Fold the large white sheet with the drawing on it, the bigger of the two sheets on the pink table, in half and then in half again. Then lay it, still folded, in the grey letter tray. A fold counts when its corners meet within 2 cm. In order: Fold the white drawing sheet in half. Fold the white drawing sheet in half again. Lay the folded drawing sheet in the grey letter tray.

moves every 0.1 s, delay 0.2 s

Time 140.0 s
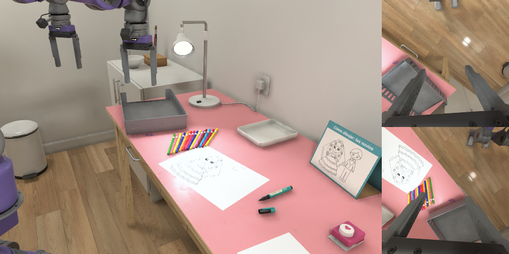C526 R462571475500600500404500529080e388490403 L389569518500600500404500529080e318496443

hold
R500502499 L500502500
R500508499e500507499 L500508499e500508499
R500514499e500516499 L500514499e500516499
R499519499e500522499 L500519499e500523499
R499522499e501522500 L500522499e501524500
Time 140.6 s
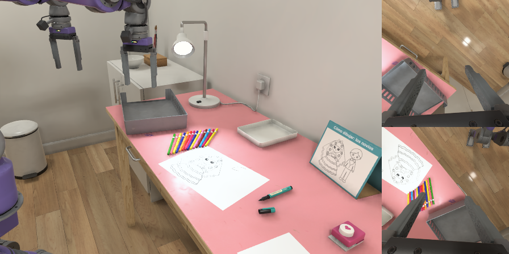C526 R461575474500600500404500529080e388493403 L389574518500600500404500529080e318499443

R500526501e501522501 L500526500e501523500
R501523502e501521501 L500524501e501522500
R501520501e501521500 L500520501e501522500
R500520500e500521500 L500519500e501522501
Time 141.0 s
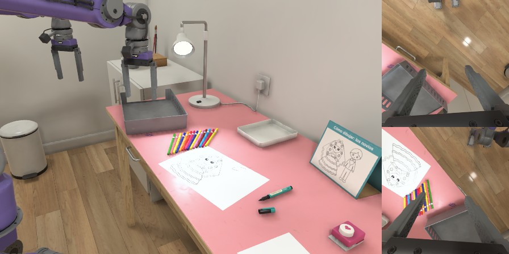C526 R461586474500600500404500529080e388502403 L389584518500600500404500529080e318509443

R500520500e500521500 L500520500e501522501
R500522500e500521501 L500522501e501522501
R500522500e500521501 L500522501e500522501
R500522501e500521501 L500522501e500522501
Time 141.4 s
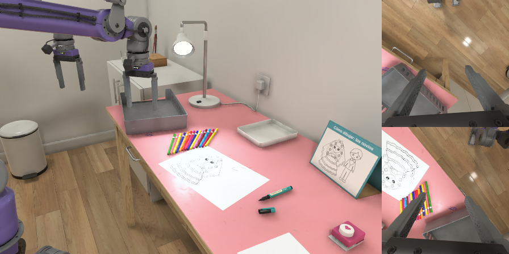C526 R461594474500600500404500529080e388512403 L389592518500600500404500529080e318519443

R500522501e500521502 L500522500e500521501
R500521501e500521501 L500521500e500521501
R500521500e499521501 L500521500e500521501
R500520500e499521501 L500520500e500522501
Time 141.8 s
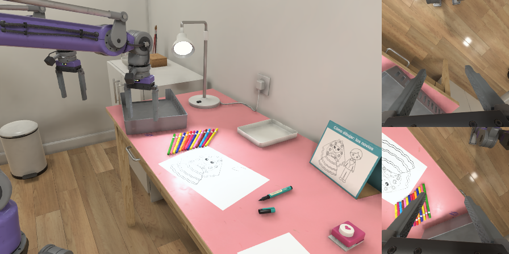C526 R461603475500600500404500529080e388521403 L389602519500600500404500529080e318528443

R500516500e498522501 L500516500e499522501
R500510500e498518500 L500510500e499518501
hold
hold
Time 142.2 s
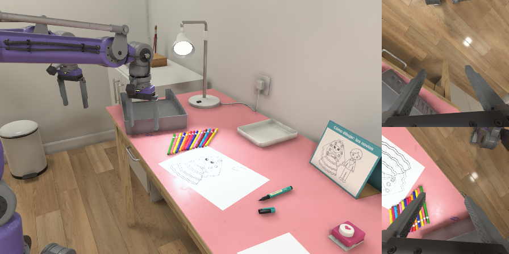C526 R461610475500600500404500529080e388530403 L389609519500600500404500529080e317537443

hold
R500502500
hold
R502501499500499500490 L501501499501501500460
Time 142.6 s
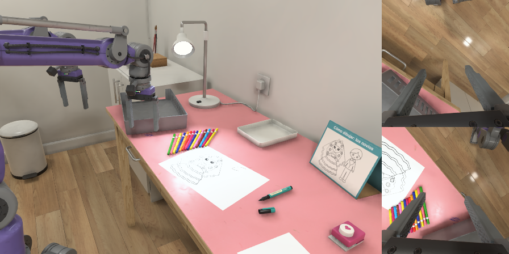C526 R461610475500600500404500529080e387530403 L389609518500600500404500529080e317537443

R512502493500496500500 L505503496503503500460
R523504486500493500500 L509505492507506501460
R535505479500489500500 L514506488511510501460
R542506474500486500500 L517507485513512501463
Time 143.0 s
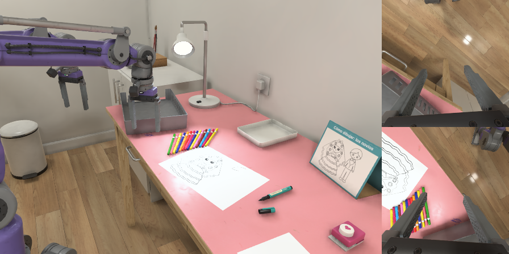C526 R466611472500600500403500524070e389530404 L391610517500600505406498533061e317536442

R545507472500485500500 L518508484514513501500
R546507472500484500500 L519508485514513501500
R546506473500484499500 L519508484514513501500
R545506473499485499500 L519507484514513502500
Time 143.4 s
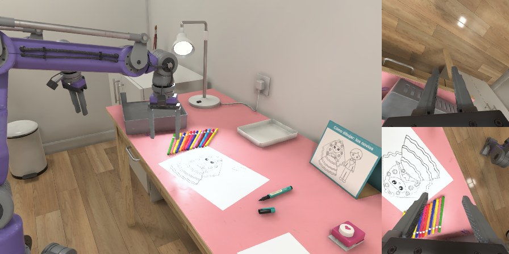C526 R485614460499600500400499501070e397532408 L398613510501597525414488549024e314533436

R545507472499485500500 L519507484514513502500
R546507472500485500500 L519507484514513501500
R546507473500485499500 L519507484513513501500
R545506473500484499500 L519507484513513501500
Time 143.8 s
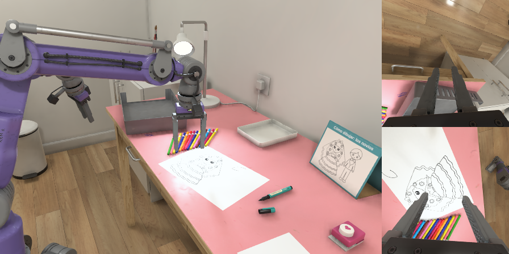C526 R505617448499600500402499479070e409537411 L407616503506589545425474561024e312532433

R545506473500484500500 L520507484514513501500
R545507472500485500500 L520506483514513501500
R545507472500485499500 L520506483514513501500
R545506473500485499500 L520506483514513501500
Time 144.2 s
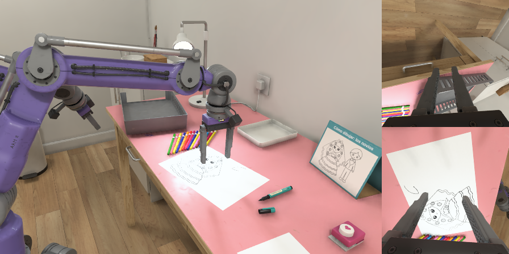C526 R525619435499600500410499457070e425544410 L415619496515578560438460568024e313532432

R545507474499485499500 L521506483514513501500
R541510475499486499500 L520506482513513502500
R526515484500491500500 L520506482513513502500
R511519494 L519506483513512501500
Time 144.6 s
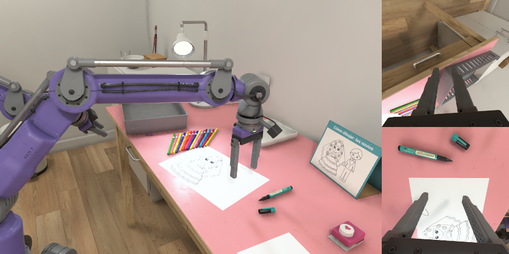C526 R543623424500600500422500438070e441556407 L424621488527565571453444569024e318533431

R503513499500499499500 L512504490508508500500
hold
R499500500 L500500500
L500500500500500500500
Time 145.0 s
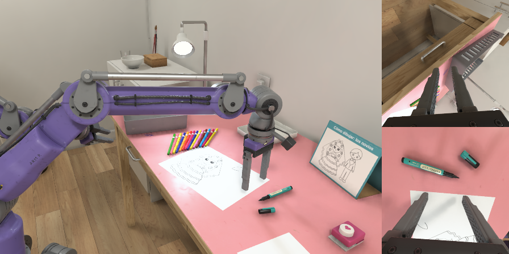C526 R546628422500600500424500435070e444558406 L429623484535556575461436566024e322534431

L500500500
R500501500 L501500499501501500500
R501509500 L508502492506505500500
R501518500 L516505485511510501500
R501517500 L520506483513513502500
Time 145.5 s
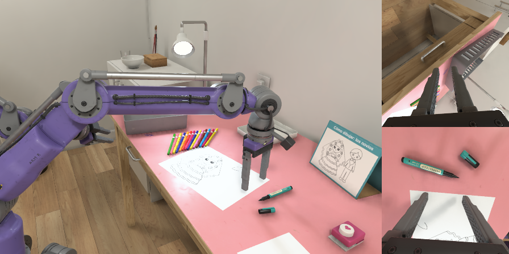C526 R546628422500600500424500435070e444558407 L430623483536555576462434565024e324535431

R500511500 L520506484514513501500
R500507500 L518506485514513501500
R500506500 L518506485514513501500
L518506486514513502500
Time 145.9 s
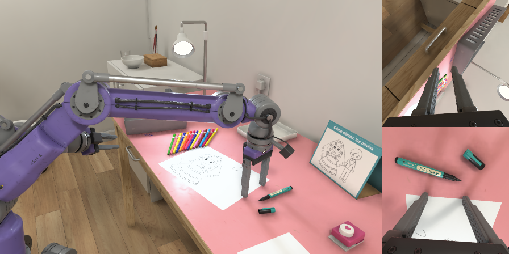C526 R546635422500600500424500435070e444559407 L438625476550540577475422557024e333538430

R499503499500501500500 L517506487514514502500
R495503494500502500500 L517506489513514501500
R489503489500503500500 L516506490513513501500
R483503483500505500500 L515506490514513501500
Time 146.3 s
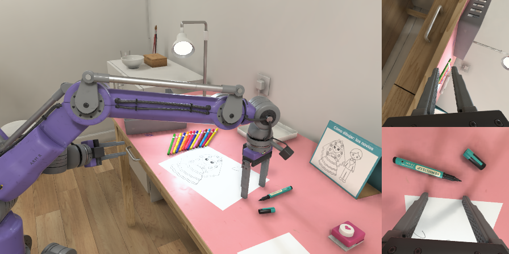C526 R546635422500600500424500436070e443558407 L445628470564525573487410542024e341543431

R479503478500506500500 L514507491514513501500
R477503477500506500500 L513507492514513501500
R476503479500507500500 L514506492514513501500
R475503480500507500500 L514506492514513502500
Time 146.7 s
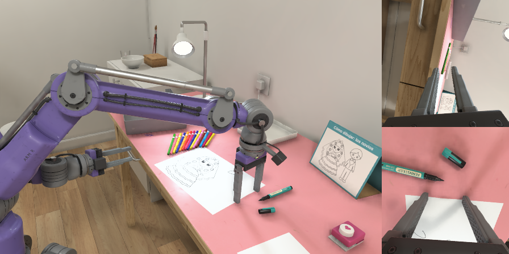C526 R538635414500600500419500441070e436550405 L451631466577512563495403525024e349549433

R474503482500507500500 L513507492513513502500
R473503483500507500500 L510506493511511501500
R473503484500506500500 L507504495508508501500
R477503487500505500500 L504502497
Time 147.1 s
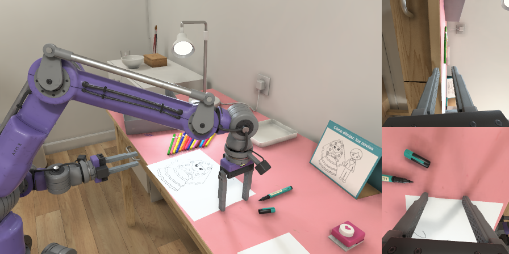C526 R528635407500600500413500450070e427543403 L457633463587502549499400505024e354555436

R483503490500504500500 L502501499501501500500
R491503495
R497503498
hold
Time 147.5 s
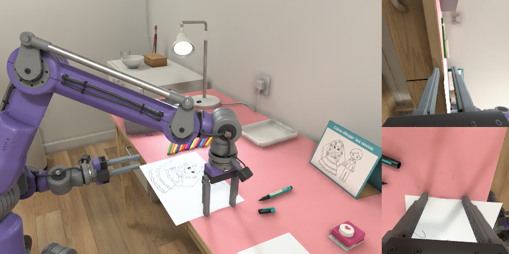C526 R519635402500600500410500456070e421540403 L458634461590500544500400500024e355556437

hold
hold
L509499484
R500502500 L517499469
L521499463
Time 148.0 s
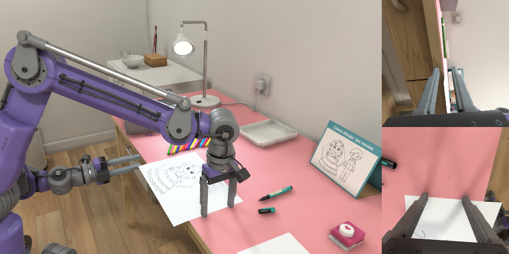C526 R519635402500600500410500456070e421540403 L460634459590500544500400500024e356556435

L520499467
L514496480
L507492493
L503485500
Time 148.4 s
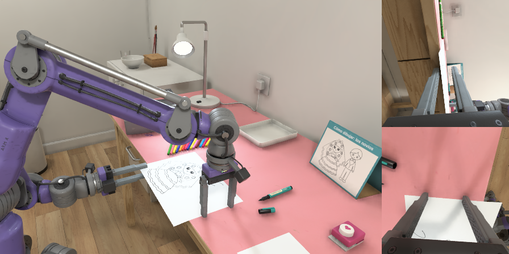C526 R519635402500600500410500456070e421540403 L467633446590500544500400500024e359558428

L503481501
L504487502
L508496504
L519500510
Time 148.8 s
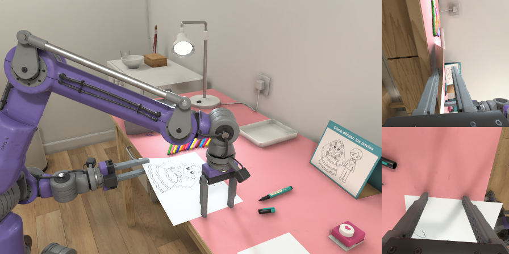C526 R519635402500600500410500456070e421540403 L469627446590500544500400500024e355553428

L531500515
L534500517
L529501515
L516501508
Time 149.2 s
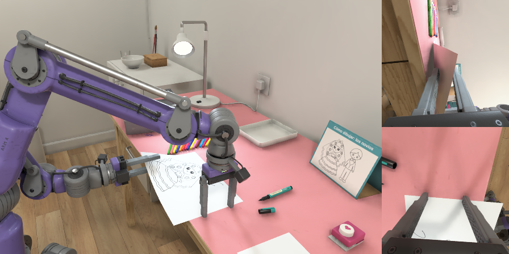C526 R519635402500600500410500456070e421540403 L480627452590500544500400500024e358557430

L505500502
hold
L500500500500501500476
hold
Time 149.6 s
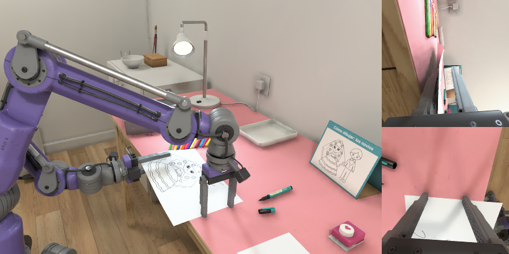C526 R519635402500600500410500456070e421540403 L484627454590500544500400500024e360559430

L500500500500500500500
hold
hold
L501498500504500502500
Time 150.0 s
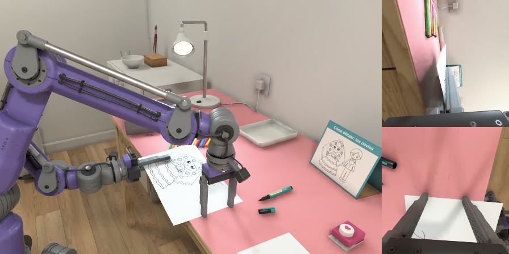C526 R519635402500600500410500456070e421540403 L484627454590500544500400500002e360559431

R500502501 L501496499509500504500
R500502503 L501494499513500507500
R499502504 L501492500516500508500
R499502506 L501492501518500508500
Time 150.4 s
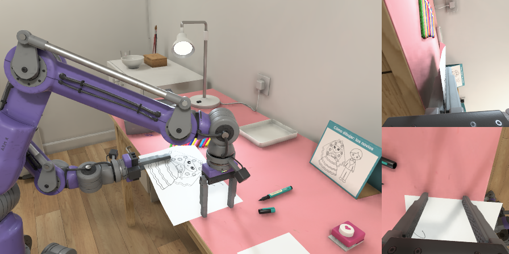C526 R519635402500600500410500456070e421540403 L484625454590500544506401488002e359558430

R499502507 L501492502518500508500
R498502508 L501492503517500509500
R498502509 L501492504517500509500
R498502511 L501491504518500509500
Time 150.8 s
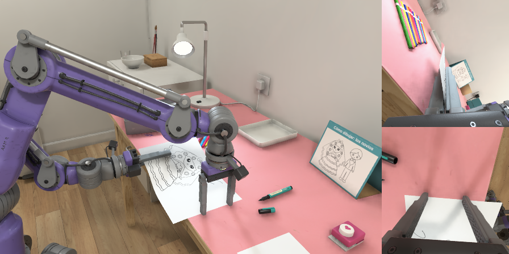C526 R518635405500600500410500456070e420539403 L485621454590500544518409463002e357556431

R498502511 L502491503518500508500
R497502512 L502492503517500508500
R497502512 L502492503517500508500
R497502513 L501491504518500509500
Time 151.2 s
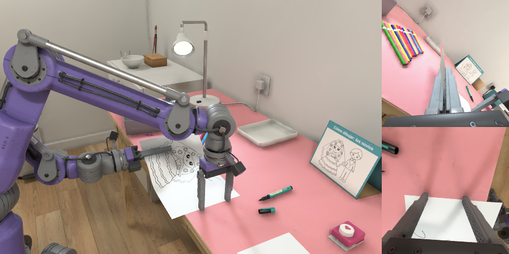C526 R517635409500600500410500456070e419539404 L485617456590500543528425441002e355554431

R497502514 L502491504518500509500
R497502514 L502492504517500508500
R497502514 L501492504517499508500
R497502515 L501492505517500508500
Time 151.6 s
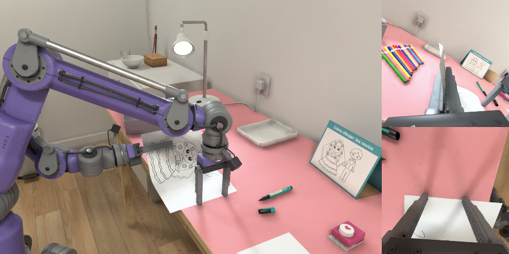C526 R516635414500600500410500456070e418539406 L486614457590500543537447424002e353552431

R497502515500500500500 L502492505517500509500
R497502515 L502494504518500509500
R497502515 L502495503518500508500
R497502515 L502496503517500508500
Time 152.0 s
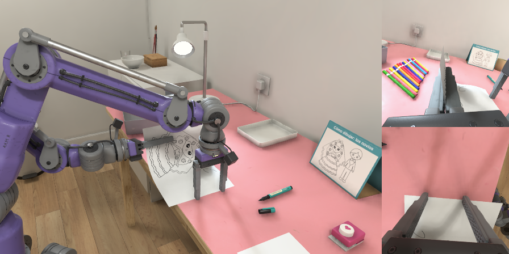C526 R514635421500600500410500456070e418539407 L487610459590500544543477412002e351551432

R497502515 L503497503517500509500
R496502514 L503497502517500509500
R497502514 L503497502517500508500
R497502514 L503497502518500508500
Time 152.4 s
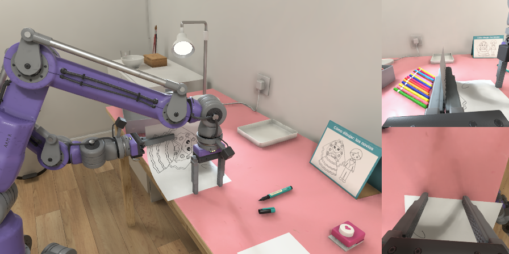C526 R513635426500600500410500456070e417539408 L487609461590500544544502410002e351550432

R497502513 L503498502518500509500
R497502512 L503499500517500509500
R497502512 L504500498517500509500
R498502511 L505503495517500508500
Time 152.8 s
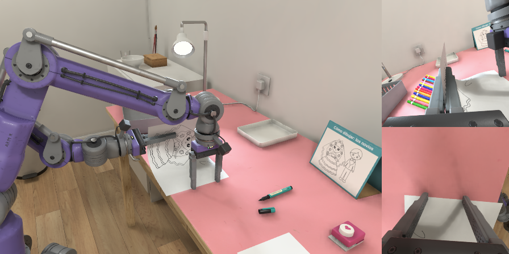C526 R512635431500600500410500456070e416539410 L489608461590500544542531415002e351550432

R498502510 L506506492517500508500
R499502509 L507508491517500509500
R499502508 L507509490517500509500
R499502507 L507510489518500509500
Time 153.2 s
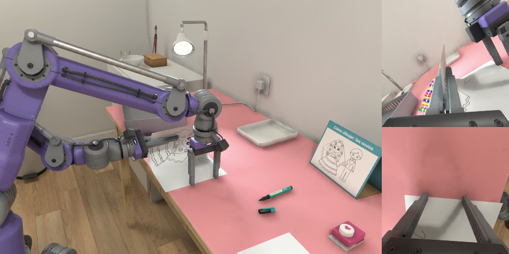C526 R511635435500600500410500456070e416539410 L491610458590500544536557426002e354552431

R499502505 L508512488518500509500
R499502504 L508516487517500509500
L508521486517500509500
L507524486517500509500
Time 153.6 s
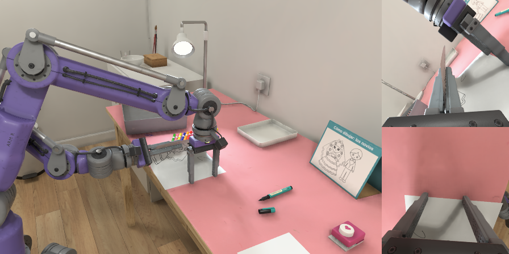C526 R511635437500600500410500456070e416540411 L494615453590500544527578444002e358556429

L507526487516500508500
L506525490511500506500
L504522494507500504500
L501516497
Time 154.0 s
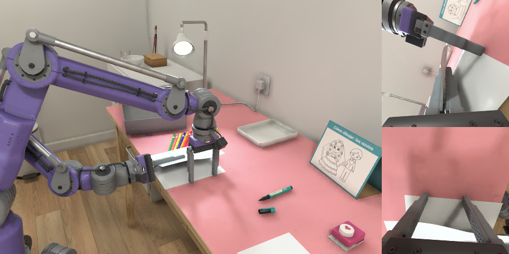C526 R511635438500600500410500456070e416540411 L497626447590500544518591464002e365564426

R500502501 L500510499
L500505501
hold
hold
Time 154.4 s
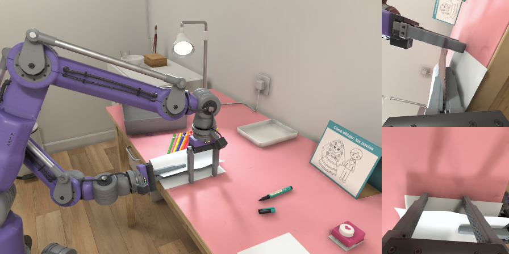C526 R511635438500600500410500456070e416540411 L497630447590500544517593466002e367567426

hold
hold
hold
hold
hold
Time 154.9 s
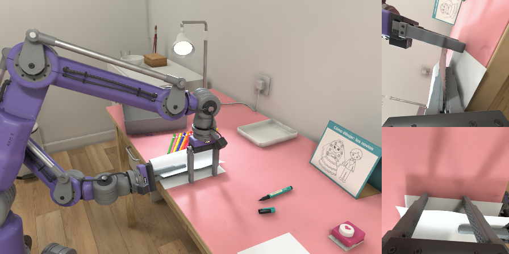C526 R511635438500600500410500456070e416540411 L497630447590500544517593466002e367567426

hold
hold
R501495500
R501487499500500500510
R501475499
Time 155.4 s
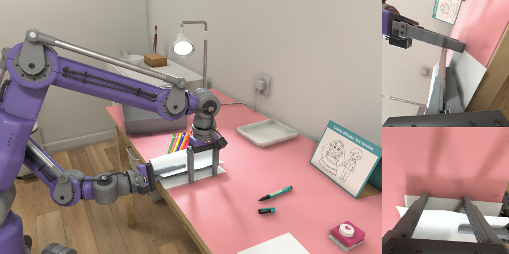C526 R511634438500600500410500456070e416539411 L497630447590500544517593466002e367567426

R499466501 L501501500501500500500
R493466509 L501501500503500501500
R485471517 L501501499505500502500
R475483521 L501501499508500504500
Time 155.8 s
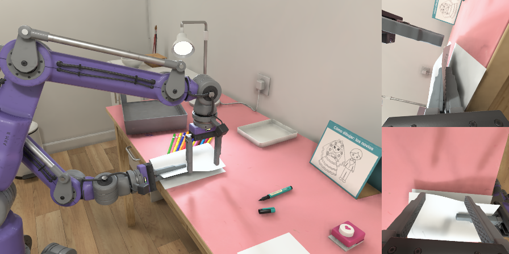C526 R509621439500600500410500456080e412537410 L497630447590500544516593468002e367567426

R466495521 L501501498511501505500
R462502519 L502501498512501506500
R461503519 L501501498511500505500
R463506519 L501501499507500503500
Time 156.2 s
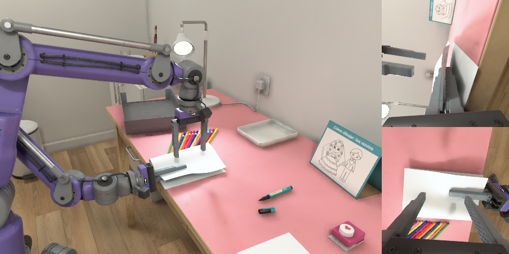C526 R496617448500600500410500456080e402534409 L498631446590500544509598481002e367567426

R468512517
R479524514
R488533511
R493529510
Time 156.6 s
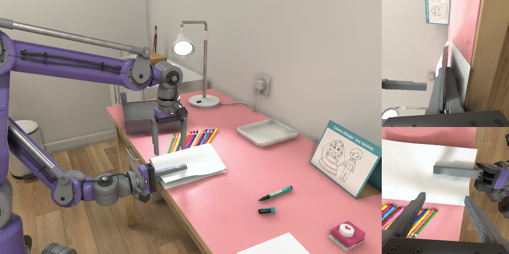C526 R483623455500600500410500456080e395532407 L498631446590500544506599487002e368567426

R495520510
R495512511
R495508512
R496506509
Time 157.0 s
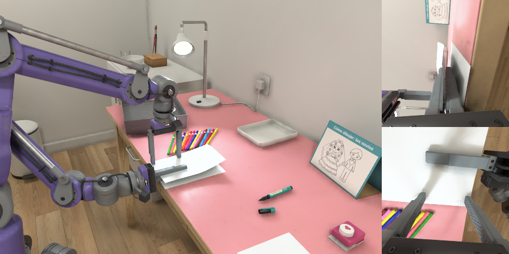C526 R480633460500600500410500456080e398533410 L498631446590500544506599487002e368567426

R498506505
R499505502
hold
R501496501 L500500499
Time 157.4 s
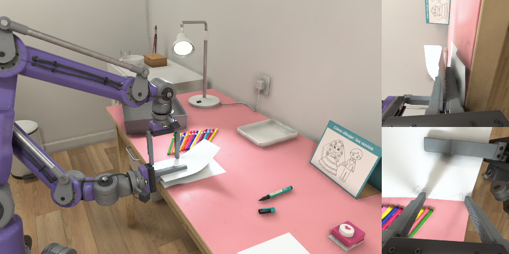C526 R479635462500600500410500456080e398533410 L498631446590500544506599487002e368567426

R506489502
R523488508
R537492515
R529503514
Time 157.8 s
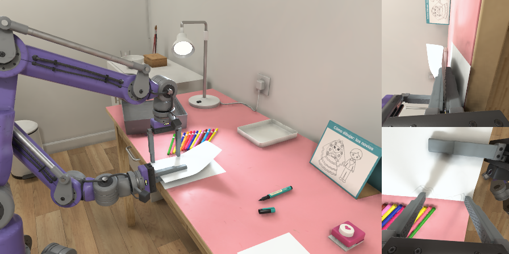C526 R483631464500600500410500456080e401534412 L497631445590500543506599487002e368567426

R512511508
R501510503
R500507502
R500505501
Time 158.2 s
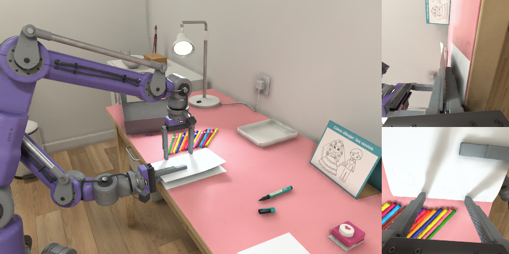C526 R491634468500600500410500456080e408538416 L498631446590500544506599487002e368567426

hold
R501496500
R505489501
R522488508
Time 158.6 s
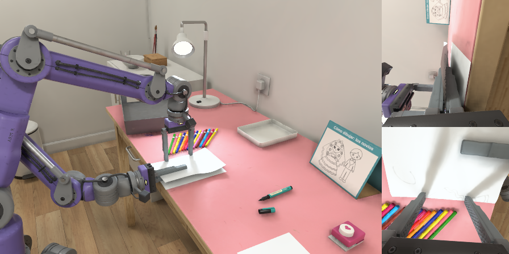C526 R491634468500600500410500456080e408538416 L498631446590500544506599487002e368567426

R537492515
R530503514
R512511508
R501510504
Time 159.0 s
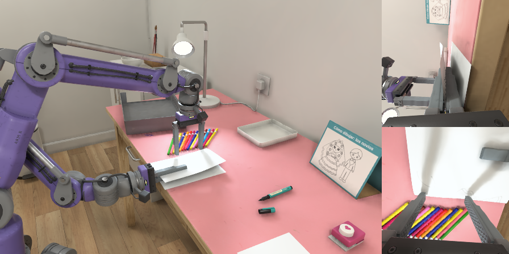C526 R502632473500600500410500456080e416543420 L498631446590500544506599487002e367567426

R499507502 L500500501500500500510
R499506501 L500496502
R500504501 L499493502
L498497501
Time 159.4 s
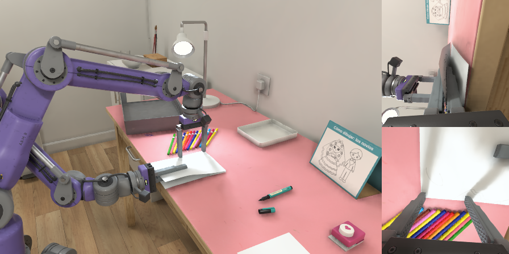C526 R502635474500600500410500456080e417544421 L497629446590500544506599487012e367566426

R500503500 L495497500
R500503500 L484498497
L472499493
L462500492
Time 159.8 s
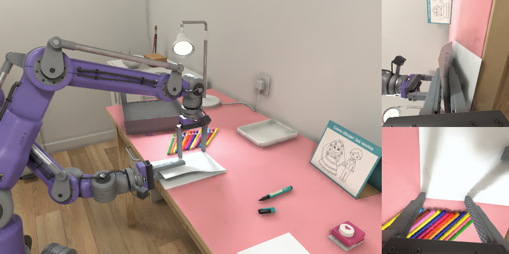C526 R502635474500600500410500456080e417544421 L494628446590500543506599487012e365564426

L456501494
L455501497
L460501500
L477500501
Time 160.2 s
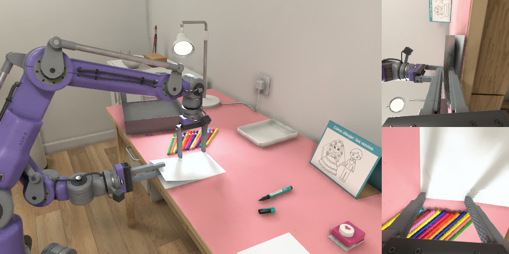C526 R502635474500600500410500456080e417544421 L476628443590500543506599487012e359557427

L493500501
hold
hold
hold
hold
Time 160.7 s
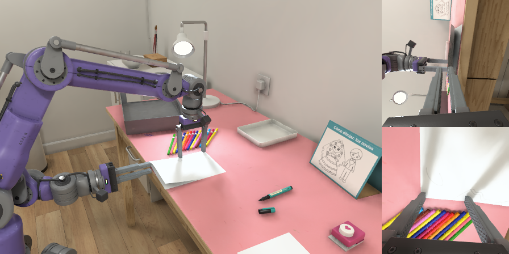C526 R502635474500600500410500456080e417544421 L470628443590500543506599487012e357555427

L501501500
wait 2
L501500500
hold
R500503500500501500500 L500498501499500500516
R501503497500508500500 L497488506494499497500
R501503493500515500500 L494478511487499493500
R502503488500518500500 L492478513484499492500
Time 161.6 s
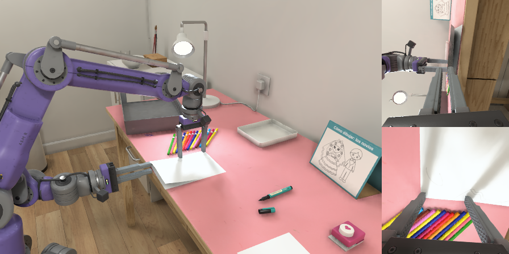C526 R502635474500600500409500458080e417544421 L470627444590500544507599485014e356553427

R502503482500519500500 L492485514483500492500
R504503476500519500500 L493493514483500491500
R505503472500519500500 L493498513483500491500
R505503469500519500500 L493500513484500491500
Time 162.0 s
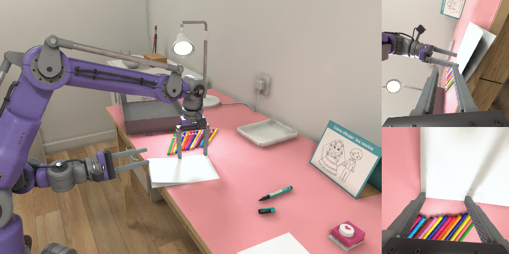C526 R503635468500600500401500483080e416543418 L467620450590501544518591462028e349548430

R505503467500519500500 L493500514484500491500
R505503466500519500500 L493500514483499491500
R505503467499519500500 L492501513483499492500
R505503469499519500500 L492501513483500492500
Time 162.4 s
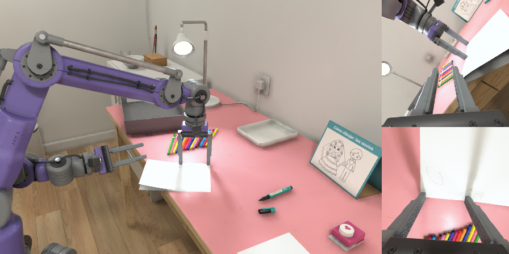C526 R505635455500600500401500511080e414540414 L463619456590500545530575441028e347547432

R505502471500519500500 L493500513483500491500
R504502473500519500500 L496500508483500491500
R503502477500519500500 L499500502483500492500
R502502484499519500500 L500500500484499492500
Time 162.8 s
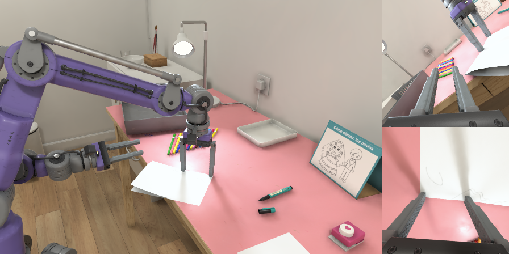C526 R507635441500600500409500541080e414538411 L460619461589500545539550423028e345546434

R502502490499519501500 L500500500484499491500
R501502495500519501500 L500501500483500491500
R501502497500519500500 L500501500483500491500
R500502499500519500500 L499500500483500491500
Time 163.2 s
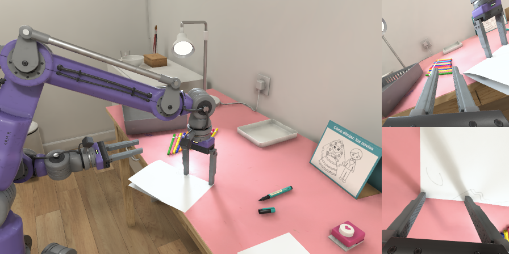C526 R508635437500600500422500562080e414538410 L460619461589500545544528414028e345546434

R500502500500519500500 L499500499483500492500
R500502500500519500500 L500500500484500492500
R500501500500518500500 L500500500484500491500
R500497500500511500500 L500500500483500491500
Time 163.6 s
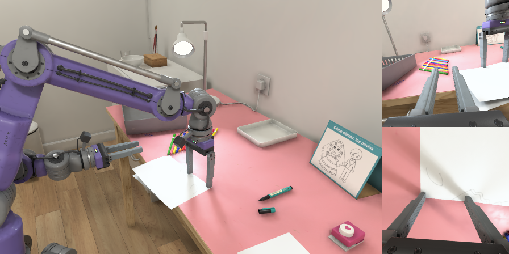C526 R508635436500600500442500581080e414538410 L460619461589500545545499411028e344546434

R500490500500503500490 L500500500483500491500
R500484499500493500500 L499500499484499491500
R500482499500485500500 L499500500484499492500
R500484498500482500500 L500500500483500492500
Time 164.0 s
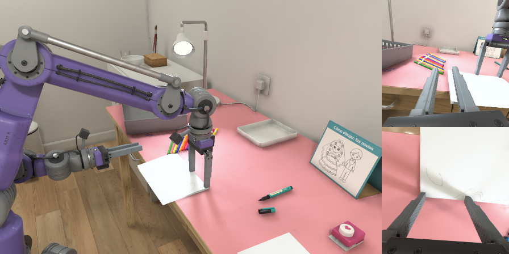C526 R508632436500600500451500587072e412537410 L460619461589500546544471415028e345546434

R499487497500481500500 L499500500483500491500
R498493494500481500500 L499500500483500491500
R497498491500481500500 L500500500484500491500
R497500489500481500500 L500500500484500491500
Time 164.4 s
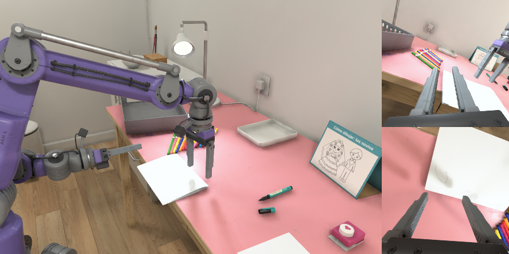C526 R507626435500600500430500571070e410536409 L459619461589500546539445426028e344546434

R497500489500481500500 L500500500483500491500
R497500489500481500500 L499500500483500492500
R497500489500481500500 L499501500484499492500
R497500490500481500500 L500504500484499491500
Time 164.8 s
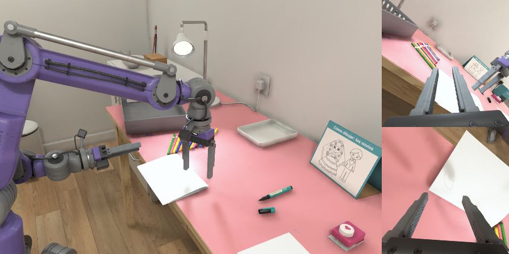C526 R506626430500600500412500548070e408535408 L459619461589500546530424442028e344546434

R498501490500482500500 L500508500483500491500
R497501489500482500500 L500509500483500491500
R497500489500481500500 L500509500483500491500
R497500489500481500500 L500509500484500491500
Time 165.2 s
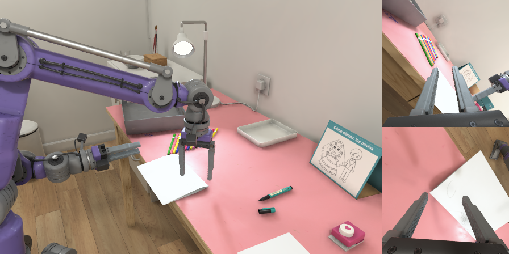C526 R505626426500600500402500522070e407534407 L459621461589500546519409464028e347548434

R497500489500481500500 L500509500484500491500
R497501489500481500500 L500509500483500491500
R497502490500482500500 L500509500484500492500
R498505493500482500500 L500509500491500495500
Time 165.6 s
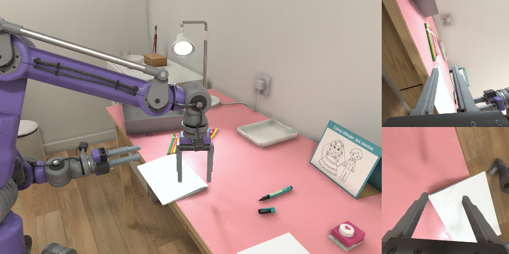C526 R503626421500600500400500493070e405534406 L459625461588499547506401488028e350550435

R499508495500481500500 L500509500497499499500
R500512497500481500500 L500510501
R500515499499483500500 L500509500
R500515501499489500500 L500509500
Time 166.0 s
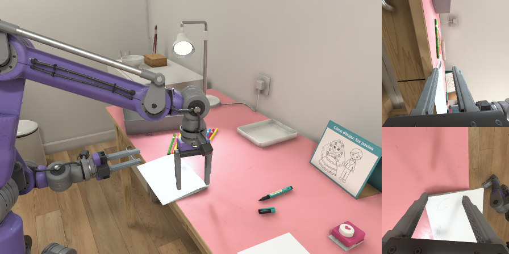C526 R503629418500600500408500462070e405534405 L459630461588500547500400500028e353553435

R500512500500496500500 L500509500
R500508500
R500506500
hold
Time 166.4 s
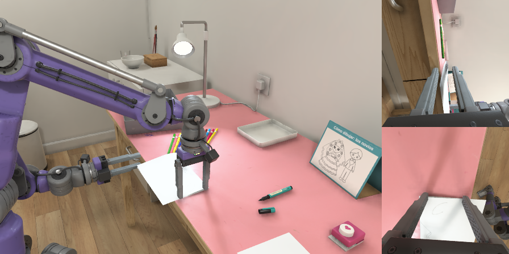C526 R503634418500600500412500453070e407535406 L459633461588500547500400499028e355556435

R500502500
hold
hold
L508501488
L515501476
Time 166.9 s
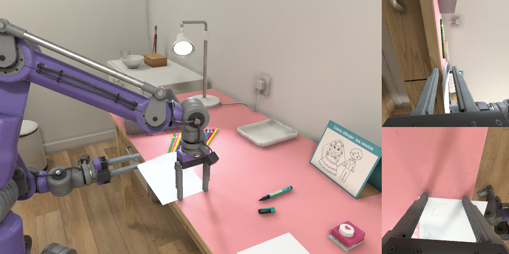C526 R503635418500600500412500453070e408535406 L459633461588500547500400500028e355556435

L518501471499499500500
L516500474
L511496484500500500500
L506492495
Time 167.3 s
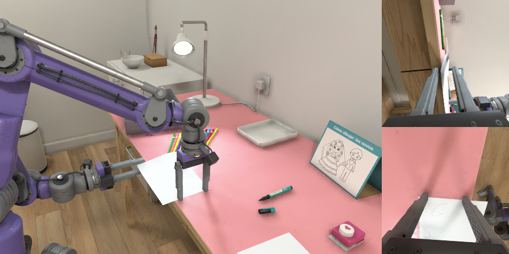C526 R503635418500600500412500453070e408535406 L465633451588500548500400500028e359557429

L503485501
L502481502
L504487502
L508496504
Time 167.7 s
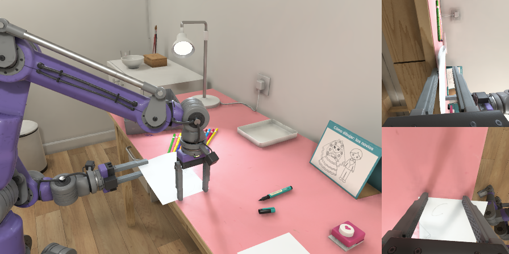C526 R503635418500600500412500453070e408535406 L467628449588500548500400500028e356554428

L518500510
L528500515
L530500517
L526500515
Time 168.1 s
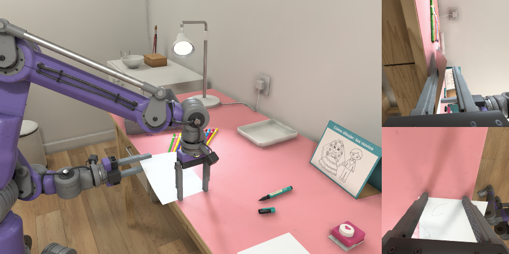C526 R503635418500600500412500453070e408535406 L473626452588500548500400500028e357555430

L516500508
hold
hold
L499500501500500500472
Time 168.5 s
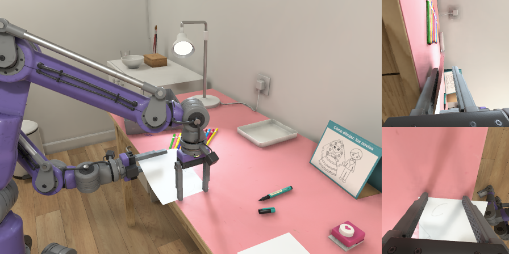C526 R503635418500600500412500453070e408535406 L482626457588500548500400500028e359558431

hold
L500501500
hold
hold
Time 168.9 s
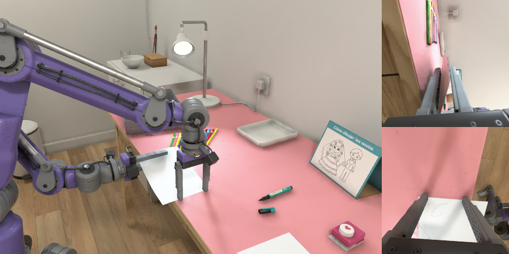C526 R503635418500600500412500453070e408535406 L482626457588500548500400500003e359558431

hold
L501500500501500500500
L501499500504500502500
R500502501 L501498499508500505500
R499502502 L501497499513500507500
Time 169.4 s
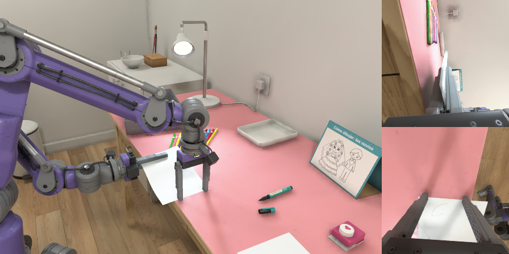C526 R503635418500600500412500453070e408535406 L482626457588500548500400499002e359558431

R499502504 L501497500516500508500
R499502505 L501497501517500509500
R499502505 L501497502517500510500
R499502506 L501497503516500510500
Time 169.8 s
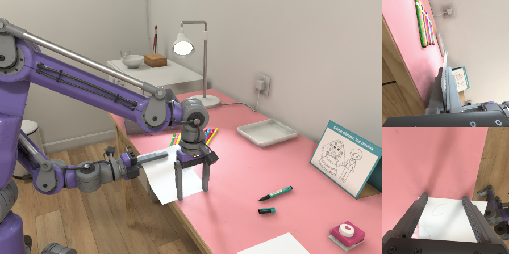C526 R502635419500600500412500453070e407535406 L482625457588500548511403479002e359557431

R499502507 L502496503516500509500
R499502508 L502496503517500509500
R499502509 L502496503517500509500
R499502509 L502495503517500509500
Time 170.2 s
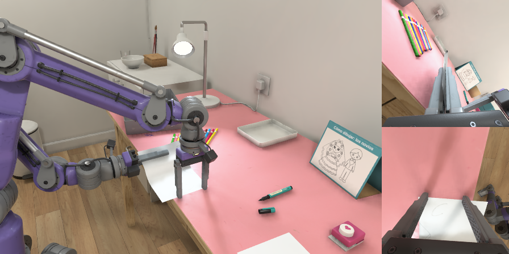C526 R502635421500600500412500453070e407535407 L483623458588500548524413456002e358556431

R499502509 L502495503517500509500
R499502510 L502495503517500509500
R499502510 L502495503516500509500
R498502510 L502495504516500509500
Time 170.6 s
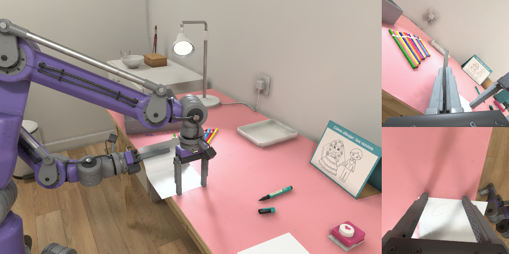C526 R501635425500600500412500453070e407535407 L483621459588500548535432436002e357556431

R498502511 L502495504517500509500
R499502511 L502495504517500509500
R499502511 L502496504517500509500
R499502511 L503496504517500510500
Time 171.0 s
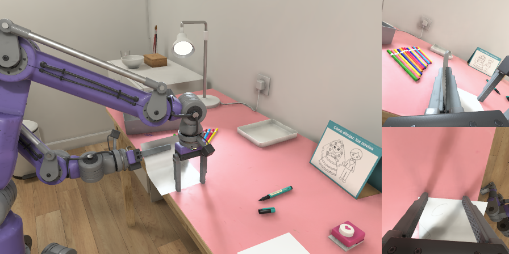C526 R501635429500600500412500453070e407535408 L484619460588500548542455421002e355555432

R498502511 L503497503517500510500
R498502511 L503498503516500509500
R499502511 L503498503516500509500
R499502511 L503498502517500509500
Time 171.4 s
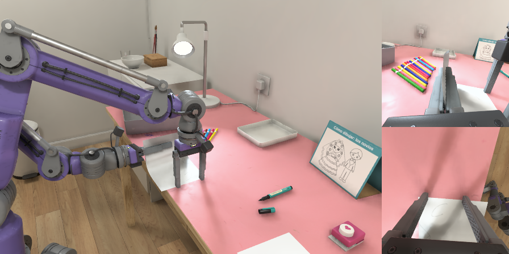C526 R500635433500600500412500453070e407535409 L485617462588500548547483413002e355554432

R499502510 L503498502517500509500
R499502509 L503498502517500509500
R499502509 L503498501517500509500
R498502509 L503498501517500509500
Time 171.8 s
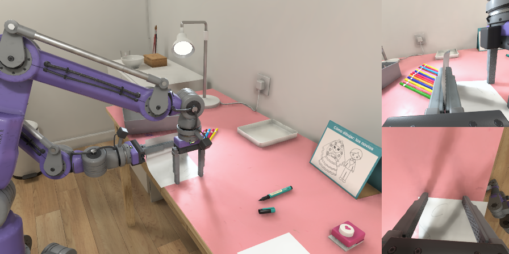C526 R500635438500600500412500453070e408536409 L486616463588500548547511413002e355554432

R499502509 L504499500517500509500
R499502508 L504502498516500509500
R499502507 L505504495516500509500
R499502506 L506505494517500509500
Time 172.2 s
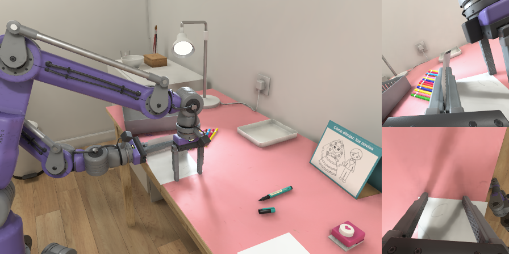C526 R499635441500600500412500453070e408536410 L488616463588500548544539419002e356555432

R500502506 L507506494517500510500
R500502506 L506507493517500510500
L506508492516500509500
R499502503 L506510492516500509500
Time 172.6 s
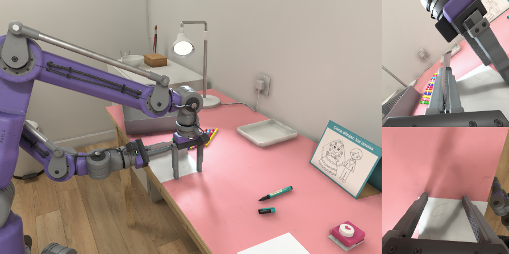C526 R499635443500600500412500453070e408536411 L490618460588500548537564432002e358557431

L506513491517500510500
L506516491517500510500
L505517491516500509500
L505515492513500507500
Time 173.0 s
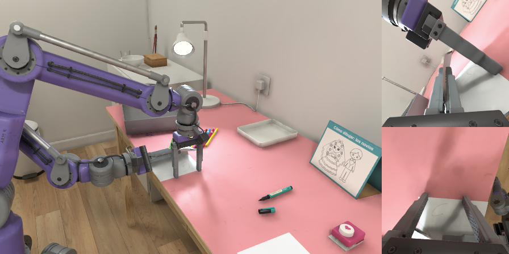C526 R499635444500600500412500453070e408536411 L493624456588500548525585454002e362561429

L504513494509500505500
L502511496505500503500
L501508498
L500504500
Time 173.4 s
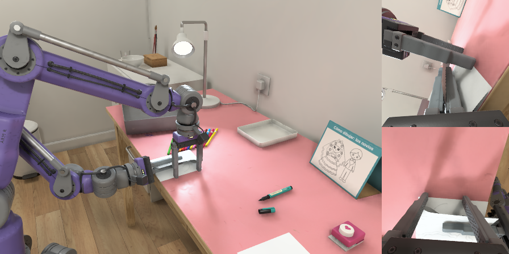C526 R499635444500600500412500453070e408536411 L494629454588499548519592467002e366566428

L500502500
hold
hold
hold
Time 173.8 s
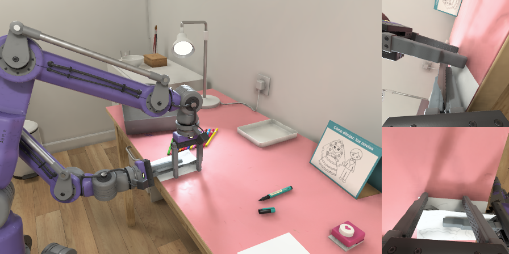C526 R499635444500600500412500453070e408536411 L494630453588500548518593467002e366566428

hold
R501495500
R501487499500499500510
R501475499
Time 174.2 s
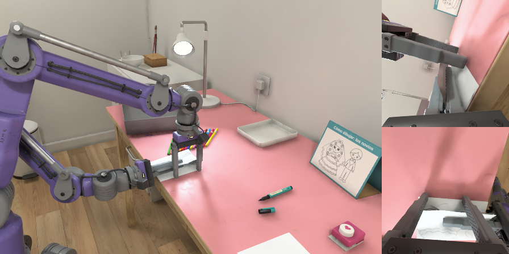C526 R499634444500600500412500453070e408536411 L494630453588500548518593467002e366566428

R499466502
R490465511 L500501500502500501500
R479471520 L501501499505500502500
R467487522 L501501499508500504500
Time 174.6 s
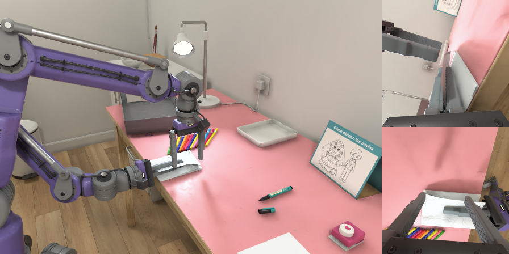C526 R497621446500600500412500452080e403534409 L494630453588500548517593468002e366566428

R461505519 L501502499510500505500
R469524516 L501501498511500506500
R482537513 L501501498511500506500
R491533512 L502502499507500504500
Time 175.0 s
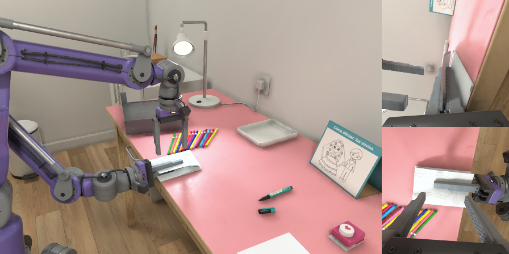C526 R483622454501600500412500452080e395532407 L494630452588500548510598481002e366566428

R493521511 L501501500
R493512511
R494509511
R496507508
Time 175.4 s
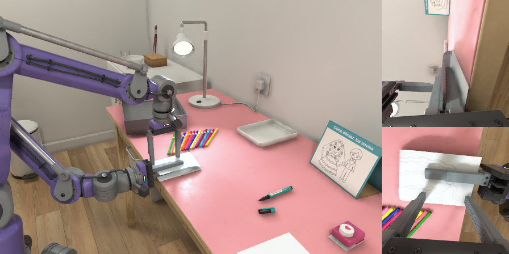C526 R479633459500600500412500452080e397533409 L495631452588500548506599487002e366566428

R498505505
R499505503
R499505502
hold
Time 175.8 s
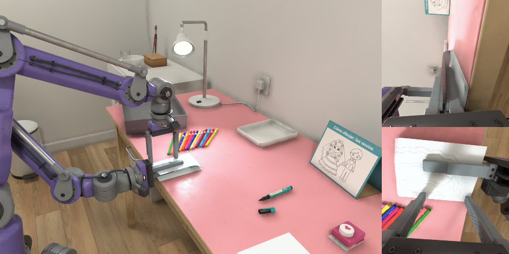C526 R478635462501600499412500452080e398533410 L495631453588500548506599487002e366566428

R500503501
R501496501
R504490502
R519490509
R532493515
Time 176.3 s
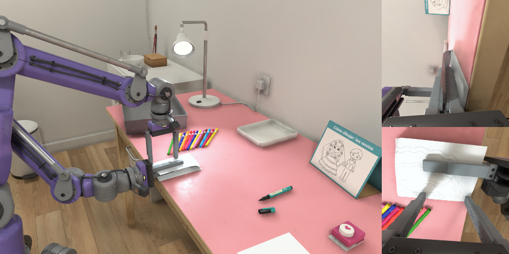C526 R478633462500600500412500452080e397533410 L495631452588500548506599487002e366566428

R525502513
R510510507
R501510503
R500508502
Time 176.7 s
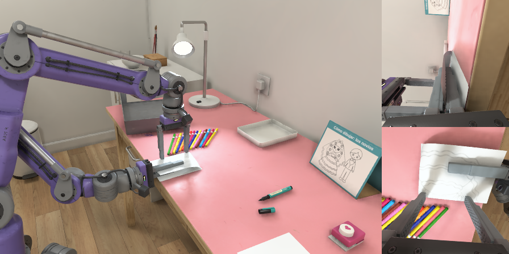C526 R488632467500600500412500452080e405537414 L495631452588501548506599487002e366566428

R500506501
R500505501 L500500500500500500510
L500496501
L499493502
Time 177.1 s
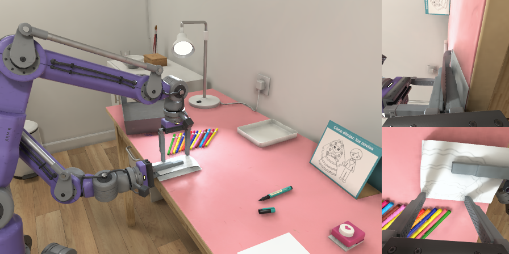C526 R488635467500600500412500452080e406537415 L495631452588500548506599487002e366566428

L497496501
L495497500
L485498496
L473499492
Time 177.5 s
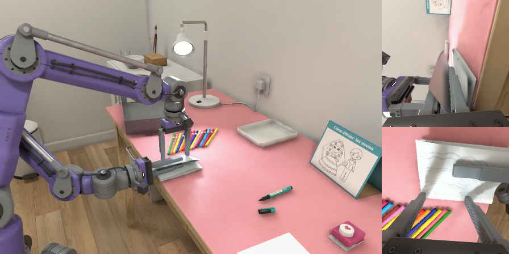C526 R488635467500600500412500452080e406537415 L494629453588501548506599487012e365564428

L463500489
R500503501 L458501489
L457501493
L461502498502500500522
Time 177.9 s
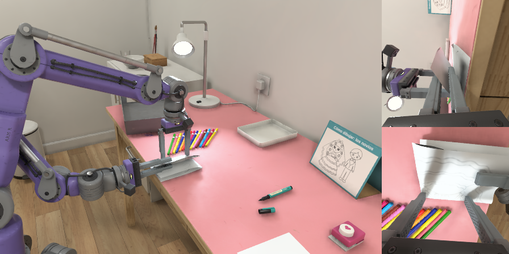C526 R488635467500600500412500452080e406537415 L481628449588500548507599487012e360558428

R497503499 L472509506507500504500
R494503497 L485515511511500507500
R489503495 L495511509509500505500
R486503493 L499504504
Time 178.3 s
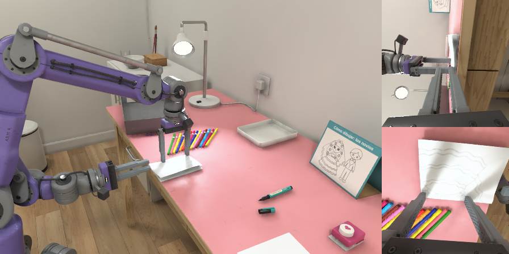C526 R487635467500600500412500452080e405536414 L466631450588500548503600494027e358556429

R484503491 L500501500
R485503492
R489503494
R493502497
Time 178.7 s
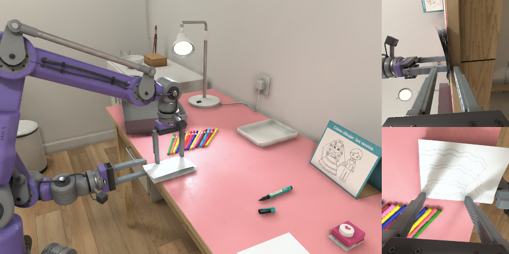C526 R482635464500600500412500452080e400534411 L465633451588500548500600500034e359557430

R496496498
R498489499500501500490
R500480496500507500490
R500474492500513500486
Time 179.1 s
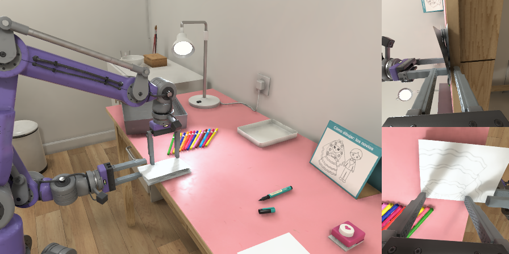C526 R479633463500600500412500453080e398533410 L465633451588500548500600500034e359557430

R499472490500516500500
R499472490500517500500
R500472491500517500500
R500473491500516500500
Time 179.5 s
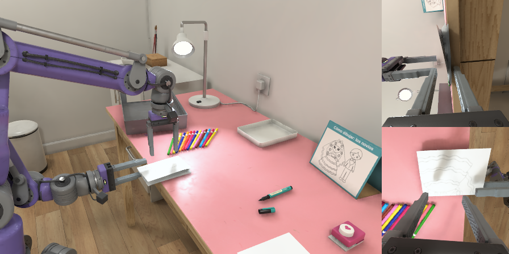C526 R479622459500600500405500470066e393531406 L465633451588500548500600500034e359557430

R500478492500513500500
R499484494500509500500
R500492497
hold
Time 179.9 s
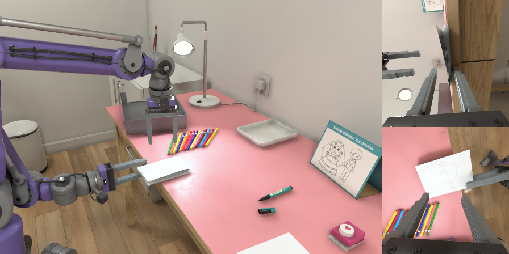C526 R479612456500600500400500491066e390530404 L465633451588500548500600500034e359557430

R500500500
hold
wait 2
R501498501500505500514 L502500501
R503496502500511500500 L503500501500501500466
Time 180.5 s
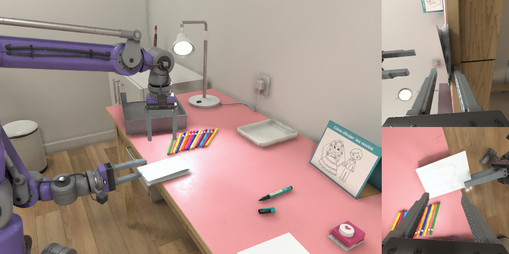C526 R479610455500600500400500493066e389530404 L465633451588500548500600500034e359557430

R504495503500515500500 L503500501
R504494503500517500500 L501499501
R504493504500518500500 L500493500
R504493504500519500500 L500487500499500500500
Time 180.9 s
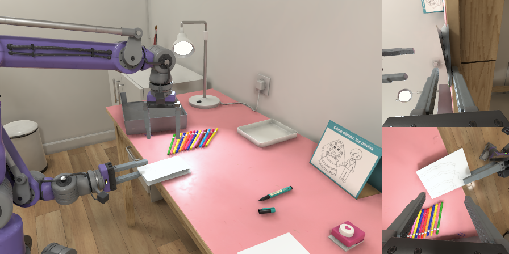C526 R480609456500600500401500511080e391531405 L466633452588500547500600500012e358557430

R504494504500519500500 L500482500495500498500
R504494503500519500500 L500480500489500494500
R504493503500519500500 L500487500478500487500
R504493504500518500500 L500496500468500482500
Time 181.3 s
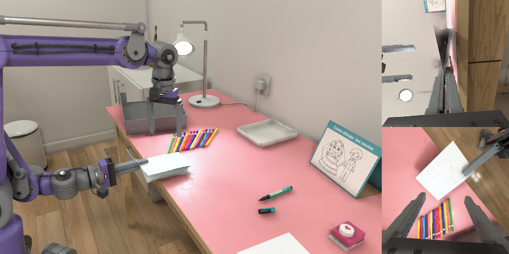C526 R482605458500600500409500541080e392531406 L466626452588501547504600491002e353552430

R504493504500518500500 L500500500460500478500
R504493504500519500500 L500500500455500476500
R504493503500519500500 L500500500453500475500
R504493504500519500500 L500500500453500475500
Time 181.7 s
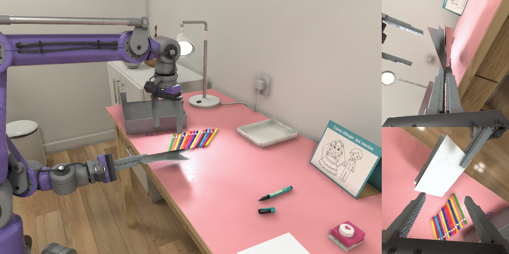C526 R483603459500600500422500562080e394532407 L466624452588500547528580447002e353551430

R505494504500518500500 L500500500456500475500
R504494504500518500500 L500500500461500478500
R503495503500515500500 L500500500475500487500
R502496502500510500500
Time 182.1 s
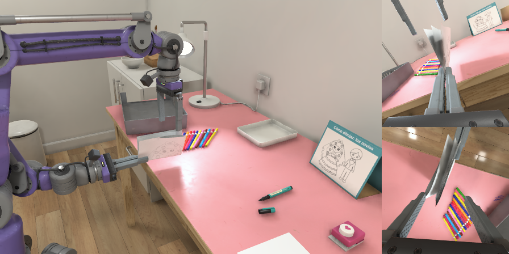C526 R485600461500600500442500582080e396532408 L466624452588500547546517413002e353551430

R501498501500505500500
hold
hold
hold
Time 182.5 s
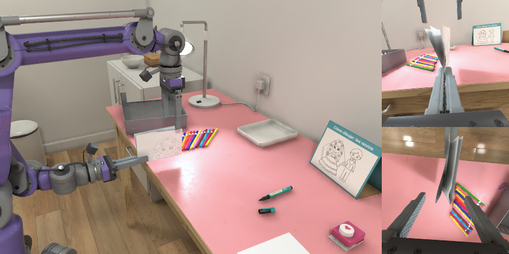C526 R486598462500600500453500589080e397533408 L466624452588500547547500412002e352551430

hold
hold
L499500500
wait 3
R500516500501500500500
R500531500
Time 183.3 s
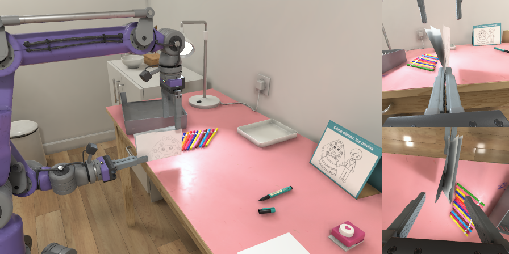C526 R486598462500600500453500588080e397533408 L466624452588500547547501412002e352551430

R500529500
R500518500
R500508500
hold
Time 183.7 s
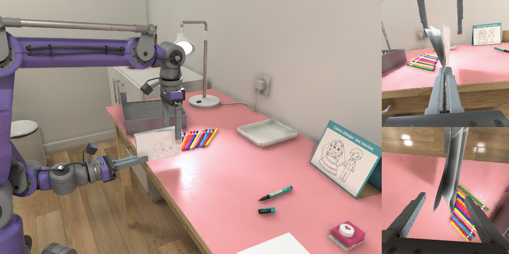C526 R486609462500600500453500588080e397533409 L466624452588500547547501412002e352551430

hold
R500500500500500500460
R500500500500500500460
R500500500500500500460
R500500500500500500460
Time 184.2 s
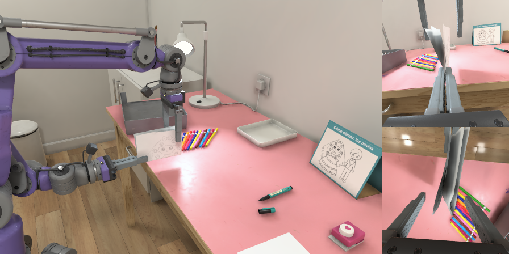C526 R486610462500600500453500588076e397533409 L466624452588500547547501412002e352551430

R500500500500500500460
R500500500500500500460
R500500500500500500490
R500500500500500500490
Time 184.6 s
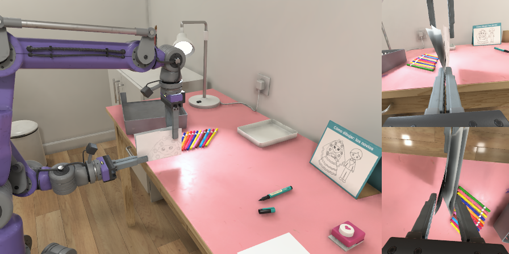C526 R486610462500600500453500588021e397533409 L466624452588500547547501412002e352551430

R500500500500500500495
R500500500500500500491
R500500500500500500490
R500500500500500500495
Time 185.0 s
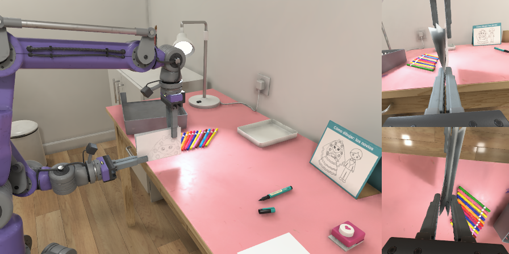C526 R486610462500600500453500588006e397533409 L466624452588500547547501412002e352551430

hold
hold
hold
hold
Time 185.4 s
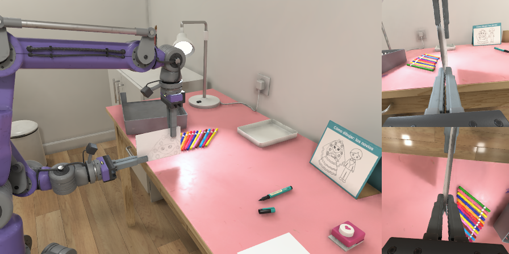C526 R486610462500600500453500588002e397533409 L466624452588500547547501412002e352551430

L500500500500500500524
hold
hold
hold
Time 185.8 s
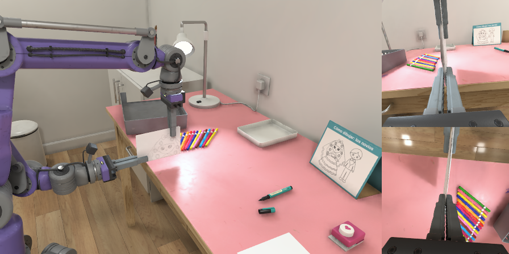C526 R486610462500600500453500588002e397533409 L466624452588500547547501412018e352551430

hold
hold
R500496500
R500490500 L498500499
R500481500 L497500498
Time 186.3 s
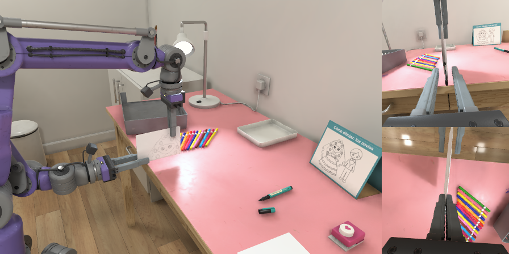C526 R486609462500600500453500588002e397533409 L466624452588500547547501412026e352551430

R500471500 L497500498
R497471511502504500500 L494500503500499500500
R493482532506510500500 L488498510500498500500
R490492548508514500500 L482497518500497500500
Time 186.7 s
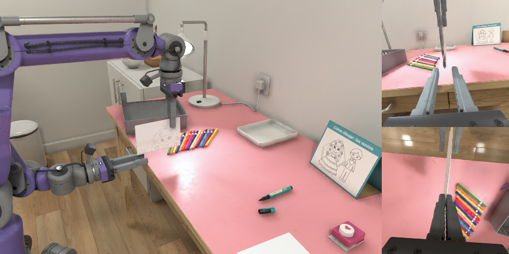C526 R486599463500600502455499590002e397533408 L464624451588500547547501412026e352551430

R489495552509515501500 L477497523499496500500
R489495552509515501500 L474496527500495500500
R489497551510516500500 L471495530500494500500
R489498552510516500500 L468495533500493500500
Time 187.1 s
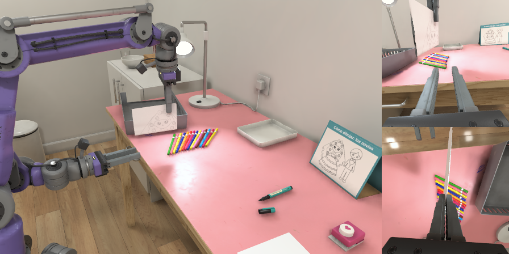C526 R481596485501599513476487596002e400534412 L455623461585500552552500415026e347547433

R489500552510515501500 L466495534500493500500
R490501552510515501500 L467495534500494500500
R490501551509516500500 L468495533500494499500
R490500551509516500500 L469495531500494499500
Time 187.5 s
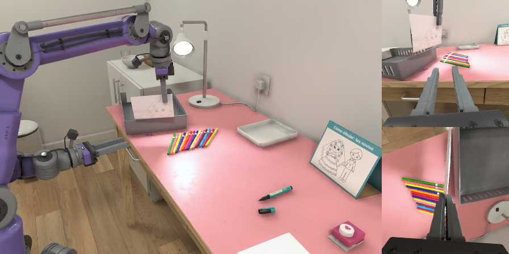C526 R476595510506596528502472596002e402536417 L439620477580501560560500420026e339543437

R490501551510515500500 L472495529500494500500
R490501551510515500500 L476496525500495500500
R490500551510516500500 L480497520500496500500
R491500546508514501500 L486498514500497500500
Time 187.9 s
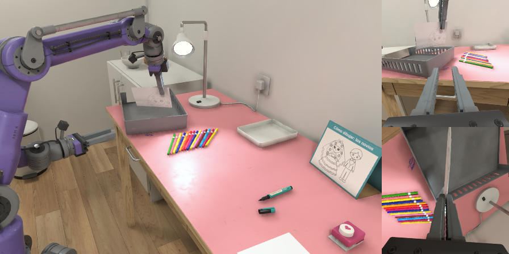C526 R473596530512592537521461590002e403540424 L429619488575500566566500425026e332541439

R493500535507510501500
R496501521505507500500
R499500508
hold
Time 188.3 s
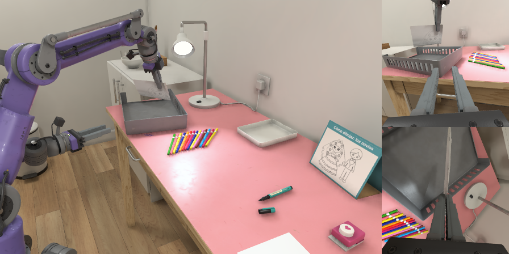C526 R470596545519588543536453581002e404544430 L425618492574500568568500426026e330540440

R500500500 L500500500
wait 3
R500517501
R501533502
R501539503
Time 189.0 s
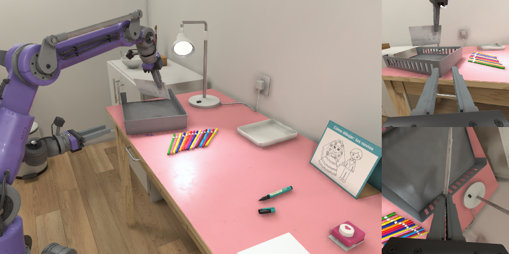C526 R470596546519588543535453581002e404544430 L425618492573500568568500427026e330540440

R500537503499500500500
R500529502
R500519500499500500528
R500509499
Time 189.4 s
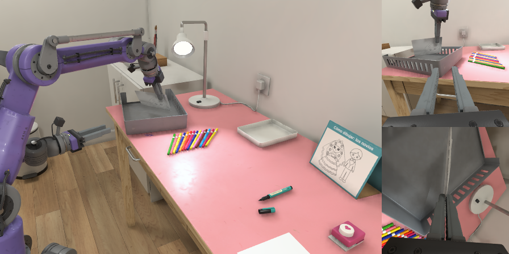C526 R470613547519588543535453581002e405545432 L425618492573500568568500427026e330540440

hold
hold
hold
hold
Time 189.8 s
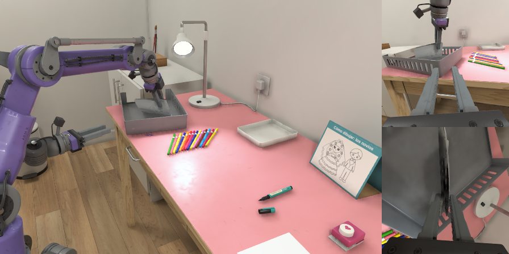C526 R470616547519588543535453581030e405546432 L425618492573500568568500427026e330540440

R500502500
R499510498
R498519495
R497523494
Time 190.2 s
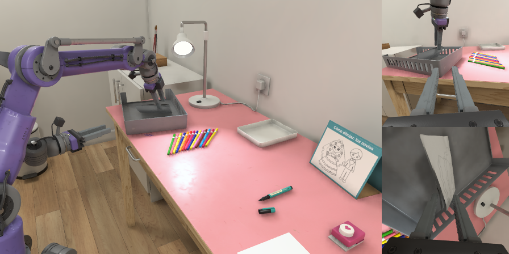C526 R470617547519588543535453581030e405546432 L425618492573500568568500427026e330540440

R497523494
R498519496
R499514496
R498507493
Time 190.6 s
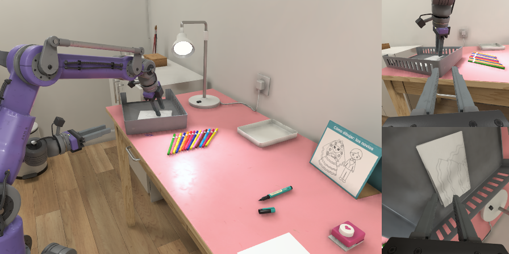C526 R469627544519588543535453581030e405545431 L425618492573500568568500427026e330540440

R496501489
R494496487
R494492487
R496482490
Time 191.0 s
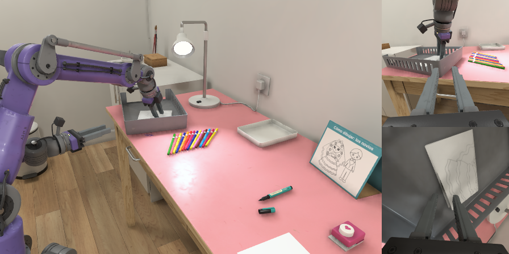C526 R467629541519588543535453581030e403543429 L425618492573500568568500427026e330540440

R497471493
R497465493
R496462490
R494462486
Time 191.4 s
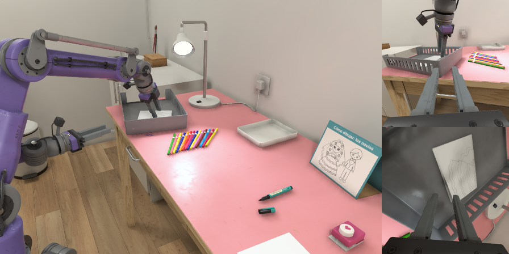C526 R466619537519589543535453581030e400539423 L425618492573500568568500427026e330540440

R492464483
R491467479
R490471476
R492477479
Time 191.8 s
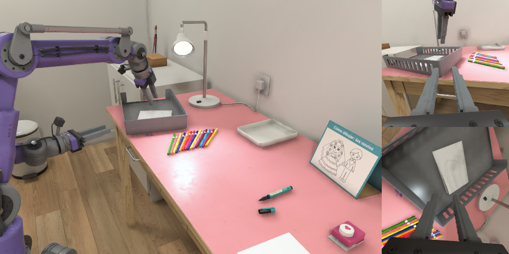C526 R463603530519589543535454581030e395534415 L425618492573500568568500427026e330540440

R494484485
R497492493
R499497498
hold
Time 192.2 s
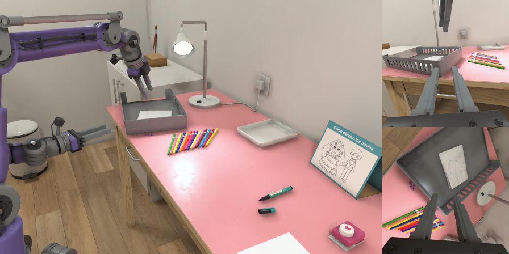C526 R459594522519588543535453581030e391532409 L425618492573500568568500427026e330540440

hold
hold
hold
hold
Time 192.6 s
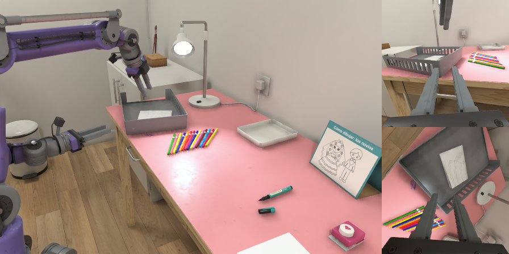C526 R459594522519588543535453581030e391532409 L425618492573500568568500427026e330540440

hold
hold
hold
hold
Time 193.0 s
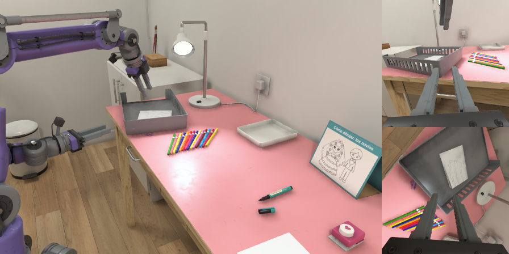C526 R459594522519588543535453581030e391532409 L425618492573500568568500427026e330540440

hold
hold
hold
hold
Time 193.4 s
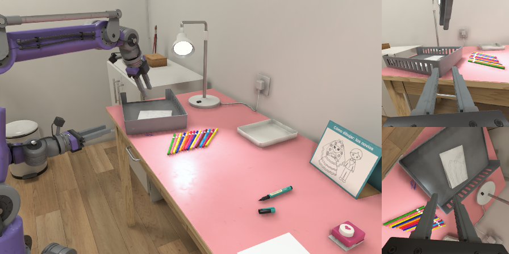C526 R459594522519588543535453581030e391532409 L425618492573500568568500427026e330540440

done
